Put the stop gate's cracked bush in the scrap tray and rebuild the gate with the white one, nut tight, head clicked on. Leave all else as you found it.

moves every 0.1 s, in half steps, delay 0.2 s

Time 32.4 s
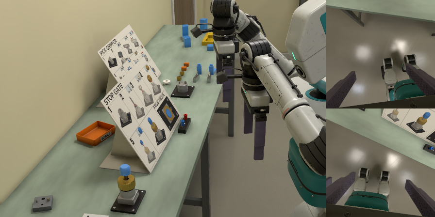C527 R537650572499600500497500600128e562617633 L549665513498600502500498600128e575632453

hold
R500496500 L500496500
R500488500e500488500 L500488500e500488500
R500478500e499476502 L500478500e500476500
R500468500e499466502 L500468500e500466500
R500460500e500460500 L500460500e500460500
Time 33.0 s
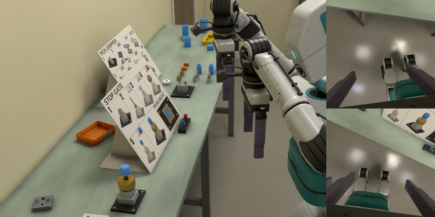C527 R537648572499600500497500600128e562616633 L549662513498600502500498600128e575631453

R500450500e502456497 L500450500e501456503
R500448500e502456494 L500448500e499456504
R500456500e501458498 L500456500e499458502
R500460500e500460500 L500462500e500460500
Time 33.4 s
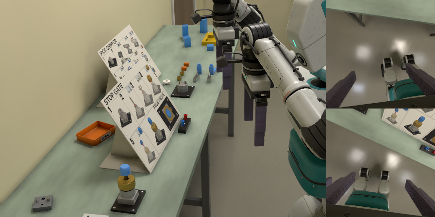C527 R537637572499600500497500600128e563605632 L549651513498600502500498600128e575620453

R500460500e500460500 L500460500e500460500
R500460500e500460500 L500458500e500458500
R500462500e499460502 L500462500e500460500
R500460500e500460500 L500462500e500460500
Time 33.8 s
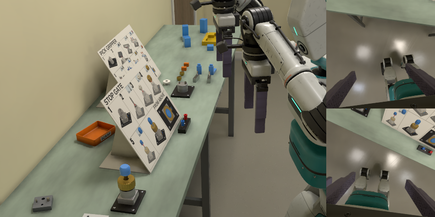C527 R537627572499600500497500600128e563596632 L549642513498600502500498600128e575611453

R500458500e500460500 L500460500e500460500
R500458500e500458500 L500458500e500458500
R500460500e500458500 L500460500e500458500
R500462500e499460502 L500462500e500460500
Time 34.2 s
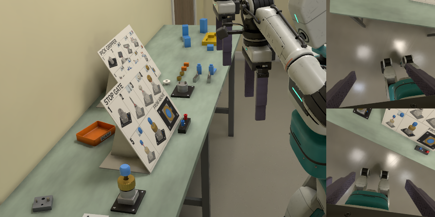C527 R537619572499600500497500600128e563589632 L549634513498600502500498600128e575604453

R500462500e499460502 L500460500e500460500
R500458500e500458500 L500458500e500458500
R500458500e500458500 L500458500e500458500
R500460500e500458500 L500460500e500460500
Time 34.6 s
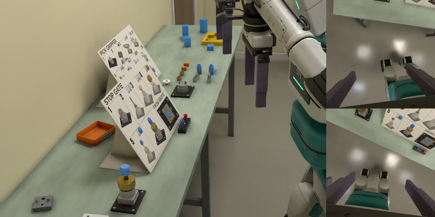C527 R537610572499600500497500600128e563580632 L549625513498600502500498600128e575595453

R500464500e499462502 L500464500e501462498
R500472500e498464506 L500472500e501466496
R500484500e498476506 L500484500e501478496
hold
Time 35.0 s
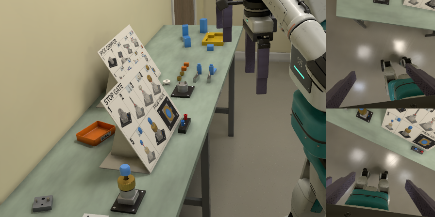C527 R537601572498600500497500600128e562569633 L549616513498600502500498600128e575584453

hold
hold
R500498500
hold
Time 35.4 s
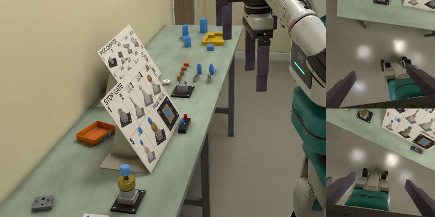C527 R537601572499600500497500600128e562568633 L549615513498600502500498600128e575583452

B502500500
B509500502
B521500506
B535500509
B546501512
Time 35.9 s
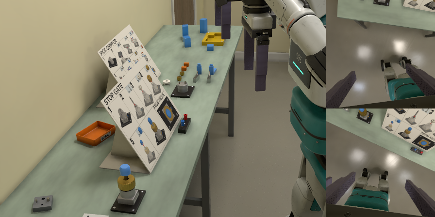C527 R534600572498600500496500600128e557568632 L546615513497600502499498600128e572583452

B554501514
B559501515
B560500515
B558501515
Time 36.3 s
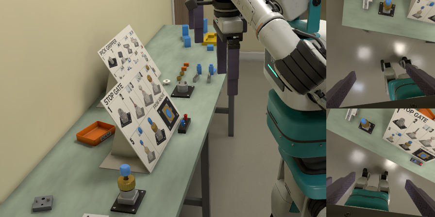C527 R513601567498600500493500600128e539568629 L528615509497600502495498600128e559583450

B553501514
B545501511
B535500509
B523500506
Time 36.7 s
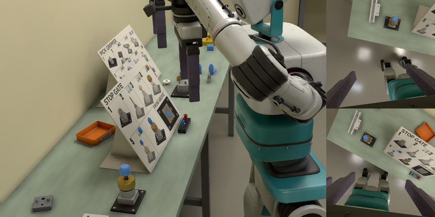C527 R485601560499600500488500599128e505568623 L502616502498600502491498600128e534583444

B509500502
hold
hold
hold
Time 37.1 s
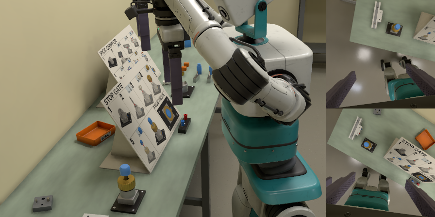C527 R479601559499600500487500599128e498568621 L497615501498600502490498599128e529583443

hold
hold
hold
hold
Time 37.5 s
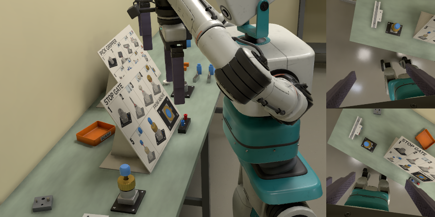C527 R480601559499600500487500599128e499568621 L498615501497600502490498599128e530583443

hold
R484502474495512504460e511490488 L484500477e510500492
R464502449488524507460e514486476 L468500452e522500486
R456500434484528509460e509492465 L457500435e526498486
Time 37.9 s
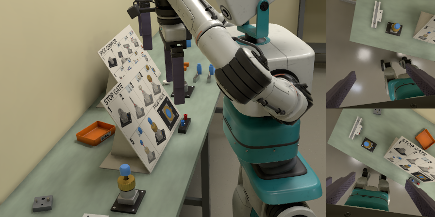C527 R478601557497600498491501600128e499567620 L496615500497600502490498599128e530583443

R452500429483530510500 L449500425e525498488
R449500429482532512460 L448498424e520496492
R448500431482532512466 L449498422e513496495
R451498430483530510500 L447498418e507496500
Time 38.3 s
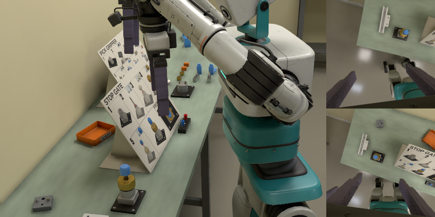C527 R468601542489599488514513598076e501566611 L486615484498600502490497599128e535582440

R453504434483530510500 L447498421e501496503
R464530449488524507500 L457500435e495496504
R478558468496516502500 L469502453e495498504
R489584488502508497500 L482502476
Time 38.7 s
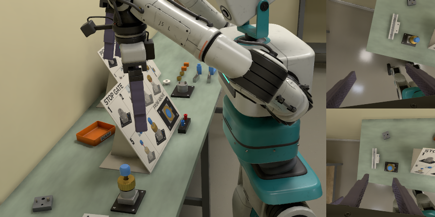C527 R458604528479596481533525591060e500568603 L475615467498600503490497599128e536582440

R499600502507502493500 L493500493
R504606505508500491500
R508604503508498491500
R508606503508500491500
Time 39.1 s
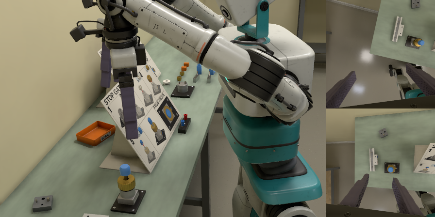C527 R457625526483598487537519591060e494574604 L473615464498600502490498599128e535582441

R505610503508500491500
R502608504510500490500
R501604506510500490500
R502604504508500491500
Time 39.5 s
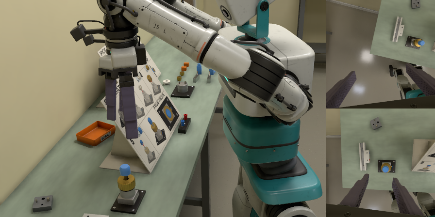C527 R458646527489599492538511592060e489580604 L473615464497600502490498599128e535582441

R502604504508500491500
R501592503506500492500
R502574501504500493500
R500542500
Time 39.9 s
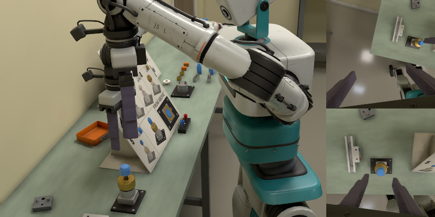C527 R459671528498600499539501592060e482594599 L473615464497600502490498599128e535582441

R500512500
hold
hold
R498522499500500500496
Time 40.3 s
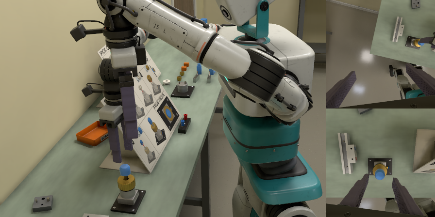C527 R459677528499600501539500592060e481597598 L473615464497600502490498599128e535582441

R499544497
R501554498e495518489
R499552497
R499544497
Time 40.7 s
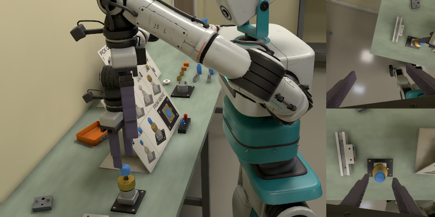C527 R458683528499600501539500592056e481599598 L473615464497600502490498599128e535582441

R498530499
R500516500
hold
hold
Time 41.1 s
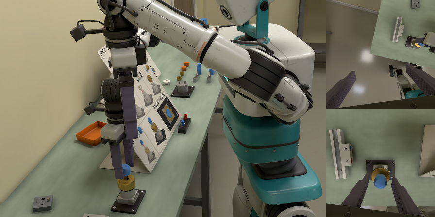C527 R458691528499600501539500592056e480603596 L473615464497600502490498599128e535582441

R500498500500500500460
R500500500500500500460
R500500500500500500460
hold
R500500500500500500460
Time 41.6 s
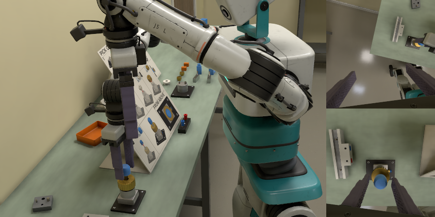C527 R458692528499600501539500592056e480604596 L473615464497600502490498599128e535582441

R500500500500500500469
R500498500
R500486500
R500474500
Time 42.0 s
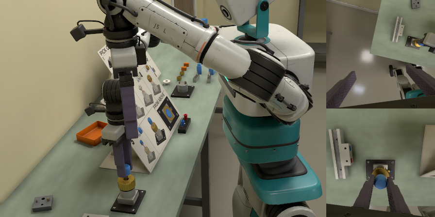C527 R459692528499600501539500592031e480604596 L473615464497600502490498599128e535582441

R499468502
R499466502
R500462500
R500454500
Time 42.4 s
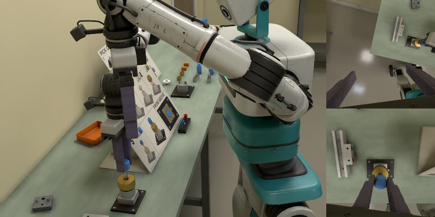C527 R458686528499600501539500592031e480601597 L472615464497600502490498599128e535582441

R503474502
hold
hold
hold
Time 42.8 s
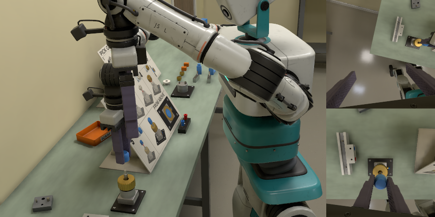C527 R459680528499600501539500592031e481598597 L473615464497600502490498599128e535582441

hold
hold
R526500498500510500500
R553500497500520500500
R569500498500526500500
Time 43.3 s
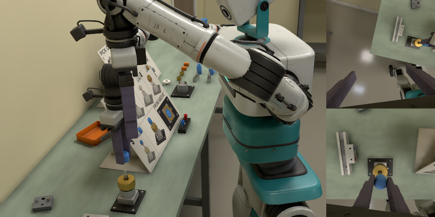C527 R459680528499600501540500592031e481598597 L473615464497600502490498599128e535582441

R573506499501530498500e513472499
R566518499501532498500e513476495
R554532498500532500500
R537548499498532499500
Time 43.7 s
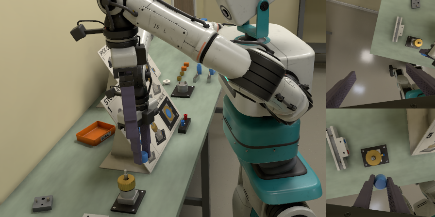C527 R476682527499600502561500579031e484592598 L473615464497600502490498599128e535582441

R522560500498532499500
R510572500500532500500
R503578499500532500500
R502580501500532500500
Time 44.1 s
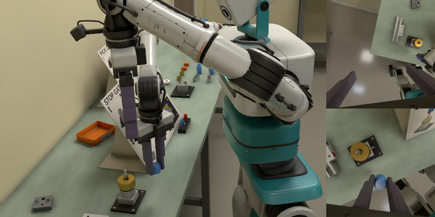C527 R481693526499600501577500564031e484593595 L473615464497600502490498599128e535582441

R501578503500532500500
R500566500500526500500e488548489
R498550499499518502500e486548500
R498534499499510502500e489536505
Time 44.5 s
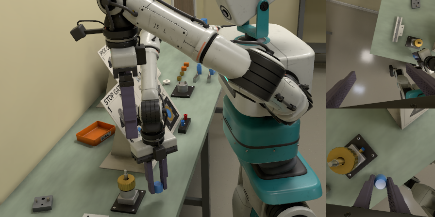C527 R482712526500600502591499542031e482604590 L473615464497600502490498599128e535582441

R499524502e492528504
R500512500e496514502
hold
R500500500
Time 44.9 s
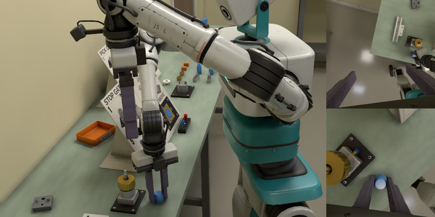C527 R481718526500600502593500538031e480610591 L473615464497600502490498599128e535582441

hold
R500500500500500500516
hold
hold
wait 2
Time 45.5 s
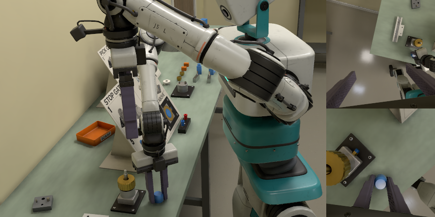C527 R481718526500600502593500538032e480610590 L473615464497600502490498599128e535582441

hold
R500496500
R500470500
R500442500
R500420500
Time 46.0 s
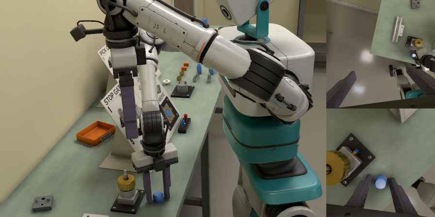C527 R481717526500600502592500538047e480610590 L473615464497600502490498599128e535582441

R499406502
R497402501
R492406502501502498527
R477424502501510498500
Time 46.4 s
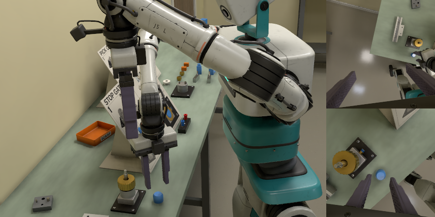C527 R481698526499600501592500538047e482598596 L473615464497600502490498599128e535582441

R461446500500520500500e507478507
R448470501500526500500e504490501
R438486502500532500500
R434498501500534500500
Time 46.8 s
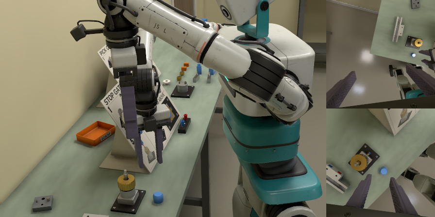C527 R476684526500600501595500531047e483593598 L473615464497600502490498599128e535582441

R434506501500532500500
R451534501500524500500
R470564501502514501500
R484576499
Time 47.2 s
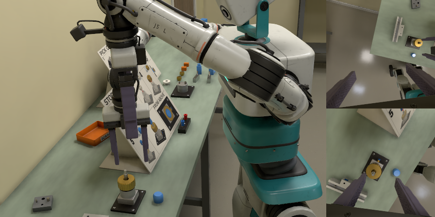C527 R462682526501600501600499506074e482596597 L473615464497600502490498599128e535582441

R493574496499502502500
R499558497
R500538500499506502500
R500518500499534502500
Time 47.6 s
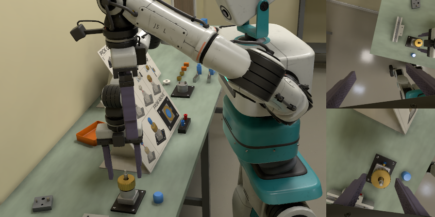C527 R458697526501600502600499500074e480605594 L473615464497600502490498599128e535582441

R503506499500564500500e507486490
R503500499500578500500
R500498500500580500500
R502500501500580500500
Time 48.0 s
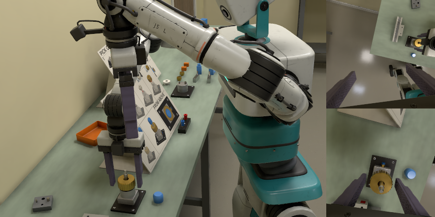C527 R458703526501600501597499474074e480606593 L473615464497600502490498599128e535582441

R500500500502574501500e500502500
R500500500500546500500
R499500502500516500500
hold
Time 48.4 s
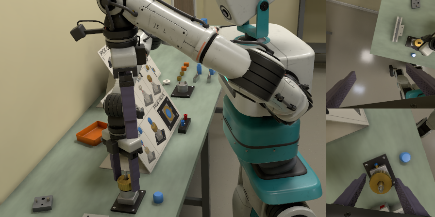C527 R457703526501600501565500424074e481605592 L473615464497600502490498599128e535582441

hold
R500500500500500500460
R500500500500500500460
R500500500500500500460
hold
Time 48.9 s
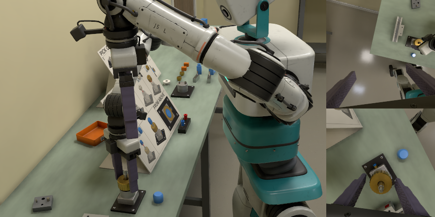C527 R457703526501600501559500419074e481605592 L473615464497600502490498599128e535582441

R501500498500500500460
R500500500500498500490
R500500500500492500490
R500500500500456500490
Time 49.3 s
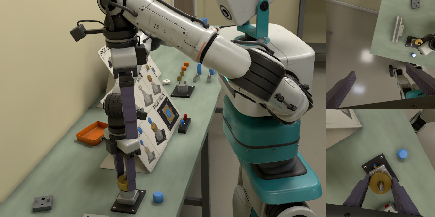C527 R457703526502600501559500419053e481605592 L473615464497600502490498599128e535582441

R500500500500416500500
R500500500500400500500
R500500500500400500500
R500498500500400500500
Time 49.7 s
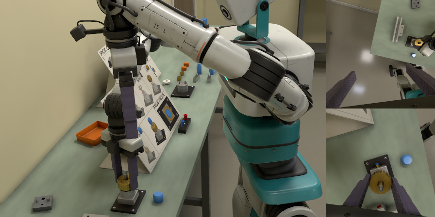C527 R457703526501600501582500443053e480607593 L473615464497600502490498599128e535582441

R500498500500398500500
R502498501500398500500
R503498499500398500500e497510505
R503498499500398500500
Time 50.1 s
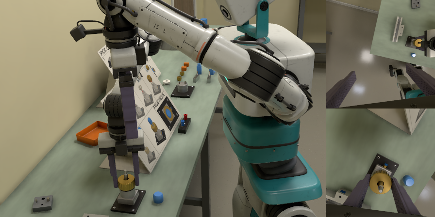C527 R458703526500600502596500527053e478611595 L473615464497600502490498599128e535582441

R503498499500398500500
R503498499500398500500
R503498499500398500500
R503498499501398498500e501504503
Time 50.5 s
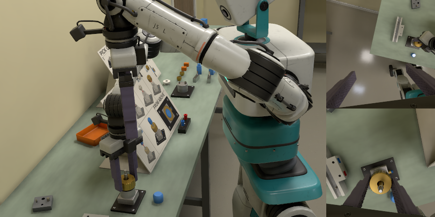C527 R458703527499600501549500587053e477614597 L472615464497600502490498599128e535582441

R502496501501398498500
R502498501501398498500
R502498501500398500500
R502498501500398500500
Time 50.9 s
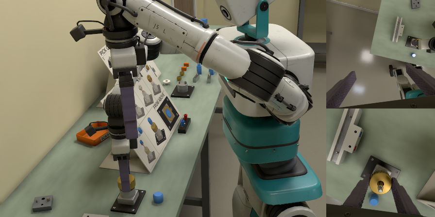C527 R458703528498600500483500599053e477615597 L473615464497600502490498599128e535582441

R502496501500406500500
R502496501501442498500
hold
R502496501500498500500
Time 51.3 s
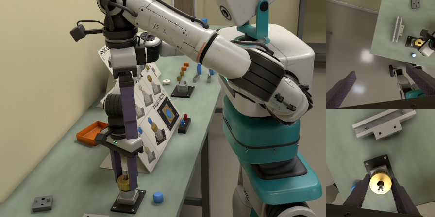C527 R457703528499600499420500560053e477618598 L472615464497600502490498599128e535582441

hold
hold
R502496501500500500514
R502496501500500500512
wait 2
R502498501
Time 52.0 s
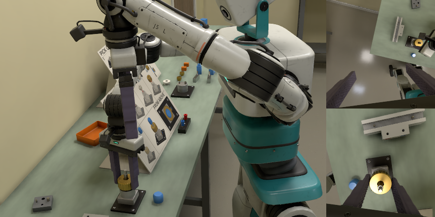C527 R457703528499600499415500552053e477618598 L472615464497600502490498599128e535582441

hold
R500502500500508500500
R500500500500546500500
R500500500500584500500e502488497
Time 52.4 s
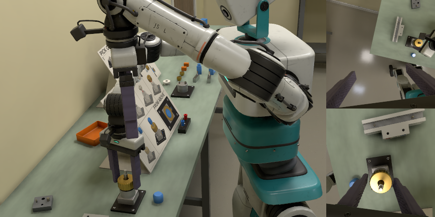C527 R457702529499600499415500553065e477618598 L473615464497600502490498599128e535582441

R500500500500600500500
R500500500500604500500
R500502500500606500500
R500500500500606500500
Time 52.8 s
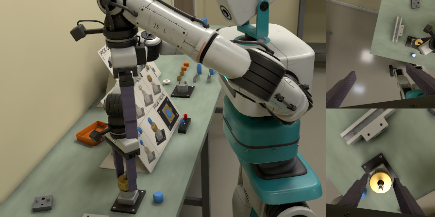C527 R458702528498600500463500593065e477616597 L473615464497600502490498599128e535582441

R500498500500604500500e504484498
R500500500500604500500
R500500500500604500500
R500500500500604500500
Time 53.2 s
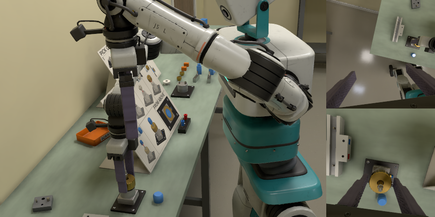C527 R459702528499600501541499591065e478613596 L473615464497600502490498599128e535582441

R500500500500606500500e505482496
R500500500500606500500
R500500500499604502500
R500500500500604500500
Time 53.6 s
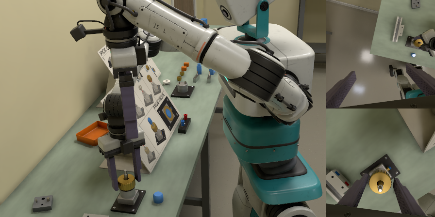C527 R458702527500600502595499533065e479610595 L473615464497600502490498599128e535582441

R500500500500604500500
R500500500500604500500
R502498501500604500500e510478490
R502500501500604500500
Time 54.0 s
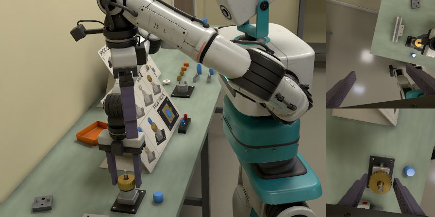C527 R457702526501600501589500455065e479607594 L473615464497600502490498599128e535582440

R500500500500604500500
R500500500500606500500e501496498
R498500499502606501500
R500500500500604500500e497504501
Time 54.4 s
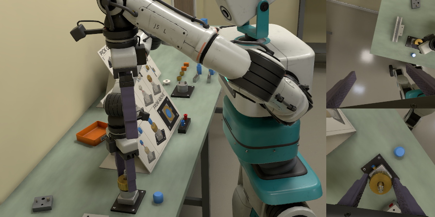C527 R457702526502600500529499404065e481604592 L473615464497600502490498599128e535582441

R500498500500604500500
R499500502500604500500e498504503
R498500499500604500500
R500502500500604500500
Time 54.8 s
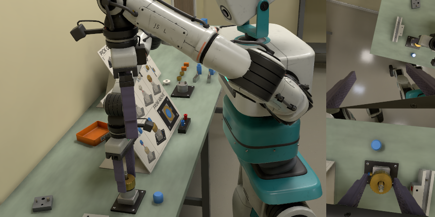C527 R456702527501600499451500413065e481604592 L473615464497600502490498599128e535582441

R500498500502604501500
R503500499501598498500
R500500500500560500500
R500500500500520500500
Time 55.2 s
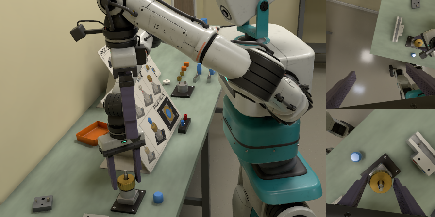C527 R456702528500600499403500474065e483601590 L473615464497600502490498599128e535582441

R500500500
R500500500500500500460
R500500500500500500460
R500500500500500500460
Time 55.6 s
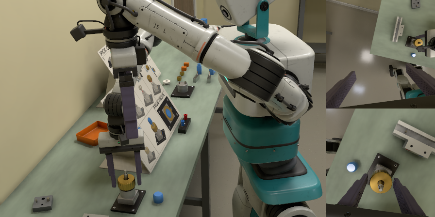C527 R456702528500600499400500492065e483601589 L473615464497600502490498599128e535582441

R500500500500498500460
R500500500500498500490
R500500500500500500490
R500500500500494500490
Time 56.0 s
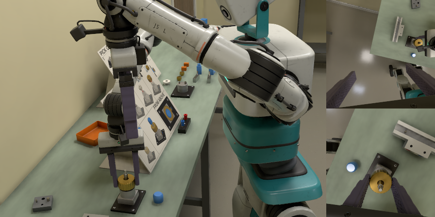C527 R456702528500600498400500491054e483601589 L473615464497600502490498599128e535582441

R502500501500454500500
R503500499500414500500
R503500499500398500500
R503500499500394500500
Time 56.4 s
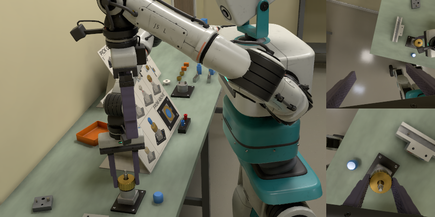C527 R456702528500600499405500468054e482603591 L473615464497600502490498599128e535582441

R503500499500392500500
R502500501500392500500
R502500501500394500500
R502500501500394500500
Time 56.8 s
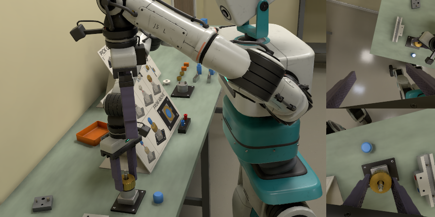C527 R456702527501600499449500414054e480606593 L472615464497600502490498599128e535582441

R502500501501392498500
R503500502501392498500
R503500502500394500500
R503500502500394500500
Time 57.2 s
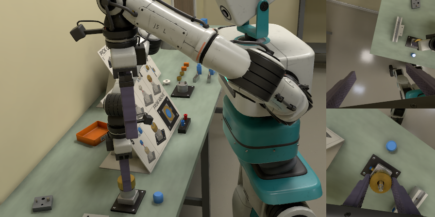C527 R456702526501600500538500408054e478611595 L473615464497600502490498599128e535582441

R503500502500394500500
R503500502501394498500e499506502
R502500504501394498500
R502500504500394500500
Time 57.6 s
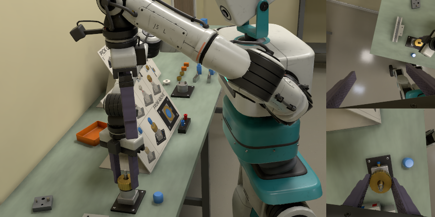C527 R457702526501600501593500464054e478613596 L472615464497600502490498599128e535582441

R502500504500394500500
R501500503500394500500
R501500503500394500500
R501498503500394500500
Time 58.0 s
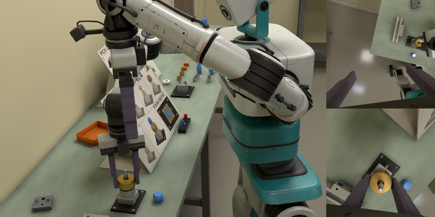C527 R458702526500600501594500534054e477615597 L472615464497600502490498599128e535582441

R501498503500394500500
R502498501500394500500
R502498501500392500500
R502498501500392500500
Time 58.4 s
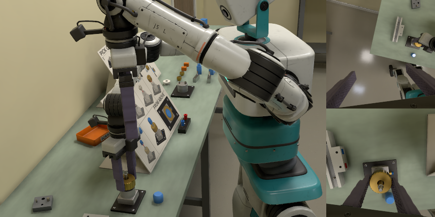C527 R459702527499600501539500592054e477618598 L473615464497600502490498599128e535582441

R501498503500394500500
R501498503500394500500e500498500
R500498500500394500500
R500498500500402500500
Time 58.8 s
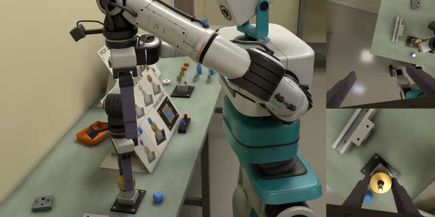C527 R458702528499600500450500587054e476620598 L473615464497600502490498599128e535582441

R500498500500440500500
R502500501500478500500
hold
hold
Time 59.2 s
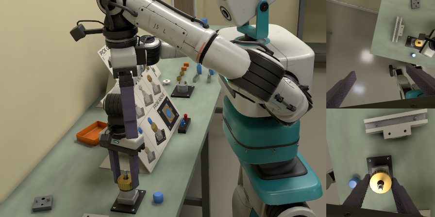C527 R457702529499600499411500546054e476620598 L473615464497600502490498599128e535582441

R502500501500502500514
R502500501500502500511
hold
hold
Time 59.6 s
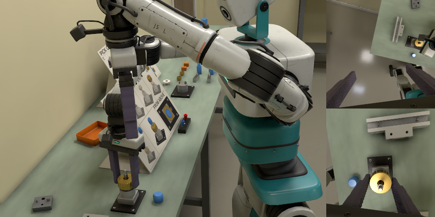C527 R457702529499600499411500545055e476620598 L473615464497600502490498599128e535582441

R498500499500508500500
R498500499500544500500
R500500500500584500500
R500500500500604500500
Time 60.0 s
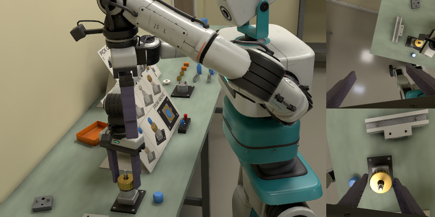C527 R457702529499600499419500558065e476620598 L473615464497600502490498599128e535582441

R500500500500606500500
R500500500500606500500
R500500500500606500500
R500500500500606500500e502484497
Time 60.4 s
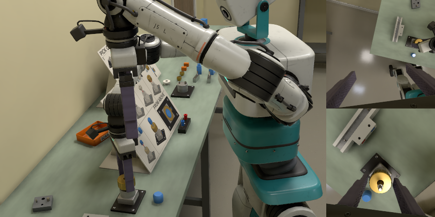C527 R458702528499600500485500599065e476619598 L473615464497600502490498599128e535582441

R500498500500606500500
R500498500500606500500
R501500498500606500500
R500500500500606500500
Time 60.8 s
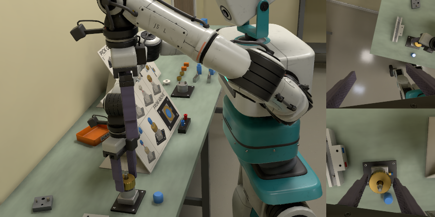C527 R459702527499600501554499584065e477617598 L473615464497600502490498599128e535582441

R500500500500606500500
R500500500500606500500
R498500499500606500500
R500500500500606500500
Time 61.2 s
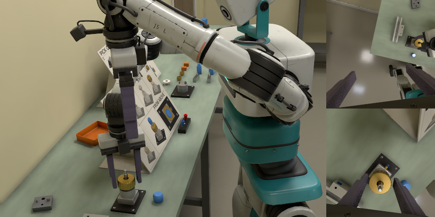C527 R458702526500600501598499519065e477615597 L473615464497600502490498599128e535582441

R501500498500606500500
R501500498500606500500e506480492
R500500500502606501500
R500500500502606501500
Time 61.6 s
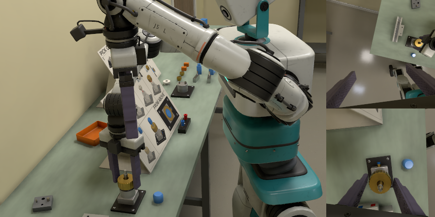C527 R457702526502600501574499433065e478612596 L473615464497600502490498599128e535582441

R500500500500606500500
R499500502500606500500
R500500500500606500500
R500500500500606500500
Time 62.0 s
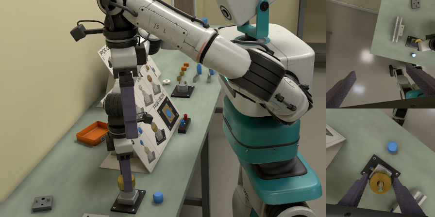C527 R456702526502600500502500400065e479608594 L473615464497600502490498599128e535582441

R500500500500606500500
R500500500500606500500
R500500500500606500500
R500500500500606500500
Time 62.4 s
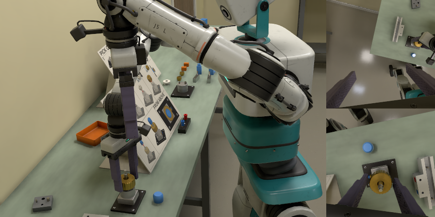C527 R456702528501600499428500430065e480605593 L473615464497600502490498599128e535582441

R501498503500598500500
R502500501500560500500
R500500500501520498500
hold
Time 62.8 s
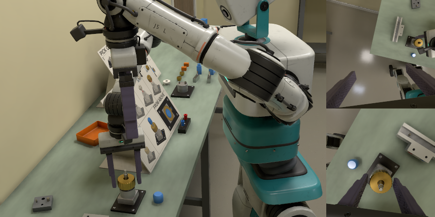C527 R457702528500600498401500490065e482602591 L473615464497600502490498599128e535582441

R500500500500500500460
R500500500500500500460
R499500502500500500460
R500500500500498500460
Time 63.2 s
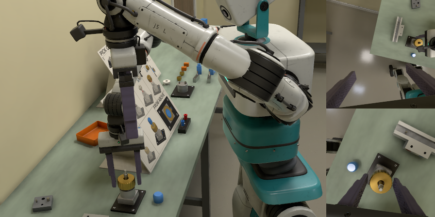C527 R456702528500600498400500491055e482602591 L473615464497600502490498599128e535582441

R502500501500492500490
R502500501500454500490
R502500501500414500490e496508507
R502500501500396500500
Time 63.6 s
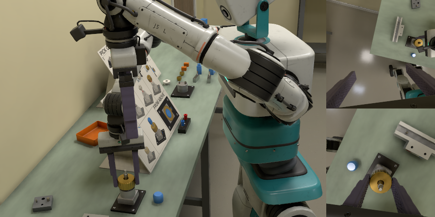C527 R456702528500600498401500484054e482602591 L473615464497600502490498599128e535582441

R503500499500392500500
R503500499500392500500
R503500499500394500500
R503500499500394500500
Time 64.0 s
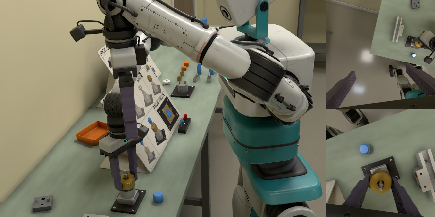C527 R456702527501600499450500414054e480606593 L472615464497600502490498599128e535582441

R503500499500392500500
R503500499500392500500
R503500499500392500500
R503500502500392500500
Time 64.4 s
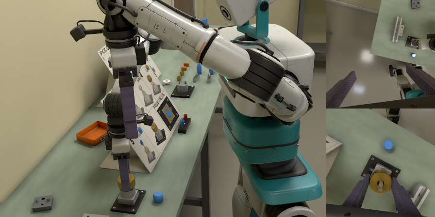C527 R456702526501600500528500404054e479610595 L472615464497600502490498599128e535582441

R503500502500392500500
R502500501501392498500
R502500501501392498500e499506504
R502500501500394500500
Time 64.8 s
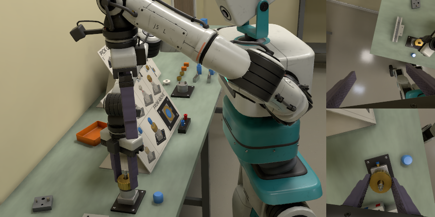C527 R457702526501600501590500456054e478613596 L473615464497600502490498599128e535582441

R501500503500394500500
R501500503501394498500
R502500501501394498500
R502500501501394498500
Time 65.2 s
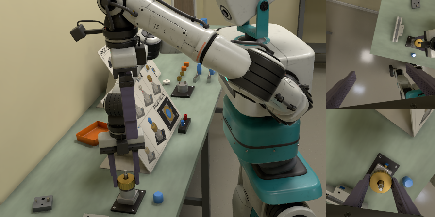C527 R458702526499600501594500535054e477615597 L473615464497600502490498599128e535582441

R502500501501394498500
R499500502501394498500
R499500502501392498500
R499500502500392500500
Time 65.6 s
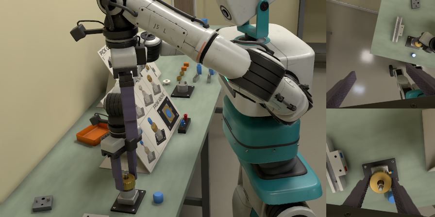C527 R459702527499600501548500588054e477617598 L473615464497600502490498599128e535582441

R499500502500394500500
R499500502500394500500
R500500500500394500500e500502500
R500500500500394500500
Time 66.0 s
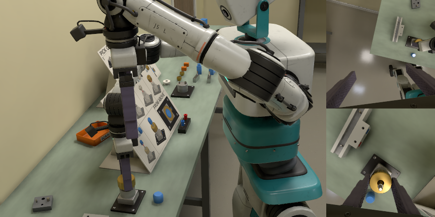C527 R458702528499600499468500595054e476619599 L473615464497600502490498599128e535582441

R500500500500402500500
R500500500500440500500
R500500500500478500500
hold
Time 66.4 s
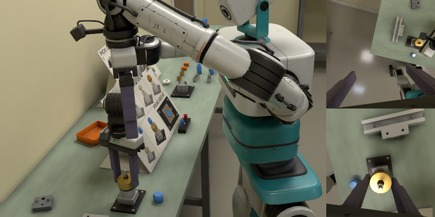C527 R457702529499600499411500546054e476621599 L473615464497600502490498599128e535582441

hold
R500500500500500500514
R500500500500500500511
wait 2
R500500500500508500500
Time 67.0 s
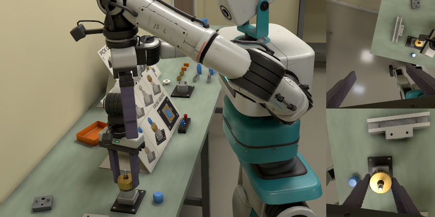C527 R457702529499600499410500544059e476621599 L473615464497600502490498599128e535582441

R501500498500546500500
R501500498500586500500
R500500500500604500500
R500500500500606500500
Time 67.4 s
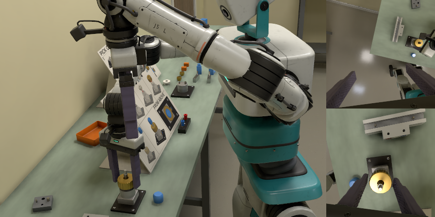C527 R458702528499600499424500565065e476620599 L473615464497600502490498599128e535582441

R500500500500606500500e502486494
R502500501500606500500
R500498500500606500500
R500500500500606500500
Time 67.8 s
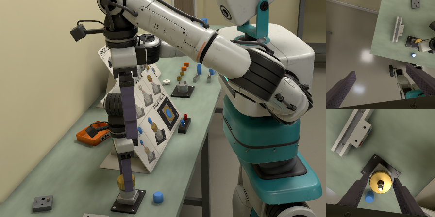C527 R458702528498600500495500600065e477618598 L473615464497600502490498599128e535582441

R500500500500606500500
R500500500500606500500
R500500500500606500500
R498498499500606500500
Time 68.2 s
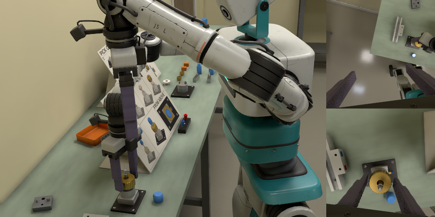C527 R459702527499600502569500572065e477616598 L473615464497600502490498599128e535582441

R498500499500606500500e503486495
R500500500500606500500
R500498500499606502500
R500500500500606500500
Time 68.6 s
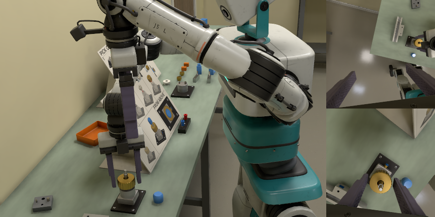C527 R458702526500600502600499509065e477615597 L473615464497600502490498599128e535582441

R500500500500606500500
R500500500500608500500
R500500500500606500500e506480492
R500500500500606500500
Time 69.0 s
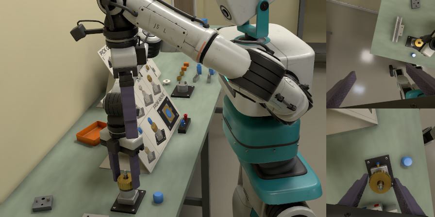C527 R457701526501600501575500433065e478612596 L473615464497600502490498599128e535582441

R500500500500606500500
R500500500500606500500
R500500500502606501500
R502500501500606500500
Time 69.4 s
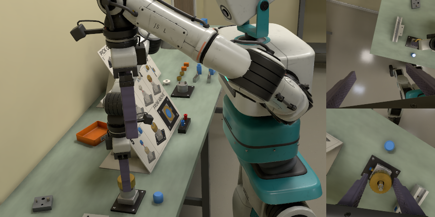C527 R456702526502600500502500400065e479608595 L473615464497600502490498599128e535582440

R502500501500606500500
R500500500500606500500
R501500498500606500500
R502500501501598498500
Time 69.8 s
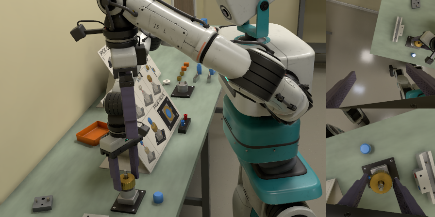C527 R456702528501600499428500430065e480605593 L473615464497600502490498599128e535582440

R502500501500560500500
R500500500500522500500
hold
R499500502500498500460
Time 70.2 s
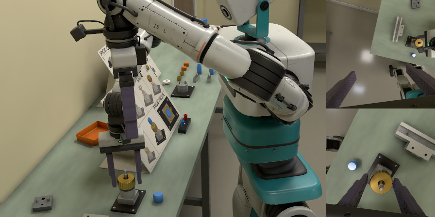C527 R457702528500600498400500491065e482602591 L473615464497600502490498599128e535582440

R500500500500498500460
R500500500500500500460
R500500500
R500500500500500500460
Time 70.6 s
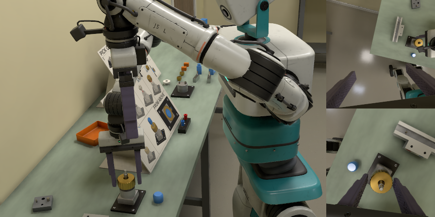C527 R457702528500600498400500491065e482602591 L473615464497600502490498599128e535582441

R503500499501500498490
R503500499501492498490
R503500499500454500490
R503500499500414500500
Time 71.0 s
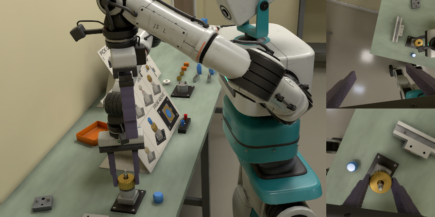C527 R456702528500600499400500491054e482602591 L473615464497600502490498599128e535582441

R503500499500396500500
R503500499500392500500
R503500499500392500500
R503500499500392500500
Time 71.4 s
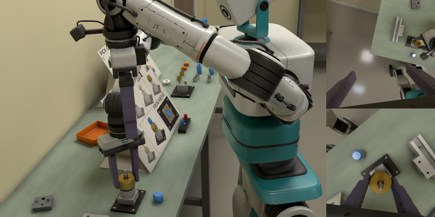C527 R456702528501600499426500433054e480606593 L472615464497600502490498599128e535582440

R503500499501392498500
R503500499501392498500e497514505
R503500499501392498500
R503500499501392498500
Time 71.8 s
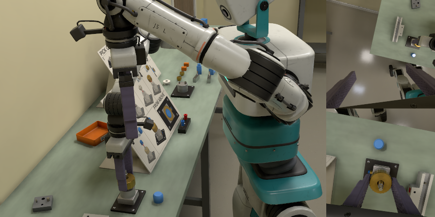C527 R456702526501600500498500400054e479609595 L473615464497600502490498599128e535582441

R502500501500394500500
R502500501500394500500
R502500501500394500500
R502500501500392500500
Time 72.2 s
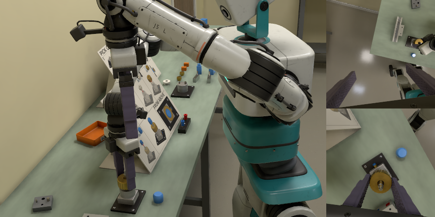C527 R457701526501600501564500423054e478612596 L473615464497600502490498599128e535582441

R502500501500392500500
R502500501500394500500e498506499
R502500501500394500500
R502500501500394500500
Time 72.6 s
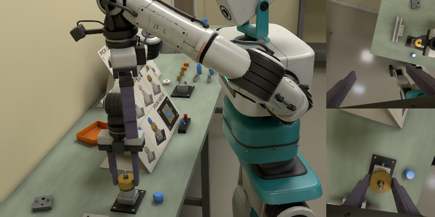C527 R458701526500600501600500495054e477615597 L473615464497600502490498599128e535582441

R502500501500394500500
R500498500500394500500
R500498500500394500500
R500498500500394500500
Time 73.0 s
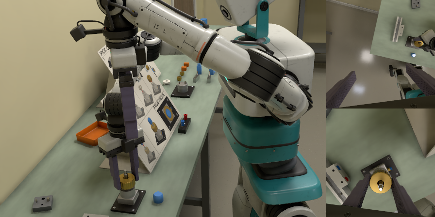C527 R459701527499600501572500569054e477617598 L473615464497600502490498599128e535582441

R500498500500394500500
R500498500500394500500
R500498500500394500500
R500498500500394500500e500500500
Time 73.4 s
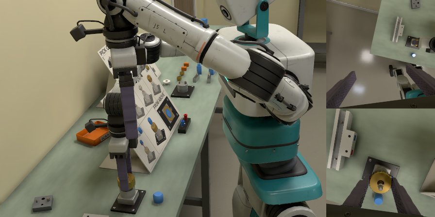C527 R458701528499600500489500599054e476619598 L473615464497600502490498599128e535582441

R500498500500392500500
R500498500500400500500
R500498500500440500500
R500498500500480500500
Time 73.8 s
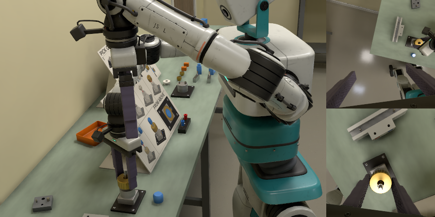C527 R457701529499600499426500567054e476620599 L473615464497600502490498599128e535582441

hold
hold
R500498500500500500514
R500498500500500500511
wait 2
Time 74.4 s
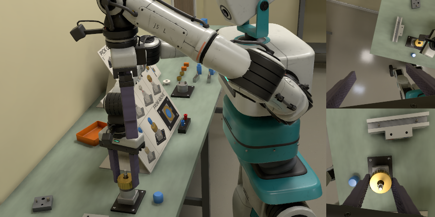C527 R457701529499600499411500545054e476620599 L473615464497600502490498599128e535582441

R500500500500508500500
R500502500500546500500
R500502500500586500500
R500500500500602500500
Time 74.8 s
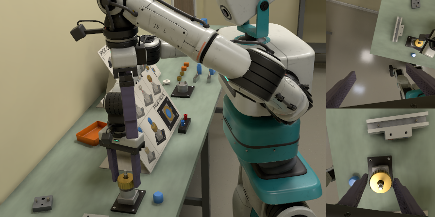C527 R457701529499600499414500551065e476620599 L473615464497600502490498599128e535582441

R500500500500606500500
R502500501500606500500e501490498
R502500501500606500500
R500500500500606500500
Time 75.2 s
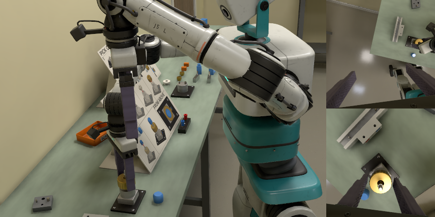C527 R458701528498600500465500594065e476620598 L473615464497600502490498599128e535582440

R500500500500606500500
R500500500500606500500
R500500500500606500500e503486499
R500500500500606500500
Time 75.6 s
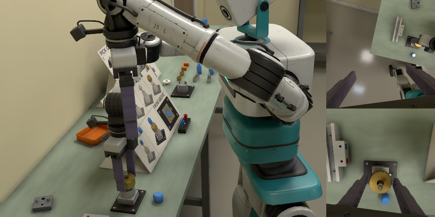C527 R459701527499600501545499589065e477618598 L473615464497600502490498599128e535582441

R501500498500606500500
R500500500500606500500
R500500500500606500500
R500500500499606502500
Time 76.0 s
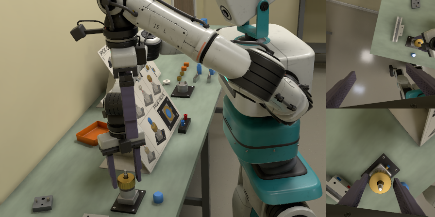C527 R458701526500600502598499519065e477615597 L473615464497600502490498599128e535582441

R500500500499606502500e502484497
R502500501500606500500
R500500500500606500500
R500500500500606500500
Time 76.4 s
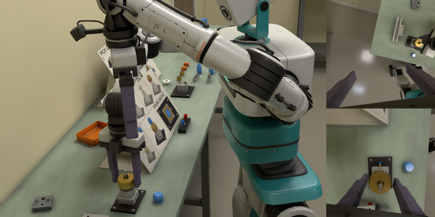C527 R457701526501600501586500450065e478613597 L473615464497600502490498599128e535582441

R500500500500606500500
R500500500500606500500e507480490
R500498500500606500500
R500498500500606500500
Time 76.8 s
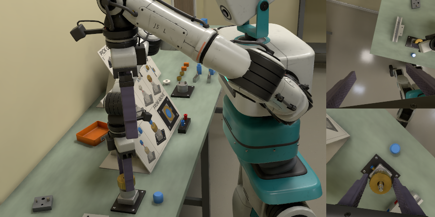C527 R456701526502600500522500403065e478610596 L473615464497600502490498599128e535582441

R500500500500606500500
R500500500500606500500
R500500500501606498500
R500500500501606498500
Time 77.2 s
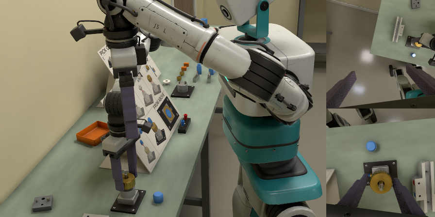C527 R456701527501600499444500417065e480606594 L473615464497600502490498599128e535582441

R498500499500600500500
R500500500500562500500
hold
hold
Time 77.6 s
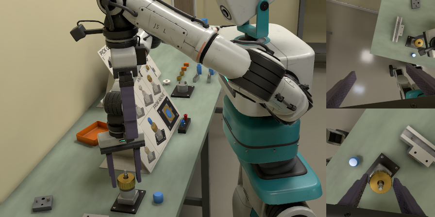C527 R456701528500600498401500488065e482602591 L473615464497600502490498599128e535582441

R500500500500500500460
R500500500500500500460
R500500500500500500460
R502500501500500500460
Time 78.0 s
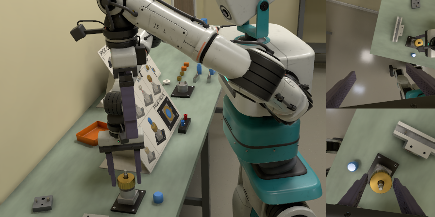C527 R456701528500600498400500491065e482602591 L473615464497600502490498599128e535582441

R500500500500492500490
R500500500500454500490
R500500500500414500490
R500500500500396500500
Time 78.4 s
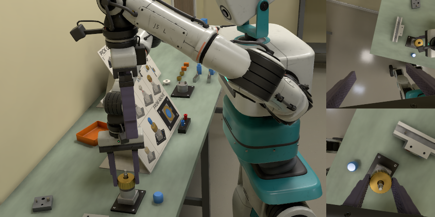C527 R456701528500600498401500489054e482602591 L473615464497600502490498599128e535582441

R502500501500394500500
R502500501500394500500
R502500501500394500500
R502500501500394500500
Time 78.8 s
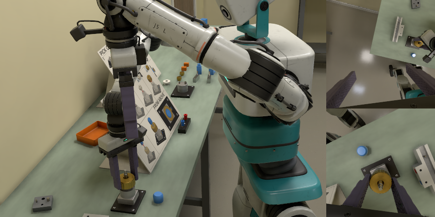C527 R456701527501600499433500426054e480606593 L473615464497600502490498599128e535582441

R502500501500394500500
R502500501500394500500e497508505
R502500501500394500500
R502500501500392500500
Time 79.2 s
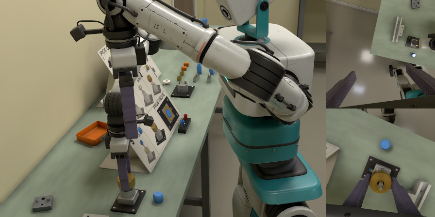C527 R456701526502600500519500402054e478610595 L473615464497600502490498599128e535582441

R502500501500392500500
R502500501500394500500
R502500501500394500500
R502500501500394500500
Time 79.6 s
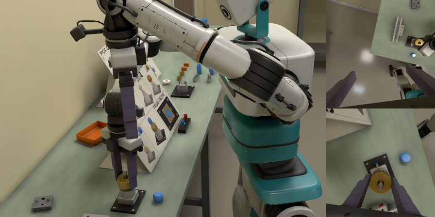C527 R457701526501600501585500447054e477613597 L473615464497600502490498599128e535582440

R502500501500394500500
R502500501500394500500
R502500501500394500500
R502498501501394498500
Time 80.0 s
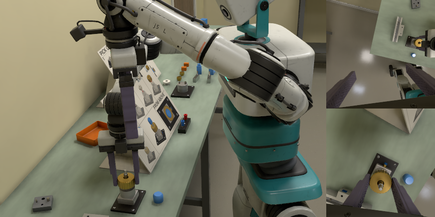C527 R458701526500600501597500525054e477616598 L473615464497600502490498599128e535582440

R502498501501394498500
R502498501500392500500e499504502
R501500503500394500500
R502500501501394498500
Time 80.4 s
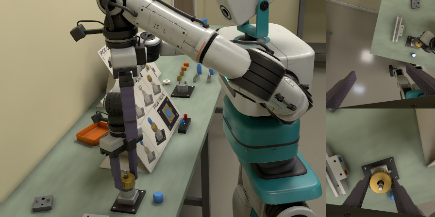C527 R459701527499600501548500588054e476618598 L473615464497600502490498599128e535582441

R502498501501394498500
R502498501500394500500
R502498501500394500500
R500498500500394500500
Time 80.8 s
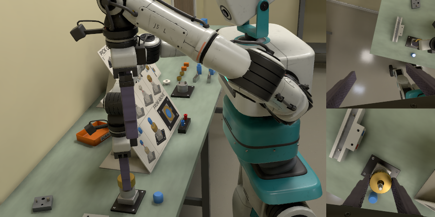C527 R458701528499600500468500595054e476620599 L473615464497600502490498599128e535582441

R500494500500400500500
R500488500500438500500
R500478500
R500460500
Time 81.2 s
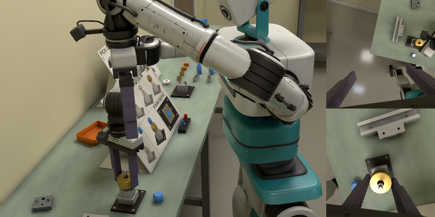C527 R457700529499600499412500548054e476621599 L473615464497600502490498599128e535582441

R498444499e503466499
R498438499e504462498
R501444498
R500466500
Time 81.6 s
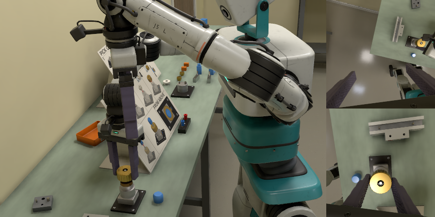C527 R457691529499600499411500545054e477614599 L473615464497600502490498599128e535582441

hold
hold
hold
R521498519
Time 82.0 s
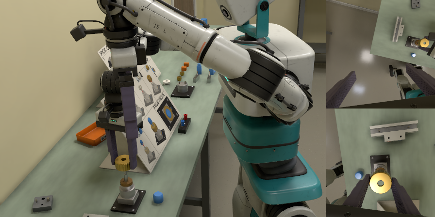C527 R457685529499600499411500545054e477612600 L473615464497600502490498599128e535582441

R542498541
R560498558
R572500565
R572510565
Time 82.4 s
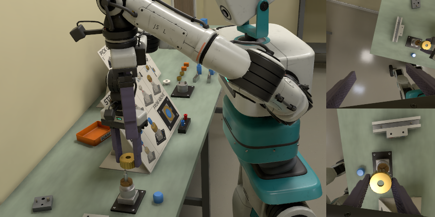C527 R463685534498600499411499545054e476610609 L473615464497600502490498599128e535582441

R566526559
R550554544e498518532
R534580528e495532514
R515592513e494542501
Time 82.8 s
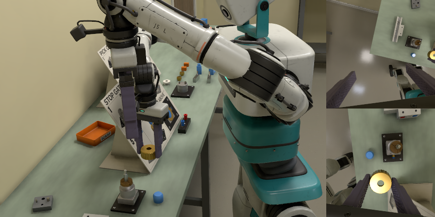C527 R478689548498600498411499545054e475611621 L473615464497600502490498599128e535582441

R505592503
R500574500
R499554502
R499538502
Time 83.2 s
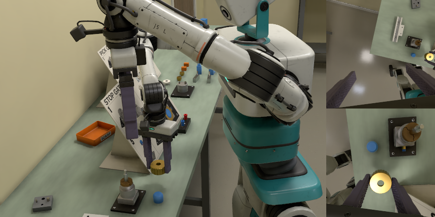C527 R481710550500600499411500545054e474621620 L473615464497600502490498599128e535582441

R500524500
R500510500
hold
hold
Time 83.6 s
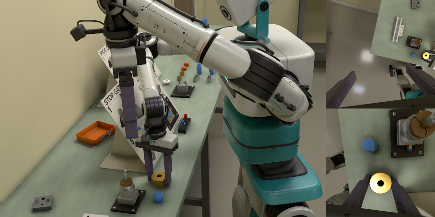C527 R481717550499600499411500545054e474625620 L473615464497600502490498599128e535582441

R500500500500500500515
hold
hold
hold
hold
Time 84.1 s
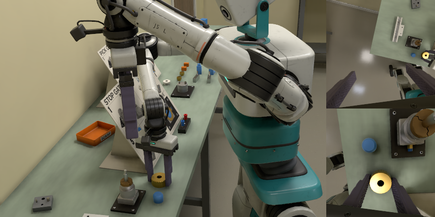C527 R481718550499600499411500545054e474625620 L473615464497600502490498599128e535582441

hold
R502494501
R502472501
R500444500
R500420500
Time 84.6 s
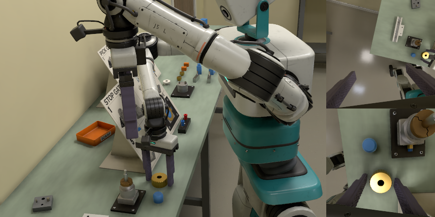C527 R481717550499600499411500545069e474625620 L473615464497600502490498599128e535582441

R499406497
R496402492
R487406487501500498488e508448496
R467420470501504498500
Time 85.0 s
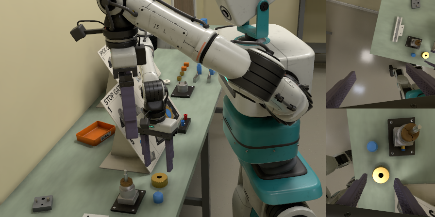C527 R481698550499600499411500545069e475613622 L473615464497600502490498599128e535582441

R447440454500508500500
R436468442500510500500
R430490436500512500500
R432500437499512502500
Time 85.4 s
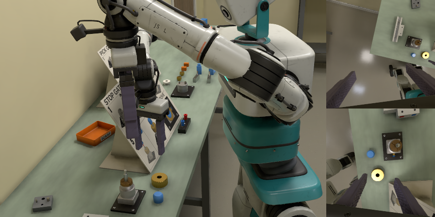C527 R472682542500600499413500549057e476607614 L473615464497600502490498599128e535582441

R440506442499510502500
R461520464501506503500
R483534486
R492526497
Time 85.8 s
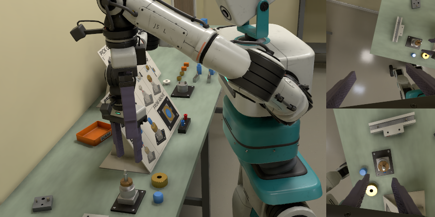C527 R460681531501600499416501555057e477610602 L473615464497600502490498599128e535582441

hold
hold
hold
R501524498
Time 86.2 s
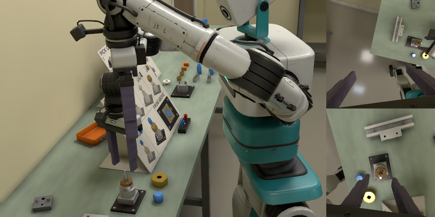C527 R457686529500600500417500556057e477613599 L473615464497600502490498599128e535582441

R501546498
R501554498
R498548499
R500538500
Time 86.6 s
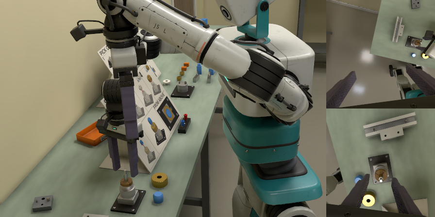C527 R458694528499600499417500556057e476617599 L473615464497600502490498599128e535582441

R500528500
R500514500
R499504502
hold
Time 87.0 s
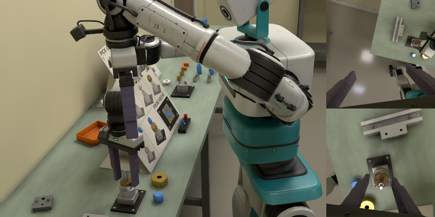C527 R458700528499600499417500556057e476620598 L473615464497600502490498599128e535582441

R500500500500500500460
R500500500500500500460
R500500500500500500460
hold
R500500500500500500462
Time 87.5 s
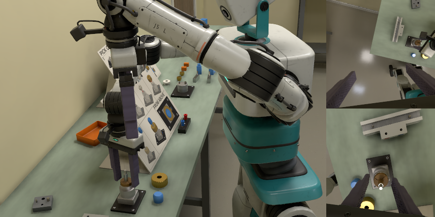C527 R457700529499600499417500556049e476620599 L473615464497600502490498599128e535582441

hold
R500496500
R500484500
R498470499
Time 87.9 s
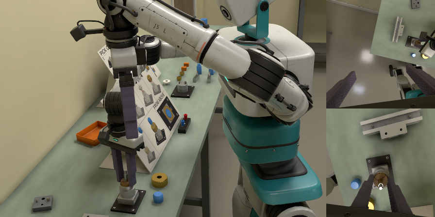C527 R457700529499600499417500556035e476620599 L473615464497600502490498599128e535582441

R498452499
R497438498
R498438499
R500448500
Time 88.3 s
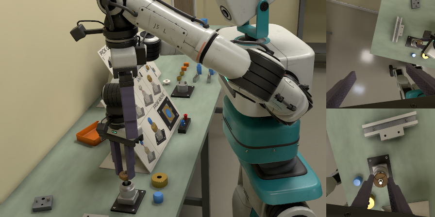C527 R457692528499600499417500556035e476617599 L473615464497600502490498599128e535582441

R500468500e504476501
hold
hold
hold
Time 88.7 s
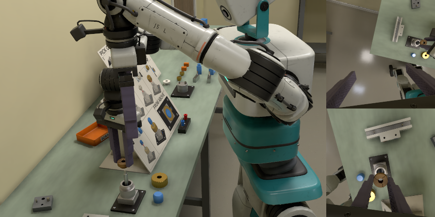C527 R457683528499600499417500556035e477610599 L473615464497600502490498599128e535582441

R482502519500514500500
R463502540500526500500
R452500550498532499500
R450500553500534500500
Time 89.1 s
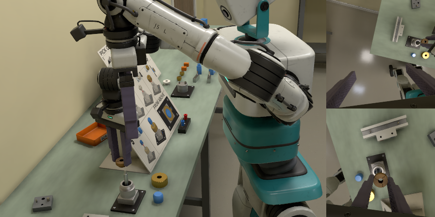C527 R453683533499600499423500564035e477611602 L473615464497600502490498599128e535582441

R447500553502534501500
R447500553502536501500
R448500552500536500500
R449502550500534500500
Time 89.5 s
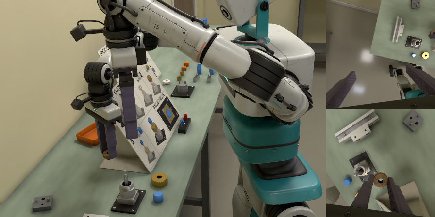C527 R443683543499600500440500580035e476611608 L473615464497600502490498599128e535582441

R450502553502534501500
R453500555501534503500
R456500557499534502500
R460500560500534500500
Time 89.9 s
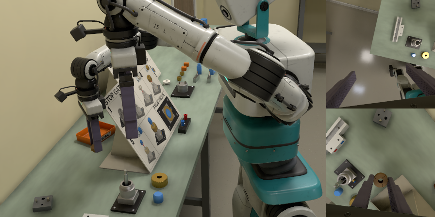C527 R431683556499600500467500594035e475612615 L473615464497600502490498599128e535582441

R464500560500534500500
R469498561502534501500
R472498563502534501500
R475498565500534500500
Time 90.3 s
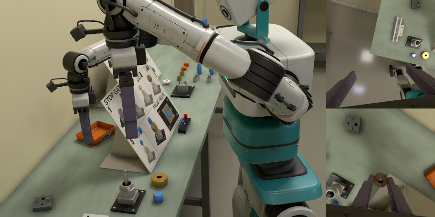C527 R424683569499600500493500600035e475613622 L473615464497600502490498599128e535582441

R480500566500536500500
R484500566500536500500
R488500567500534500500e508494542
R492502569500534500500e510492543
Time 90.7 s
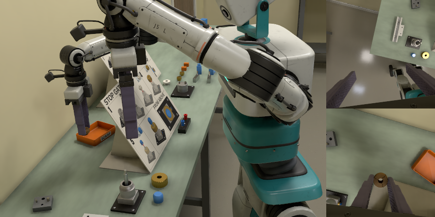C527 R419683584499600501520500598035e476613631 L473615464497600502490498599128e535582441

R496500570500534500500
R501500570501534498500
R499498572501534498500
R501498573500534500500
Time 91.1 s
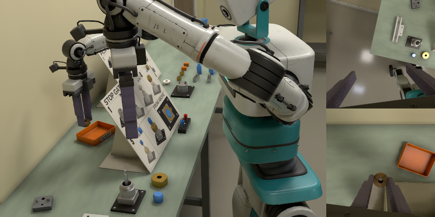C527 R418683599499600501545500589035e479612641 L473615464497600502490498599128e535582441

R506500574500534500500
R510500574501534498500
R509502576501534498500
R506504574500534500500
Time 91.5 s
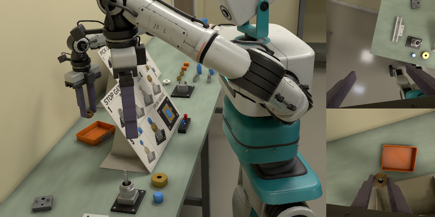C527 R420683615500600501567500574035e484612652 L473615464497600502490498599128e535582441

R504510565500534500500
R502518554502534501500
R503538536502536501500
R502554518500534500500e503512507
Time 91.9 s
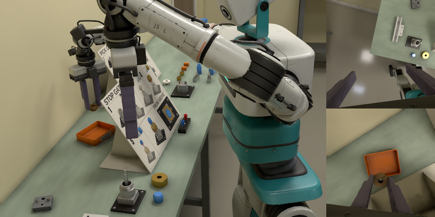C527 R421685628500600501582500557035e487612659 L473615464497600502490498599128e535582441

R501560506500530500500e497518501
R498552499500526500500e497520498
R500532500500514500500
R500510500
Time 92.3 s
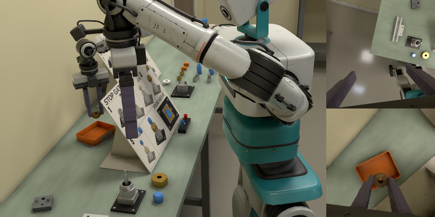C527 R421698631500600502595499532035e488617660 L473615464497600502490498599128e535582441

hold
hold
R493528496
R488554492
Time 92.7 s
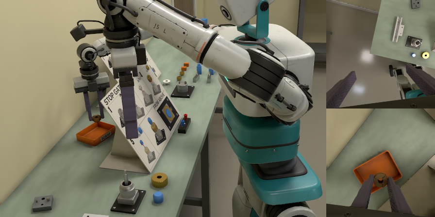C527 R421699631500600502595499531035e488617660 L473615464497600502490498599128e535582441

R490564493
R495558497
R499542502
R499526502
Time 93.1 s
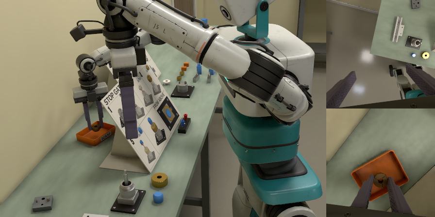C527 R419712630501600502595499531035e485624657 L473615464497600502490498599128e535582441

R500512500
hold
hold
R500502500500502500515
R500502500500502500512
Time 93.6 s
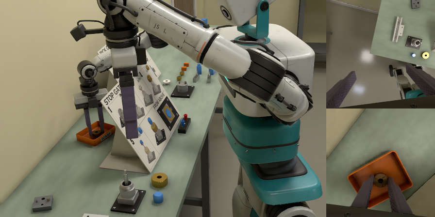C527 R419715630500600502595499531035e485625657 L473615464497600502490498599128e535582441

hold
hold
R500494500
R498468499
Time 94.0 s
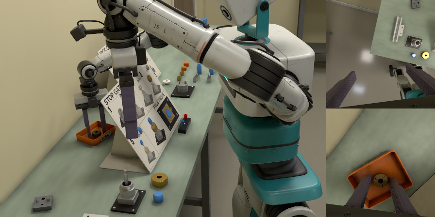C527 R419715630500600502595499530050e485625657 L473615464497600502490498599128e535582441

R498438499
R498414499
R497400501
R499396502e506454502
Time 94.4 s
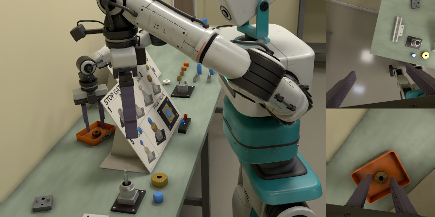C527 R419708630500600502595500530047e486622658 L473615464497600502490498599128e535582441

R501398503e506454499
R502398501e506452494
R502396501e506456492
R504394508
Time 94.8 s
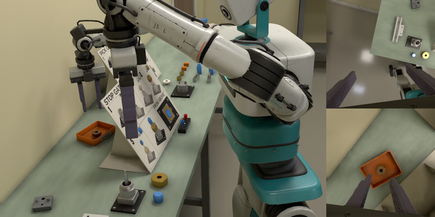C527 R419683631500600501595500530047e488610658 L473615464497600502490498599128e535582441

R510400521500502500516
R522424539500512500500
R534450557499524502500
R544474574499532502500
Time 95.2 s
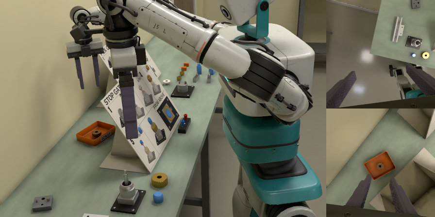C527 R420660634499600501596500528047e491602660 L473615464497600502490498599128e535582441

R549492584499534502500
R552500588499534502500
R550502590497534501500
R550502590497534501500
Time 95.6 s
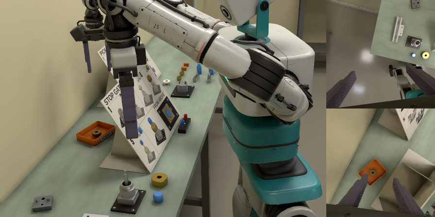C527 R430655650498600501600502505063e504603674 L473615464497600502490498599128e535582441

R552500591499534502500
R555498590499534502500
R555496590499536502500
R552498591499536502500
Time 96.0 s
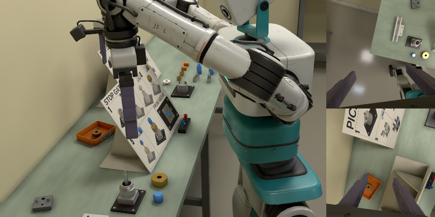C527 R442655670496600500597504478063e517609685 L473615464497600502490498599128e535582441

R551500592499534502500
R550500590499534502500
R550500587499534502500
R550500587499534502500
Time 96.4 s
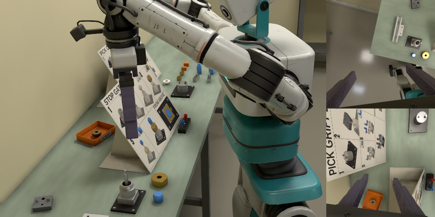C527 R453655690494600499588505453063e529616691 L473615464497600502490498599128e535582441

R552500588499534502500
R549498591501534503500
R547498595502534501500
R548498593500534500500
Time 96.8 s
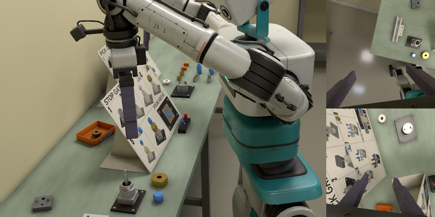C527 R464655710491600499572506431063e537621693 L473615464497600502490498599128e535582441

R549500591499536502500
R552500591501536503500
R552502591502534501500
R547510585502534501500
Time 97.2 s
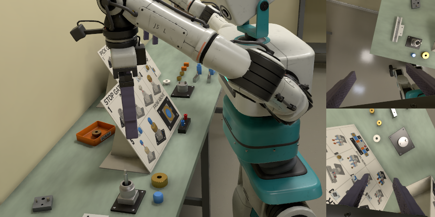C527 R474655728490599500554506416063e538622693 L473615464497600502490498599128e535582441

R538522576501536503500
R528542558501536503500
R519564537499534502500
R510584521498534503500e528540505 Le500502500
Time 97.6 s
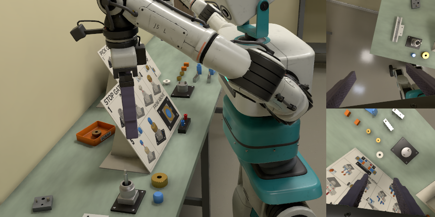C527 R485658748488599502526505403063e538621693 L473615464497600502490498599128e535582441

R502596511497534505500e535550502
R498604503497534505500
R500602500497534505500
R498588499497528505500
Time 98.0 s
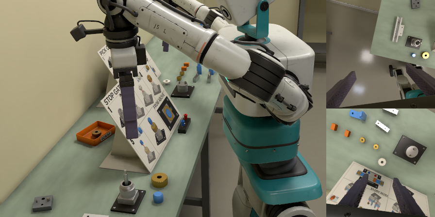C527 R487675752487599502502503400063e543628694 L473615464497600502490498599128e535582441

R498566499498522503500
R497536501499512502500
hold
hold
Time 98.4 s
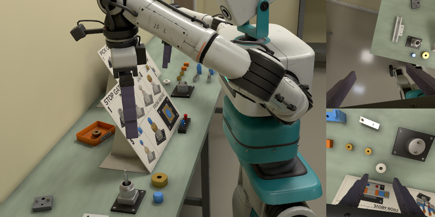C527 R487696752485599503479500402063e548634694 L473615464497600502490498599128e535582441

hold
R502520501e501510498
R499540502e501514496
R498556503
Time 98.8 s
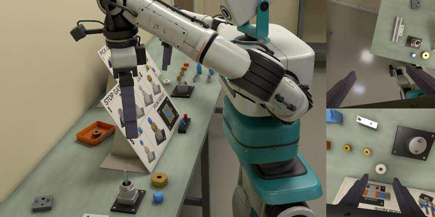C527 R487696752485599503479500402063e548635694 L473615464497600502490498599128e535582441

R496564502
R497554501
R497538501
R500530500
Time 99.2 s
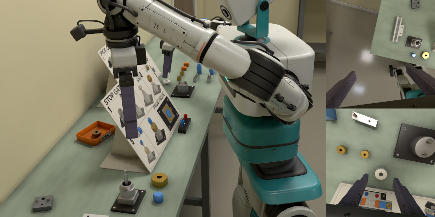C527 R486709752485599503479500402063e547636693 L473615464497600502490498599128e535582441

R500524500
R499512502
hold
hold
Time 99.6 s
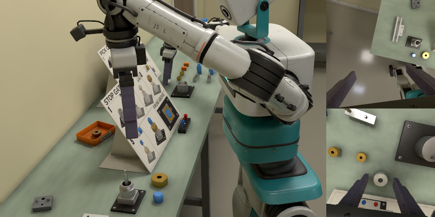C527 R486715752485599503479500402063e546636693 L473615464497600502490498599128e535582441

R500500500500500500460
R500502500500500500460
R500502500500500500460
R500500500500500500460e505510496
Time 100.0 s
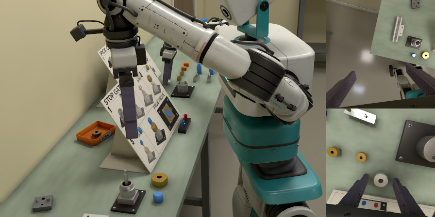C527 R486715753485599503479500402063e545636693 L473615464497600502490498599128e535582441

R500500500500500500464e501510498
Re501502498
R500496500
R499478497
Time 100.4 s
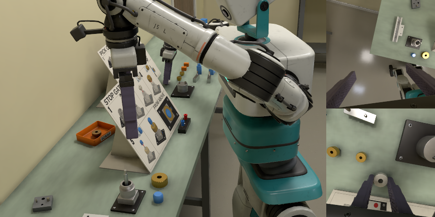C527 R486716753485599503479500402036e546637693 L473615464497600502490498599128e535582441

R499460497
R501454498
R501458498
R503476499
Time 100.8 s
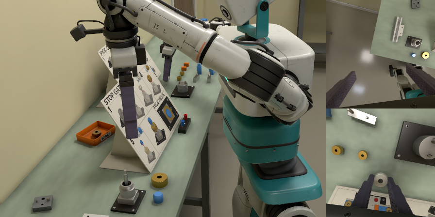C527 R486708752485599503479500402036e547636693 L473615464497600502490498599128e535582441

R502492501
R500500500
hold
R500496500
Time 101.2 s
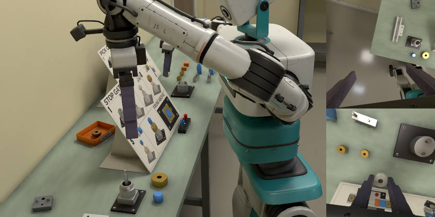C527 R486705752485599503479500402036e548636694 L473615464497600502490498599128e535582441

R499470502
R499438502
R499414502
R498402499
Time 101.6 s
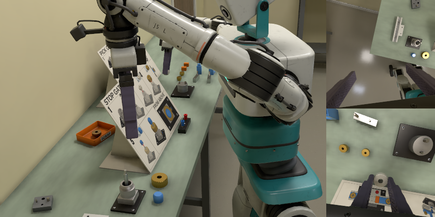C527 R486698753484599503479500402036e548634694 L473615464497600502490498599128e535582441

R500398490
R500402476e494494498
R499422448e508516498
R501446421
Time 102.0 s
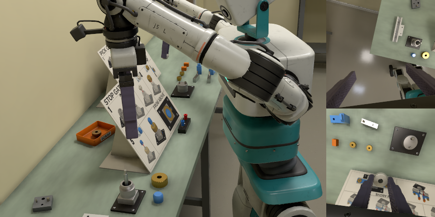C527 R486676750484599504479500402036e546631694 L473615464497600502490498599128e535582441

R503472403
R501490392e551520496
R496500388e553502497
R496502388e546496497
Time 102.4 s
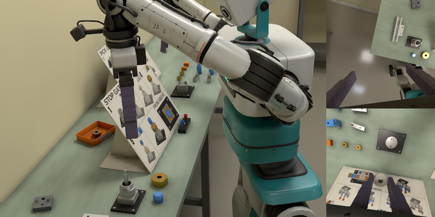C527 R486668734484599505479502402036e552637693 L473615464497600502490498599128e535582441

R497502390e540488498
R499502391e537478499
R500500389e527474499
R499500388e522472500
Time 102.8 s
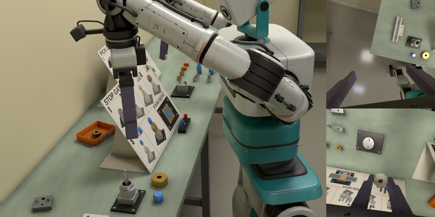C527 R485668707485599505479502402036e564635693 L473615464497600502490498599128e535582441

R500504389
R499504391
R498504392
R499504391
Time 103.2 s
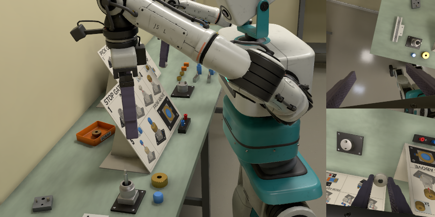C527 R485668686485599505479501402036e566631693 L473615464497600502490498599128e535582441

R497504390
R496502388
R493502389
R492502391
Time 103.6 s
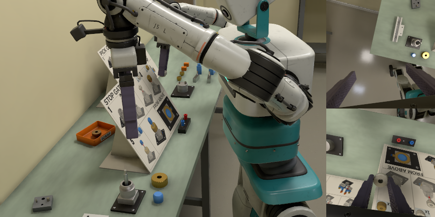C527 R484669659484599504479501402036e557627694 L473615464497600502490498599128e535582441

R490502390
R485502391
R482500394e389470471
R481498396e390464462
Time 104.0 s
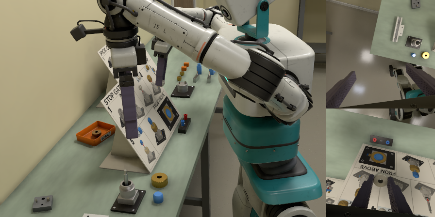C527 R482669639485599504479501402036e541623694 L473615464497600502490498599128e535582441

R479498396e391460448
R477498395e393466437
R477498395
R476498397
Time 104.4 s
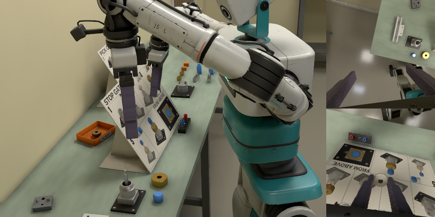C527 R476668612485599504479501402036e509614681 L473615464497600502490498599128e535582441

R476498399
R476500399
R479502396
R480502394e448482402
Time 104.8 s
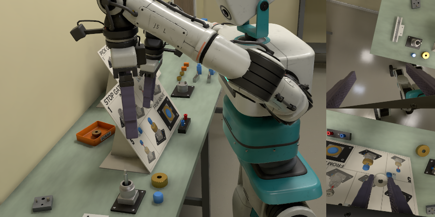C527 R471668592485599504479501402036e494610667 L473615464497600502490498599128e535582441

R476502397
R473500397
R471502396
R472502394
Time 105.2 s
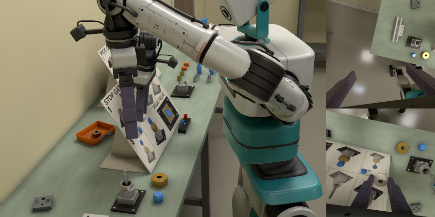C527 R466669569485599504479501402036e481607644 L473615464497600502490498599128e535582441

R475498394
R477496395
R476498399
R474500410
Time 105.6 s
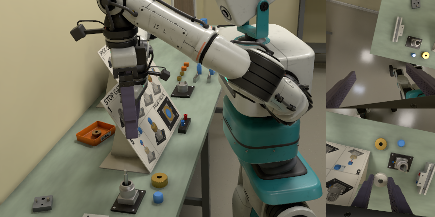C527 R460669543486599504479501402036e476606615 L473615464497600502490498599128e535582441

R479508435
R488520461
R492526483
R495530497
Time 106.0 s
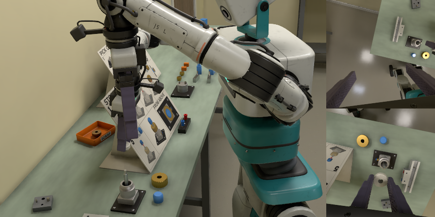C527 R456670528485599504479501402036e478607601 L473615464497600502490498599128e535582441

R497530501
R497530501
R499528502
R501528503
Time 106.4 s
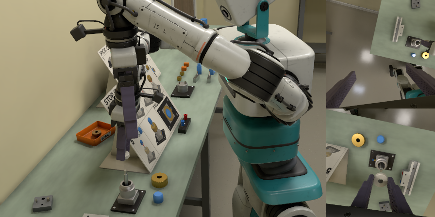C527 R456677527485599503479500402036e477610599 L473615464497600502490498599128e535582441

R500530500
R500530500
R500518500
hold
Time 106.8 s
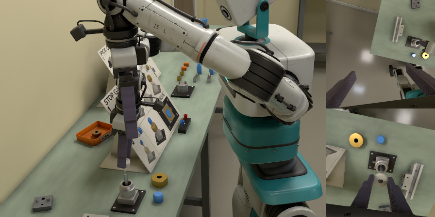C527 R455684527485599503479500402036e477615599 L473615464497600502490498599128e535582441

hold
R503510499
R504520498
R504526498
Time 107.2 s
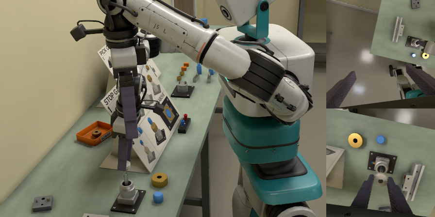C527 R456685527485599503479500402036e477615599 L473615464497600502490498599128e535582441

R503528499
R500534500
R499540502
R500536500
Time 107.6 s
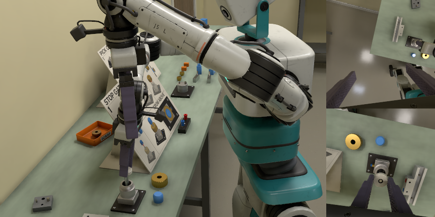C527 R456692527485599503479500402036e476619599 L473615464497600502490498599128e535582441

R500530500
R500524500
R500518500
R503514499
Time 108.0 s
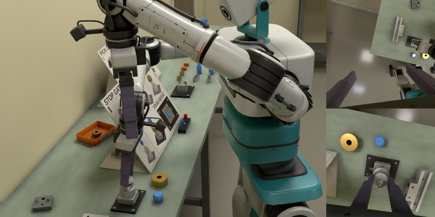C527 R456699527484599503479500402036e476622599 L473615464497600502490498599128e535582441

hold
hold
hold
R503506499500500500518
hold
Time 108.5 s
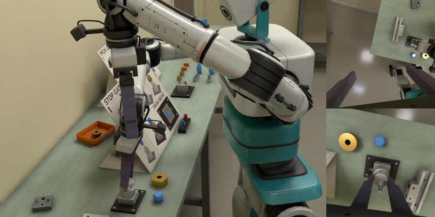C527 R456700527484599503479500402036e476623599 L473615464497600502490498599128e535582441

hold
hold
hold
hold
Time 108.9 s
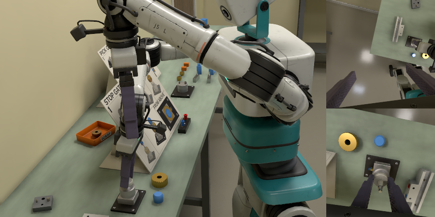C527 R456701527484599503479500402054e476623599 L473615464497600502490498599128e535582441

R499484502
R497456501
R504434505499500497526
R514426515499502497500
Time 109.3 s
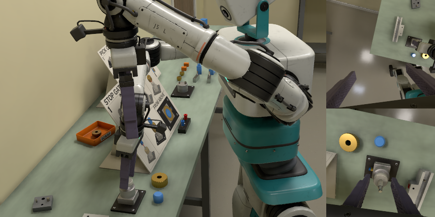C527 R456697527484599503479500402054e476621599 L473615464497600502490498599128e535582441

R534442532499504494500
R558476554498506492500
R571498567498508489500
R574506572498508489500
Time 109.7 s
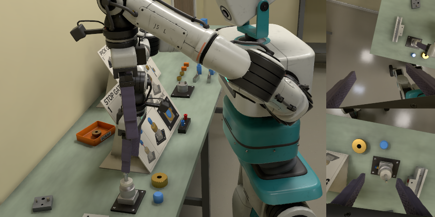C527 R461685532487599502477499403080e476615604 L473615464497600502490498599128e535582441

R568524563499510487500
R553554546497510486500e498528549
R533570527497508486500
R514566512500506490500
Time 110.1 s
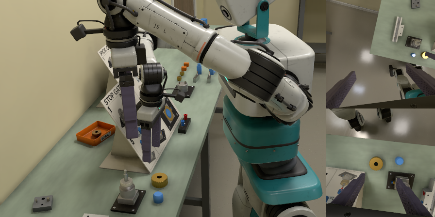C527 R478691547496600500470499405080e474618622 L473615464497600502490498599128e535582441

R505546503500504493500
R503520499
hold
hold
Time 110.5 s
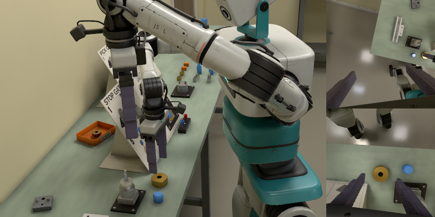C527 R480701549502600499466500406080e474624623 L473615464497600502490498599128e535582441

hold
R499526502
R499554502
R499564502
R497560501
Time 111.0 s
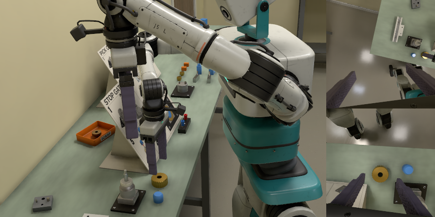C527 R480705549502600499466500406080e474627623 L473615464497600502490498599128e535582441

R500546500
R500530500
R500514500
hold
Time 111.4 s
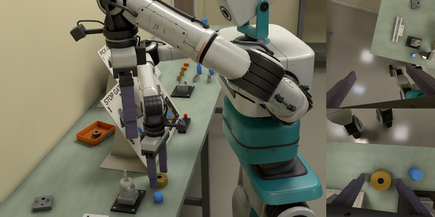C527 R479716549502600500466500406080e475632622 L473615464497600502490498599128e535582441

hold
R500500500500500500460
R500500500500500500460
R500500500500500500460
hold
R500500500500500500460
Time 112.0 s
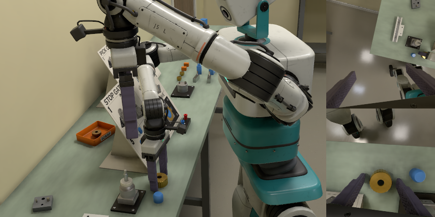C527 R479718549502600499466500406079e475633622 L473615464497600502490498599128e535582441

R500500500500500500460
R500496500500500500490
R502480501500500500490
R503460499500500500490
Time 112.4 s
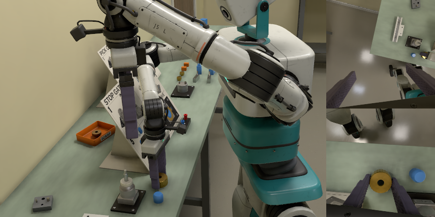C527 R479718549502600499467500406053e475633622 L473615464497600502490498599128e535582441

R501450498
R500452500
R500472500
hold
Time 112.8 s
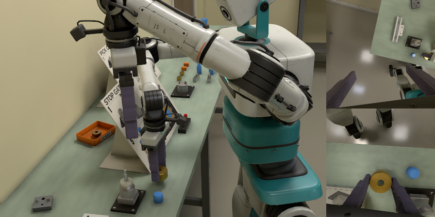C527 R480708549502600499467500406053e474628623 L473615464497600502490498599128e535582441

hold
R500470500
R500440500
R498416499
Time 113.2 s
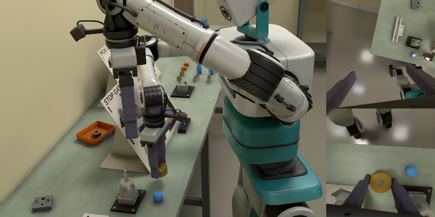C527 R480705549502600499467500406053e474627623 L472615464497600502490498599128e535582441

R494408494e502446497
R477418480500492500500
R460438463500482500500
R444464447500474500500
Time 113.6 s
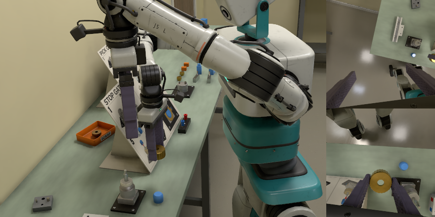C527 R477686547502600499469500405053e475617622 L473615464497600502490498599128e535582441

R433484438499468502500
R433496435499466502500
R437500436499468502500
R450506452499476502500
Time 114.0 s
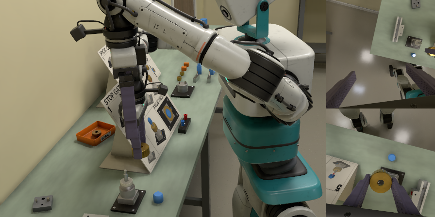C527 R464681534503600500491500400053e475615609 L473615464497600502490498599128e535582441

R465514469498484503500
R481522485498492503500
R492526497501490503500
R498518499500454500500
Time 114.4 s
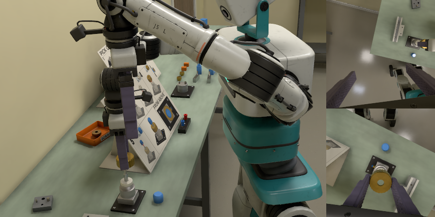C527 R456684526502600500505500400053e476618600 L473615464497600502490498599128e535582441

R500506500500414500500
R499500502500398500500
R499498502500394500500
R500498500498394499500
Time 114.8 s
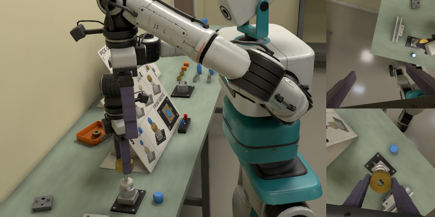C527 R456687526501600501556500417053e476619599 L473615464497600502490498599128e535582441

R503500499498394499500
R502500501500392500500
R500498500500392500500
R500498500500394500500
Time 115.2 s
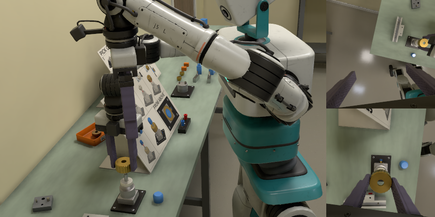C527 R457687526501600502599500485053e476620600 L473615464497600502490498599128e535582441

R500498500500402500500
R500498500500438500500
hold
hold
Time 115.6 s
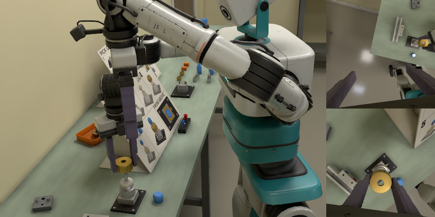C527 R458687526500600501588499548053e476621600 L473615464497600502490498599128e535582441

R500498500500500500500
hold
R500500500
R502512501
R503524499
R503532499
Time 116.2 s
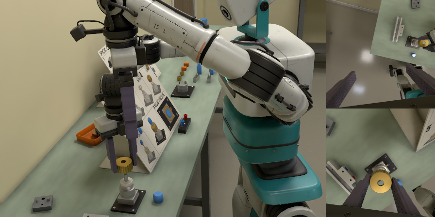C527 R458688526500600502586499551053e476621600 L473615464497600502490498599128e535582441

R502536501
R502532501
R502526501
R502522501
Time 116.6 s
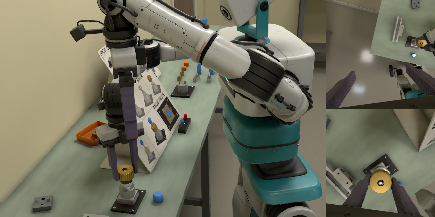C527 R459695527500600502586499551053e476624600 L473615464497600502490498599128e535582441

R500518500
R501518498
R501516498
R500510500
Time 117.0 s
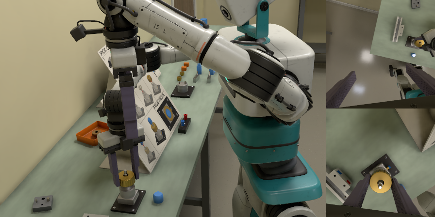C527 R459700526500600501586499551053e476628600 L473615464497600502490498599128e535582441

R502506501500506500500
R502506501500542500500
R502504501500584500500
R502506501500602500500
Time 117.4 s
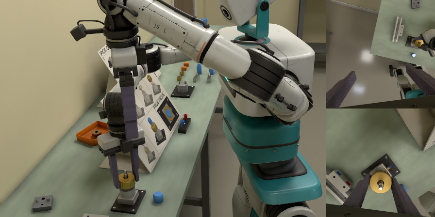C527 R458701526500600501592500539053e476628599 L473615464497600502490498599128e535582441

R502506501500604500500
R502506501500604500500
R502506501500606500500
R502504501500606500500
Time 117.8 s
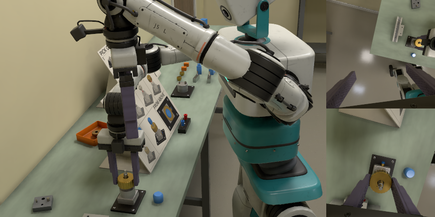C527 R457701526501600501593500463053e476628600 L473615464497600502490498599128e535582441

R502504501500604500500
R503504502500604500500
R503504502500606500500
R504504501501606498500
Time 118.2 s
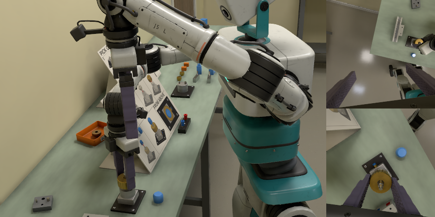C527 R456701526501600500547500412053e476628600 L473615464497600502490498599128e535582441

R504504501501604498500
R504504501500604500500
R503504499498606499500
R503504499498606499500
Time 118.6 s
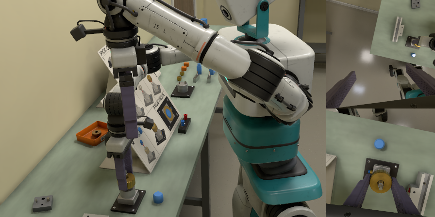C527 R456701527501600500460500408053e476628600 L473615464497600502490498599128e535582441

R503504499500604500500
R503504499500604500500
R503504499500598500500
R501504498500562500500
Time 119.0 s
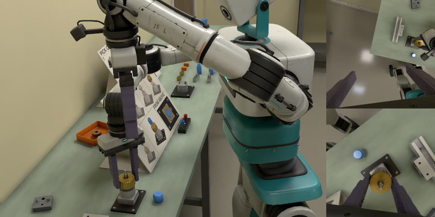C527 R456701528500600499407500464053e476629600 L473615464497600502490498599128e535582441

hold
hold
hold
R501504498500500500515
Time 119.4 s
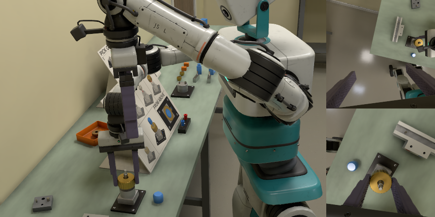C527 R456701528500600499400500491053e476629600 L473615464497600502490498599128e535582441

R501504498500500500512
hold
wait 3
R500500500500476500500
R500500500500434500500
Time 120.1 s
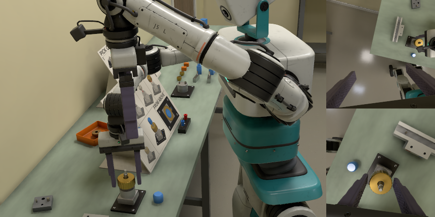C527 R456702528500600499400500491065e476629600 L473615464497600502490498599128e535582441

R500500500500404500500
R500500500500396500500
R500498500500394500500
R500498500500394500500
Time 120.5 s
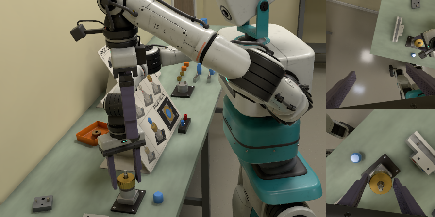C527 R456702528500600499414500449065e476629600 L473615464497600502490498599128e535582441

R500500500500394500500
R500500500500394500500
R500500500500394500500
R500500500498394499500
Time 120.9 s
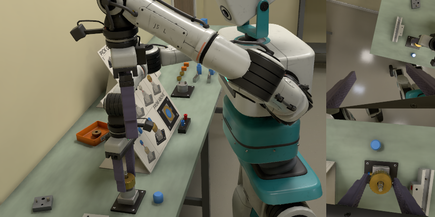C527 R456702527501600500488500401065e476629600 L473615464497600502490498599128e535582441

R500500500500394500500
R500500500500394500500
R500500500500394500500
R500500500500396500500
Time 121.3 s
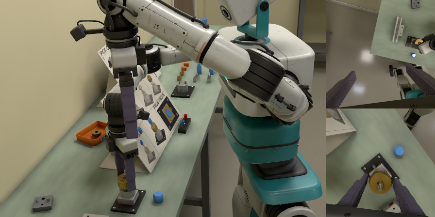C527 R457702526501600501564500423065e476628600 L473615464497600502490498599128e535582441

R500500500500396500500
R500500500500394500500
R500500500500394500500
R499500502500394500500
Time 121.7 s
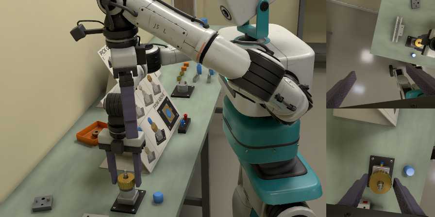C527 R458702526500600501600500493065e476628600 L473615464497600502490498599128e535582441

R499500502500394500500
R500500500500394500500
R500500500500394500500
R500500500500394500500
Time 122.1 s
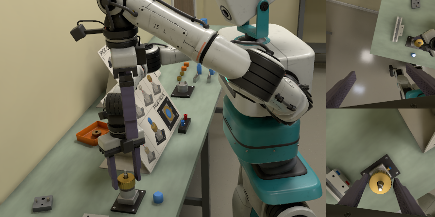C527 R459702527499600501580500560065e476628600 L473615464497600502490498599128e535582441

R500500500500396500500
R500498500500396500500
R500498500500394500500
R500500500500394500500
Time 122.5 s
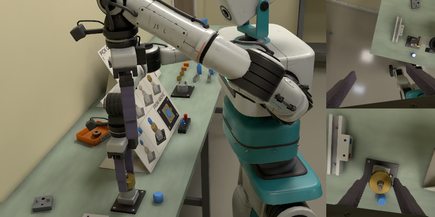C527 R459702528499600500501500600065e476628600 L473615464497600502490498599128e535582441

R500500500500394500500
R500500500500394500500
R500500500502418501500
R500500500502462501500
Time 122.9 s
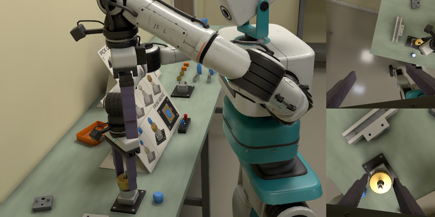C527 R458701529499600499428500569065e476628600 L473615464497600502490498599128e535582441

hold
hold
R500500500500500500460
R501500498500500500460
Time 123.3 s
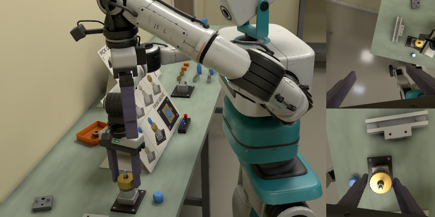C527 R457701529499600499412500547065e476628600 L473615464497600502490498599128e535582441

R501500498500502500460
hold
R500500500500500500460
R500500500498498499490
R500500500498524499490
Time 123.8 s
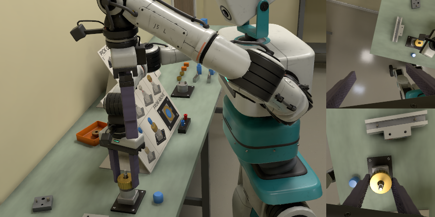C527 R457701529499600499412499548053e476627599 L473615464497600502490498599128e535582441

R502500501500568500490
R503500499500596500500
R501500498500604500500
R500500500500606500500
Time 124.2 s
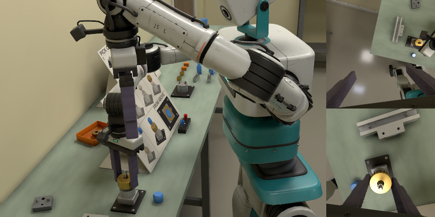C527 R458701529498600499433499574054e476628600 L473615464497600502490498599128e535582441

R500500500500606500500
R502500501500606500500
R500500500500606500500
R500500500500606500500
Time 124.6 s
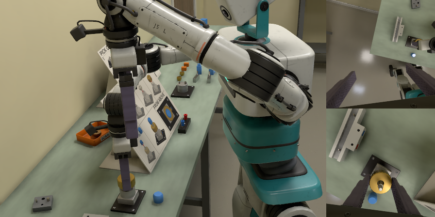C527 R458701528499600501497499600054e476628599 L473615464497600502490498599128e535582441

R500500500500606500500
R500500500500606500500
R500500500500606500500
R500500500500606500500
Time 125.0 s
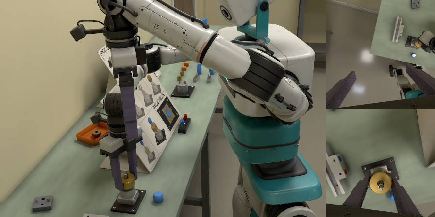C527 R459701527499600501571499570054e476628599 L473615464497600502490498599128e535582441

R500500500500606500500
R500500500500606500500
R500500500500606500500
R502500501500606500500
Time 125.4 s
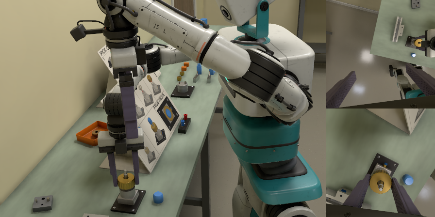C527 R458701526501600501600499497054e476628600 L473615464497600502490498599128e535582441

R502500501500606500500
R500500500500606500500
R500500500500606500500
R500500500500606500500
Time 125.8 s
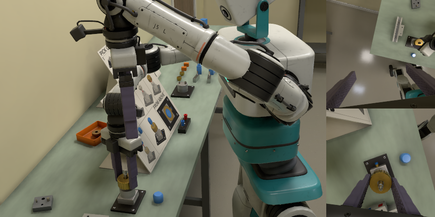C527 R457702526502600500566499425054e476628600 L473615464497600502490498599128e535582441

R500500500500606500500
R500500500501606498500
R500500500501606498500
R500500500501606498500
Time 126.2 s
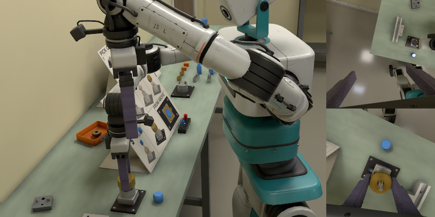C527 R456702527501600499481499402054e476628600 L473615464497600502490498599128e535582441

R502500501501606498500
R502500501501606498500
R500500500501606498500
R500500500501582498500
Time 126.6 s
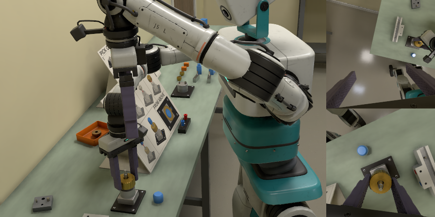C527 R456702528500600498415499447054e476629600 L473615464497600502490498599128e535582441

R500500500501538498500
hold
hold
R500500500501500498515
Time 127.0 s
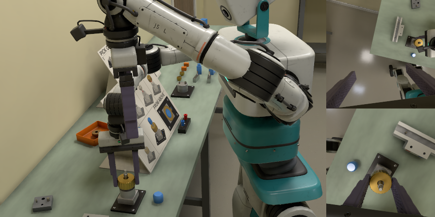C527 R456702528500600498400499491054e476629600 L473615464497600502490498599128e535582441

R500500500501500498512
hold
hold
R503500499500492500500
R503500499500454500500
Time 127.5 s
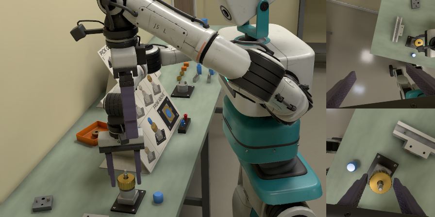C527 R456702528500600499400500491066e476629600 L473615464497600502490498599128e535582441

R499500502500416500500
R500500500500398500500
R500500500500394500500
R500500500500394500500
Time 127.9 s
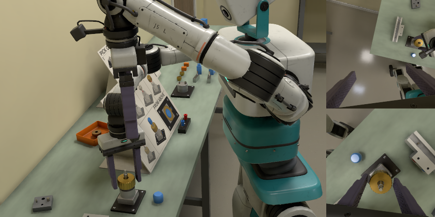C527 R456702528501600499419500441066e476629600 L473615464497600502490498599128e535582441

R500500500500394500500
R500500500500394500500
R500500500500394500500
R500500500500394500500
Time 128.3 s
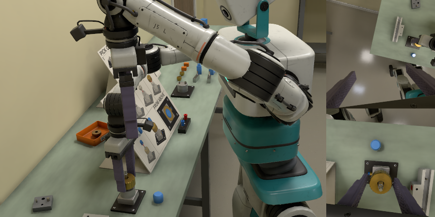C527 R456702527502600500488500401066e476628600 L473615464497600502490498599128e535582441

R500500500500394500500
R500500500500394500500
R500500500500394500500
R500500500500394500500
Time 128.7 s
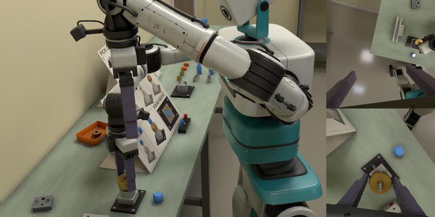C527 R457702526501600501556500417066e476628600 L473615464497600502490498599128e535582441

R500502500500394500500
R500502500498394499500
R500500500498396499500
R500498500500396500500
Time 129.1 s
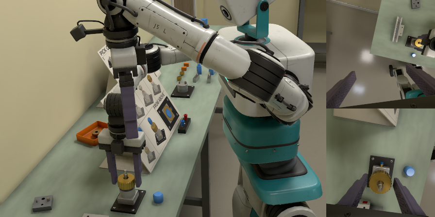C527 R458702526500600501600500494066e476628600 L473615464497600502490498599128e535582441

R500498500500394500500
R500500500500394500500
R500500500500394500500
R499500502500394500500
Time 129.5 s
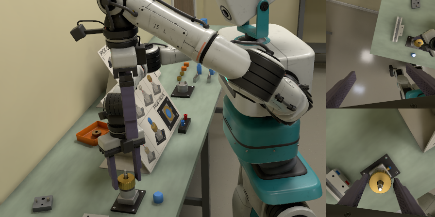C527 R459702527499600501573500568066e476628600 L473615464497600502490498599128e535582441

R500500500500394500500
R500500500500394500500
R500500500500394500500
R498500499500394500500
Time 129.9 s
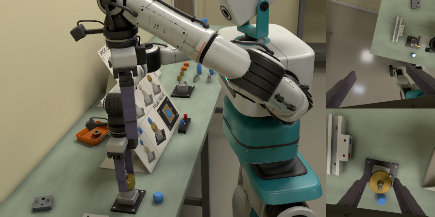C527 R459702528499600500511500599066e476628600 L473615464497600502490498599128e535582441

R498500499500394500500
R500500500500394500500
R502500501500402500500
R500500500500440500500
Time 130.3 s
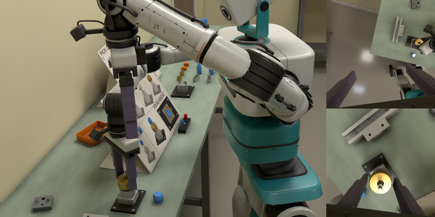C527 R457702529499600499427500569066e476628600 L473615464497600502490498599128e535582441

R500500500
hold
R500500500500500500460
R500500500500500500460
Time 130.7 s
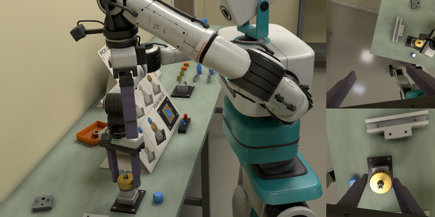C527 R457702529500600499412500547066e476628600 L473615464497600502490498599128e535582441

R500500500500500500460
R500500500500500500460
R500500500500508500490
R500500500500546500490
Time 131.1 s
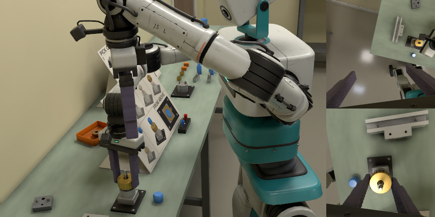C527 R457702529500600499412500547054e476628600 L473615464497600502490498599128e535582441

R501500498500586500490
R501500498500602500500
R501500498502604501500
R500500500502606501500
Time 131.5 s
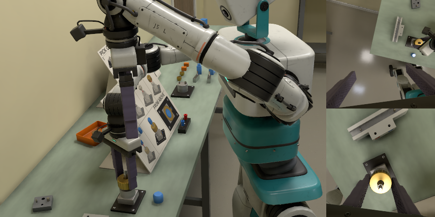C527 R458702528499600499449500586054e476628600 L473615464497600502490498599128e535582441

R500500500500606500500
R500500500500606500500
R500500500500606500500
R500500500501606498500
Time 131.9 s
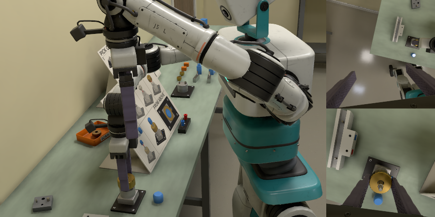C527 R459702527499600500527500596054e476628600 L473615464497600502490498599128e535582441

R500500500501606498500
R500500500501606498500
R500500500501606498500
R500500500501606498500
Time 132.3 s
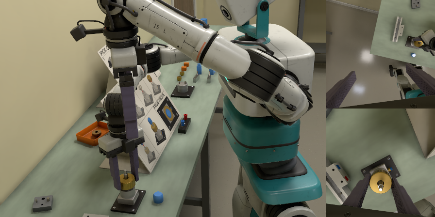C527 R458702526499600501589500546054e476628600 L473615464497600502490498599128e535582441

R501500503501606498500
R501500503501606498500
R502500501501606498500
R502500501501606498500
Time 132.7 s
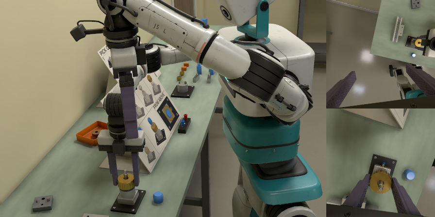C527 R458702526500600501597500477054e476628600 L473615464497600502490498599128e535582441

R502500501500606500500
R502500501500606500500
R502500501500606500500
R502500501500606500500
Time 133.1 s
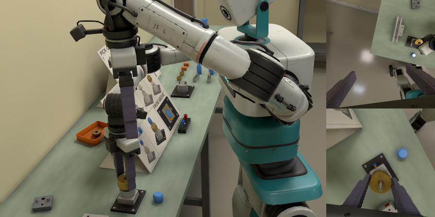C527 R456702526501600501541500409054e476628600 L473615464497600502490498599128e535582441

R500502500500606500500
R503500499500606500500
R503500499500606500500
R503500499500606500500
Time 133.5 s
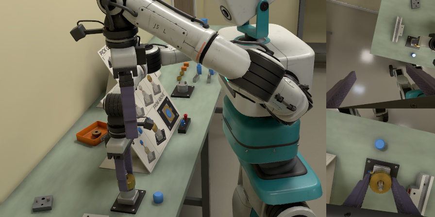C527 R456702527501600500461500408054e476628599 L473615464497600502490498599128e535582441

R503502499500606500500
R503502499500606500500
R503502499500598500500
R503502499500560500500
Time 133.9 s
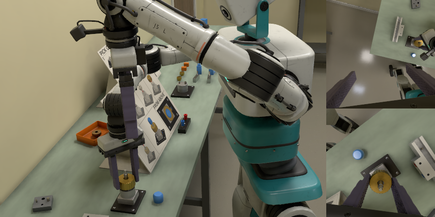C527 R456702528501600499406500465054e476629600 L473615464497600502490498599128e535582441

R503502499500520500500
hold
hold
R501500498500498500515
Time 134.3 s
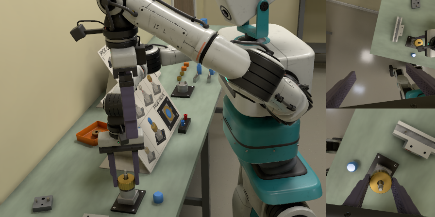C527 R456702528500600499400500491054e476629600 L473615464497600502490498599128e535582441

R501500498500498500511
hold
R501502498500500500500
hold
R499500502
R499498502500476500500
R499498502500432500500
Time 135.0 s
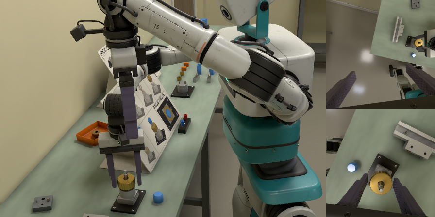C527 R457702528500600499400500491065e476629600 L473615464497600502490498599128e535582441

R500500500500404500500
R500500500500396500500
R500500500500394500500
R500500500500394500500
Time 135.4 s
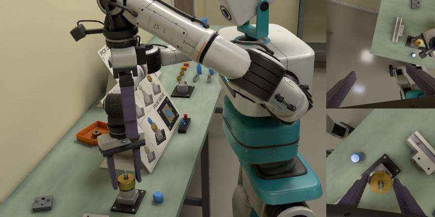C527 R456702528501600499419500441065e476629600 L473615464497600502490498599128e535582441

R500500500500394500500
R498500499500394500500
R498500499498394499500
R500500500498394499500
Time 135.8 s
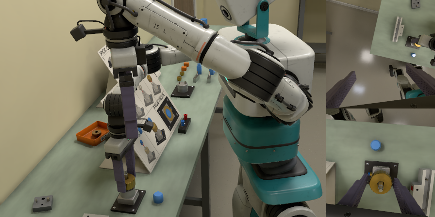C527 R456702527502600500487500401065e476628599 L473615464497600502490498599128e535582441

R499500502499394502500
R499500502499394502500
R500500500500394500500
R500500500500394500500
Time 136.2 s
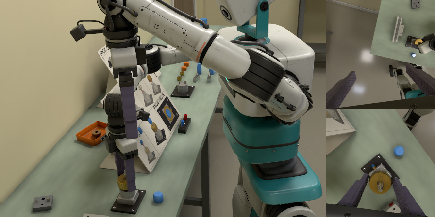C527 R457702526501600501564500423065e476628600 L473615464497600502490498599128e535582441

R500500500500394500500
R500500500500394500500
R501500498500394500500
R501500498500394500500
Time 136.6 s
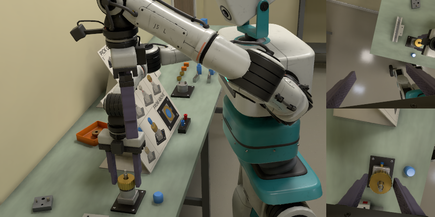C527 R458702526500600502599500484065e476628600 L473615464497600502490498599128e535582441

R500500500500394500500
R500500500501396498500
R500500500501396498500
R501500498500394500500
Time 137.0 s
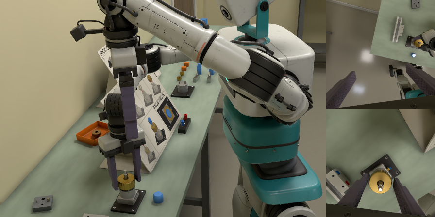C527 R459702527499600501573500568065e476628600 L473615464497600502490498599128e535582441

R500500500500394500500
R500500500500394500500
R500500500500394500500
R500500500500394500500
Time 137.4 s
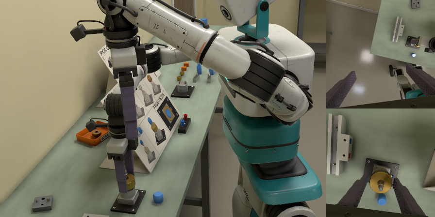C527 R459702528499600501501499600065e476628599 L473615464497600502490498599128e535582441

R500500500500394500500
R500500500500394500500
R499500502500418500500
R500500500500462500500
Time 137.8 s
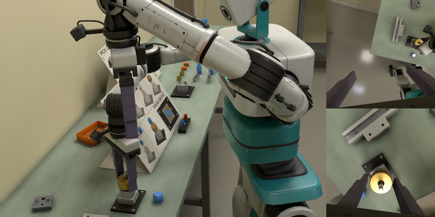C527 R458702528499600499427500569065e476628600 L473615464497600502490498599128e535582441

hold
hold
R500500500500502500460
R500500500500500500460
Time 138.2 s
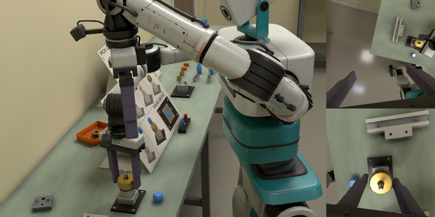C527 R457702528499600499412500547065e476628600 L473615464497600502490498599128e535582441

R500500500500500500460
hold
R500500500500500500490
R500500500500500500490
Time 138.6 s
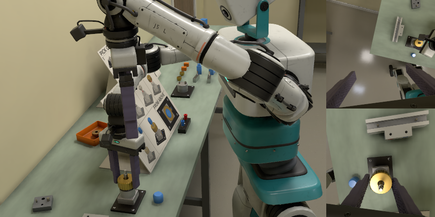C527 R457702529499600499412500547054e476628600 L473615464497600502490498599128e535582441

R500500500500524500490
R500500500500568500500
R500500500500596500500
R500500500500604500500
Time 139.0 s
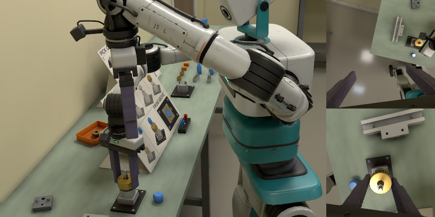C527 R457702529499600499420500560054e476628600 L473615464497600502490498599128e535582441

R500500500500606500500
R500500500500606500500
R500500500500606500500
R500500500500606500500
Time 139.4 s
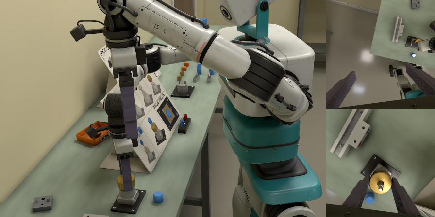C527 R458702528498600500487500599054e476628600 L473615464497600502490498599128e535582441

R500500500500606500500
R500500500500606500500
R500500500500606500500
R500500500500606500500
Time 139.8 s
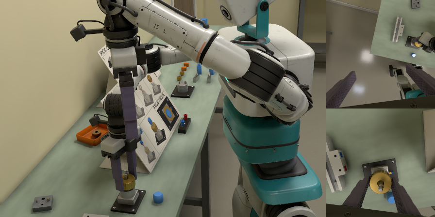C527 R459702527499600501563500578054e476628600 L473615464497600502490498599128e535582441

R500500500500606500500
R500500500500606500500
R502500501500606500500
R502500501500606500500
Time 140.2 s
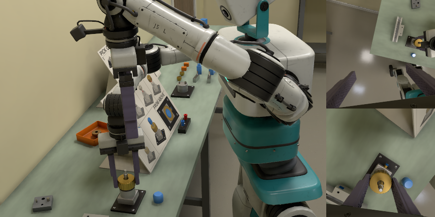C527 R458702526500600502600500507054e476628600 L473615464497600502490498599128e535582441

R502500501500606500500
R502500501500606500500
R502500501500606500500
R502500501500606500500
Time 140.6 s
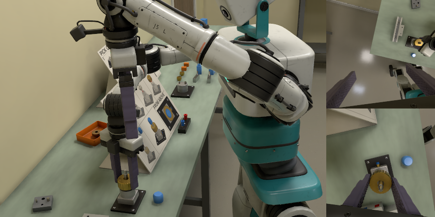C527 R457702526501600501566500425054e476628600 L473615464497600502490498599128e535582441

R502500501500606500500
R502500501500606500500
R502500501500606500500
R502500501500606500500
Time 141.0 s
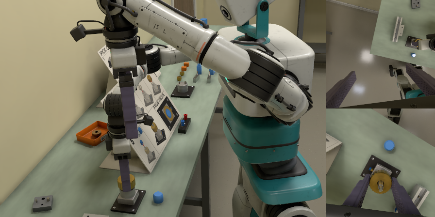C527 R456702527501600499491500400054e476629600 L473615464497600502490498599128e535582441

R500500500500606500500
R500500500500606500500
R500500500500606500500
R501500498500606500500
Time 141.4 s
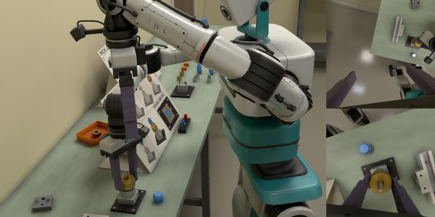C527 R456702527501600499428500431054e476629600 L473615464497600502490498599128e535582441

R501500498500582500500
R500500500500538500500
hold
hold
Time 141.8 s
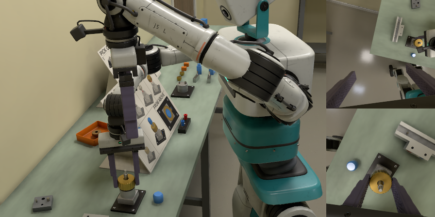C527 R456702528500600499400500491054e476629600 L473615464497600502490498599128e535582441

R500500500500500500514
R501500498500500500511
hold
hold
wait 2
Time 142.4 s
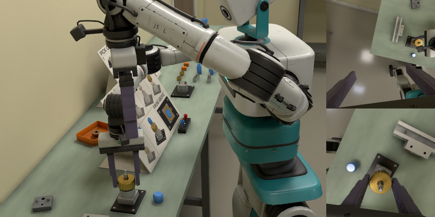C527 R456702528500600499400500491065e476629600 L473615464497600502490498599128e535582441

R499500502500492500500
R499500502500454500500
R500500500500416500500
R500500500500398500500
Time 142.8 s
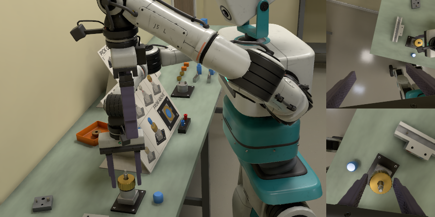C527 R456702528500600499403500476065e476629600 L473615464497600502490498599128e535582441

R499500502500394500500
R499500502500394500500
R500500500500394500500
R501500498500394500500
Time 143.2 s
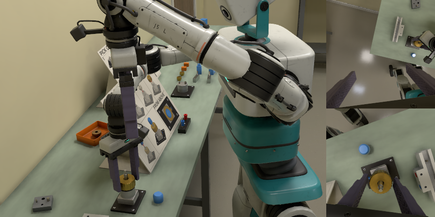C527 R456702527501600499449500414065e476629600 L473615464497600502490498599128e535582441

R501500498500394500500
R500500500500394500500
R500500500500394500500
R500500500500394500500
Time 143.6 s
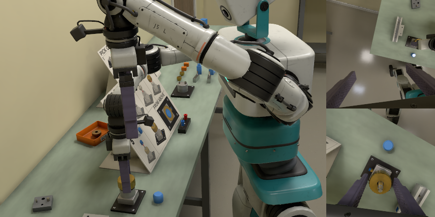C527 R456702526502600500528500404065e476629599 L473615464497600502490498599128e535582441

R500500500500394500500
R500500500500396500500
R500500500498396499500
R500498500498394499500
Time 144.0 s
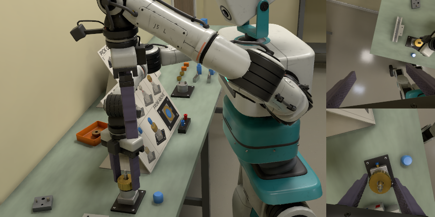C527 R458702526501600502589500454065e476628599 L473615464497600502490498599128e535582441

R500500500500394500500
R500500500500394500500
R500500500500394500500
R500500500500394500500
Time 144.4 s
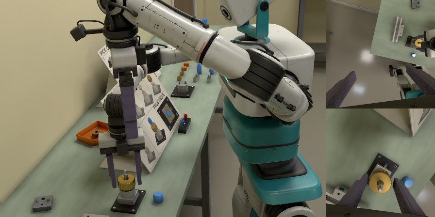C527 R459702526500600502594500534065e476628600 L473615464497600502490498599128e535582441

R500500500500394500500
R500500500500394500500
R499500502500394500500
R500500500500394500500
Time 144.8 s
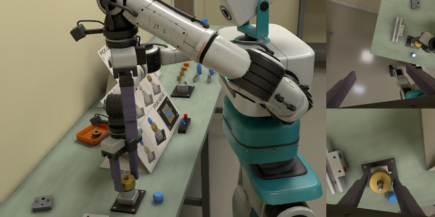C527 R459702527499600501549500587065e476628600 L473615464497600502490498599128e535582441

R498500499500394500500
R500500500500394500500
R500500500500396500500
R500500500500396500500
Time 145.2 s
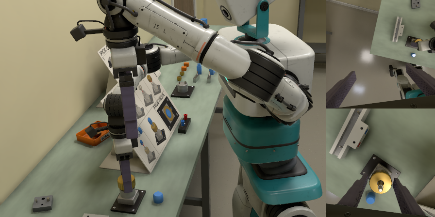C527 R458702528499600500461500592065e476628600 L473615464497600502490498599128e535582441

R500500500500402500500
R500500500500438500500
hold
hold
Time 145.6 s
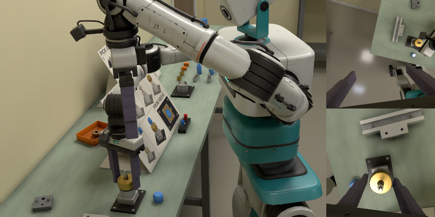C527 R457702529499600499412500548065e476628600 L473615464497600502490498599128e535582441

R500500500500500500460
R501500498500500500460
R501500498500500500460
R500500500
R500500500500500500460
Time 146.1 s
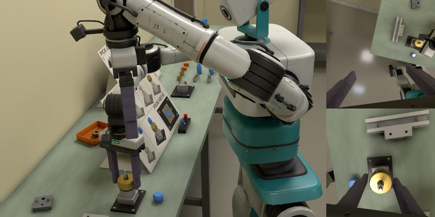C527 R457702528499600499412500547064e476628600 L473615464497600502490498599128e535582441

R500500500500500500490
R500500500500508500490
R500500500500546500490
R500500500500586500500
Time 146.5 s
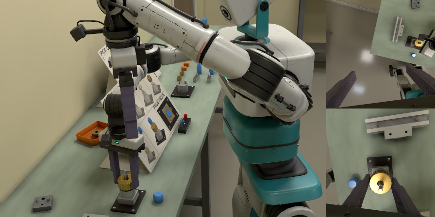C527 R457702529499600499412500547054e476628600 L473615464497600502490498599128e535582441

R500500500500602500500
R502500501500604500500
R502500501500604500500
R502500501500606500500
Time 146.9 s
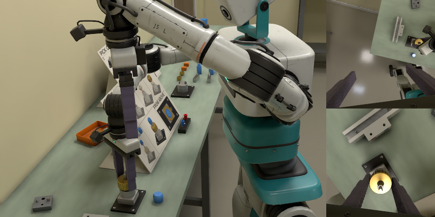C527 R458702528499600500458500591054e476628600 L473615464497600502490498599128e535582441

R502500501500606500500
R502500501500606500500
R502500501500606500500
R502500501500604500500
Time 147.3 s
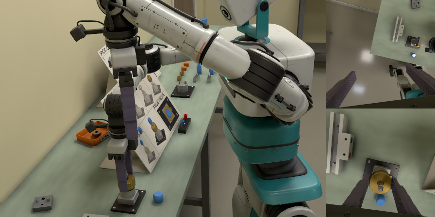C527 R459702527499600501536500593054e476628600 L473615464497600502490498599128e535582441

R502500501500604500500
R500500500500606500500
R500500500500606500500
R500500500500606500500
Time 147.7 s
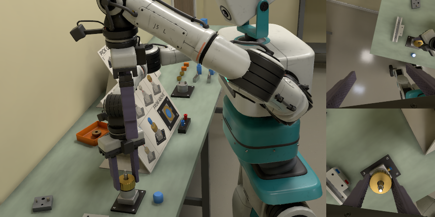C527 R458703526499600501588500547054e476628600 L473615464497600502490498599128e535582441

R500500500500604500500
R500500500500604500500
R500500500500606500500
R500502500500606500500
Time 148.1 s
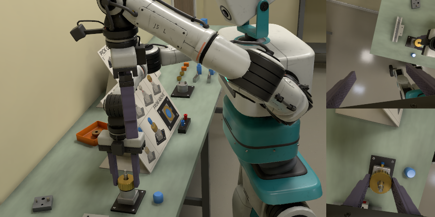C527 R457703526501600501591500459054e476629600 L473615464497600502490498599128e535582441

R500502500500606500500
R502502501500606500500
R500502500500606500500
R500500500500604500500
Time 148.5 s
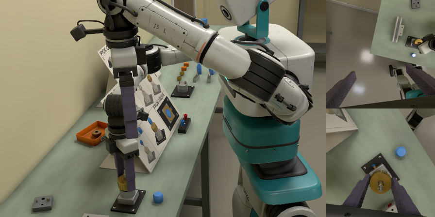C527 R456703526501600501542500409054e476629600 L473615464497600502490498599128e535582441

R502500501500604500500
R502500501500606500500
R502500501500606500500
R502500501501600498500
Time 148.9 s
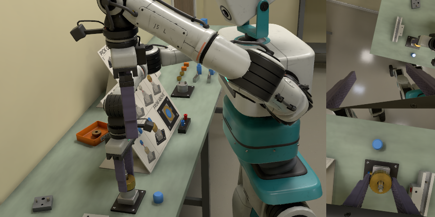C527 R456703527501600499455500410054e476629600 L473615464497600502490498599128e535582441

R502500501500564500490
R502500501500526500490
R501500503500508500490
R501500503500504500490
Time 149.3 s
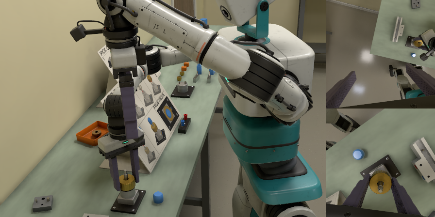C527 R456703527500600499415500448054e476629599 L473615464497600502490498599128e535582441

hold
hold
hold
R501500503500504500514
hold
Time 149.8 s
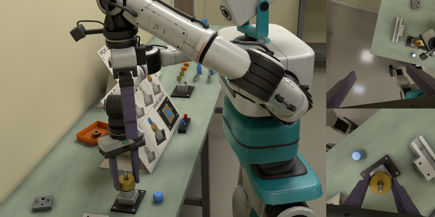C527 R456703527500600499414500448054e476629600 L473615464497600502490498599128e535582441

hold
hold
R500488500
R500464500
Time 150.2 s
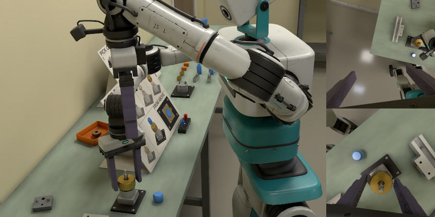C527 R456703528500600499413500450068e476629600 L473615464497600502490498599128e535582441

R500440500
R502424501
R523432501501500498490
R559460499
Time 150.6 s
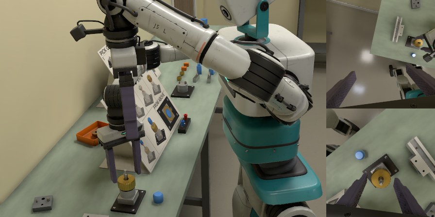C527 R456693528500600499413499450068e476625600 L473615464497600502490498599128e535582441

R583488498
R589504500
R576526498
R552558499
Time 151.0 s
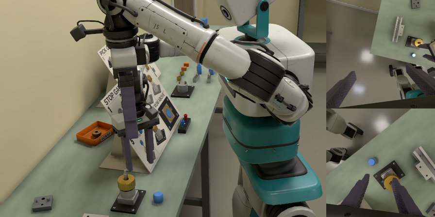C527 R472686528500600499413500450058e475620602 L473615464497600502490498599128e535582441

R527570499
R509562501
R500540500
R498516499
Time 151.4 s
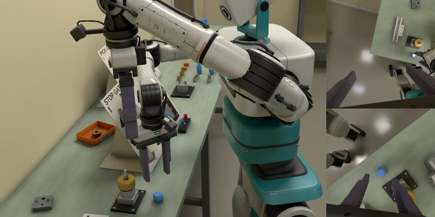C527 R480698527501600499413500450058e475625601 L473615464497600502490498599128e535582441

hold
hold
R499526497
R498552496
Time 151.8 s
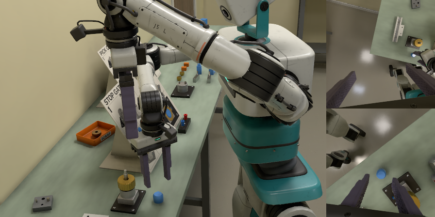C527 R480701527501600499414500450058e476628601 L473615464497600502490498599128e535582441

R498560496
R498556499
R498546499
R498532499
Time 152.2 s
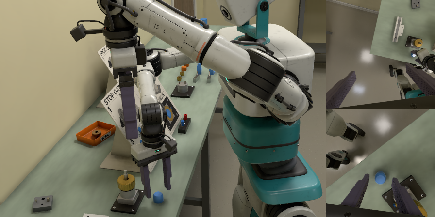C527 R479712527501600499413501450058e476633600 L473615464497600502490498599128e535582441

R499516497
hold
hold
R502500501500500500460
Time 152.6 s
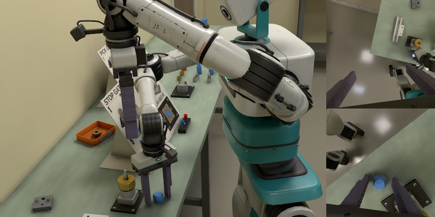C527 R479718526501600499414500450058e477637599 L473615464497600502490498599128e535582441

R500500500500500500460
R500500500500500500460
R500500500500500500460
R500500500500500500490
R499500502500500500490
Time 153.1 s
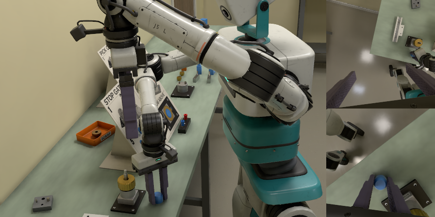C527 R479718526501600499414500450031e477637600 L473615464497600502490498599128e535582441

R500496500500500500490
R500480500
R502460501
R499452502
R499458502
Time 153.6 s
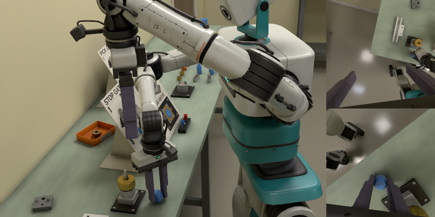C527 R479713527501600499413500450031e476634600 L473615464497600502490498599128e535582441

R500476500500500500500
R500492500
hold
hold
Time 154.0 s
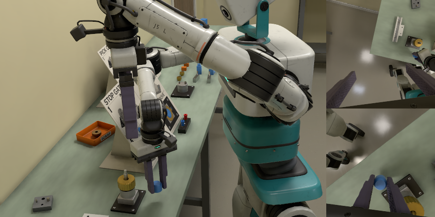C527 R479707527501600499414500450031e476631601 L473615464497600502490498599128e535582441

R498472499
R497440501
R497416501
R493408500
R468418500
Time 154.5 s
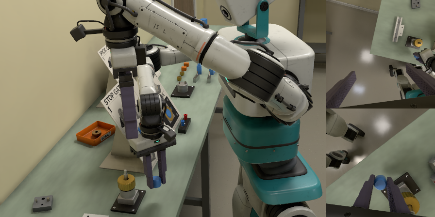C527 R479698527501600499414500450031e476626601 L473615464497600502490498599128e535582441

R440438503
R421466502
R415490501
R432508500
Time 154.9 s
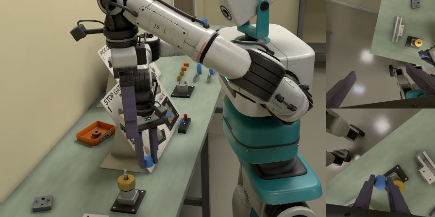C527 R472683527501600499414500450031e476619601 L473615464497600502490498599128e535582441

R457516500
R479524498
R494526498
R500518500
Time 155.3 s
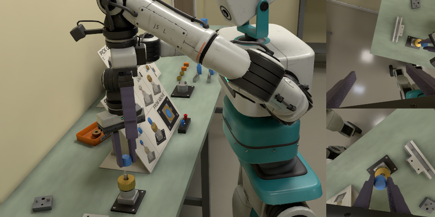C527 R457684527501600499413500450031e476620599 L473615464497600502490498599128e535582441

hold
hold
hold
R501506498
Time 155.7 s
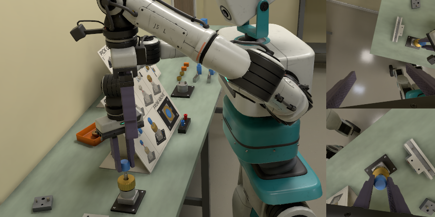C527 R456687527501600499414500450031e476621599 L473615464497600502490498599128e535582441

R499510497
R499514497
R501512498
R501508498
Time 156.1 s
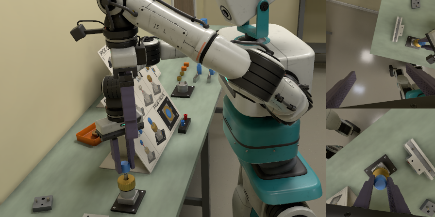C527 R456689527501600499414500450031e476622599 L473615464497600502490498599128e535582441

hold
hold
hold
R500510500
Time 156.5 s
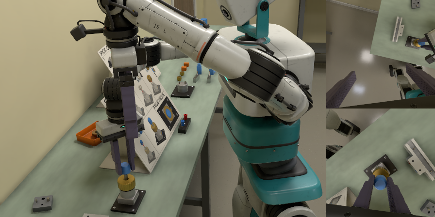C527 R456690527501600499414500450031e476623599 L473615464497600502490498599128e535582441

R500516500
R500522500
R500524500
R501522498
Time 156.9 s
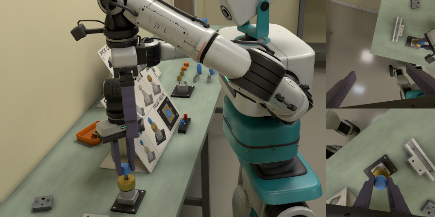C527 R456690527500600499414500450031e476623599 L473615464497600502490498599128e535582441

hold
hold
hold
R502504501
R502492501
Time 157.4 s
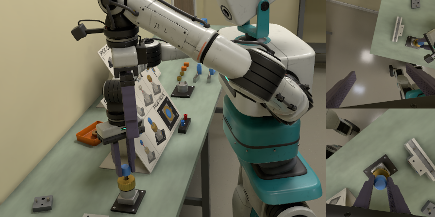C527 R456691527500600499413500450031e476623599 L473615464497600502490498599128e535582441

R500480500
R500472500
R500478500
R500486500
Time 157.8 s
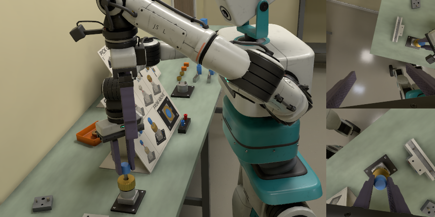C527 R457688527501600499414500450031e476622599 L473615464497600502490498599128e535582441

R500492500
hold
hold
R500508500
R500520500
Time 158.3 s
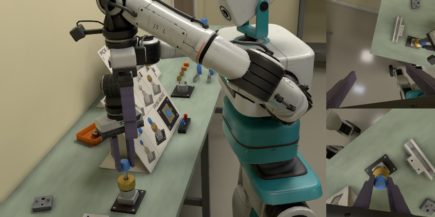C527 R456687527501600499414500450031e476621599 L472615464497600502490498599128e535582441

R502526501
R501520498
R500516500
R502514501
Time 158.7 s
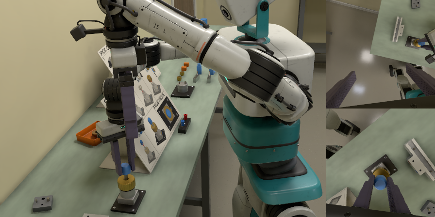C527 R457691527501600499414500450031e476623599 L473615464497600502490498599128e535582441

R502514501
hold
hold
R502516501501500498531
hold
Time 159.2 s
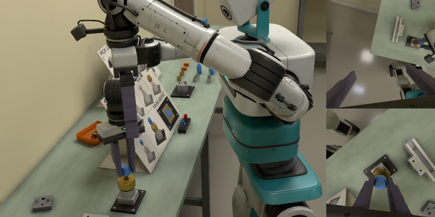C527 R456691527500600499413499450031e476623599 L473615464497600502490498599128e535582441

hold
hold
hold
hold
R500484500
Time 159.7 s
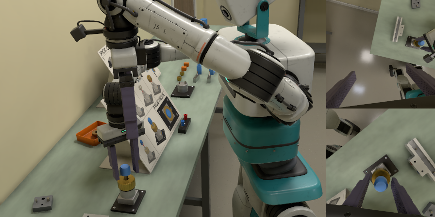C527 R457693527501600499414500450062e476624599 L472615464497600502490498599128e535582441

R498458499
R499432502
R504414508
R520418523
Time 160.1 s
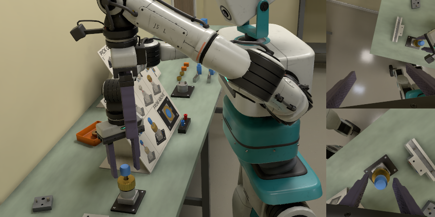C527 R456687527501600499413500450062e476620599 L473615464497600502490498599128e535582441

R543438544
R552460552
R547476549
R532488534
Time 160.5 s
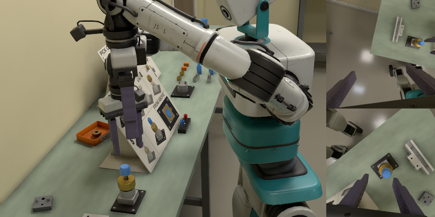C527 R463671534500600498414499450062e475613608 L473615464497600502490498599128e535582441

R514496515
hold
hold
hold
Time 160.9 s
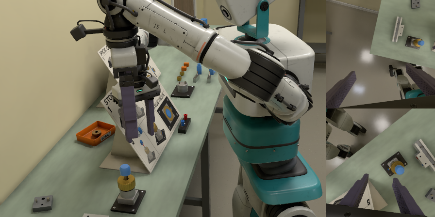C527 R469669540500600499413500450062e475612613 L473615464497600502490498599128e535582441

hold
hold
hold
hold
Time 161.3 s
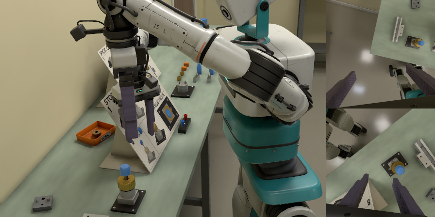C527 R469669539501600499413500450062e475612613 L473615464497600502490498599128e535582441

hold
hold
hold
hold
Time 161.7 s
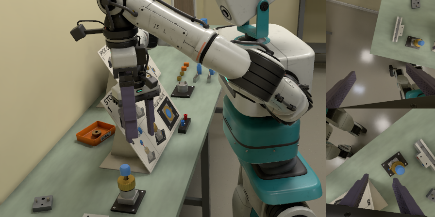C527 R469669539501600499413500450062e475612613 L473615464497600502490498599128e535582441

done
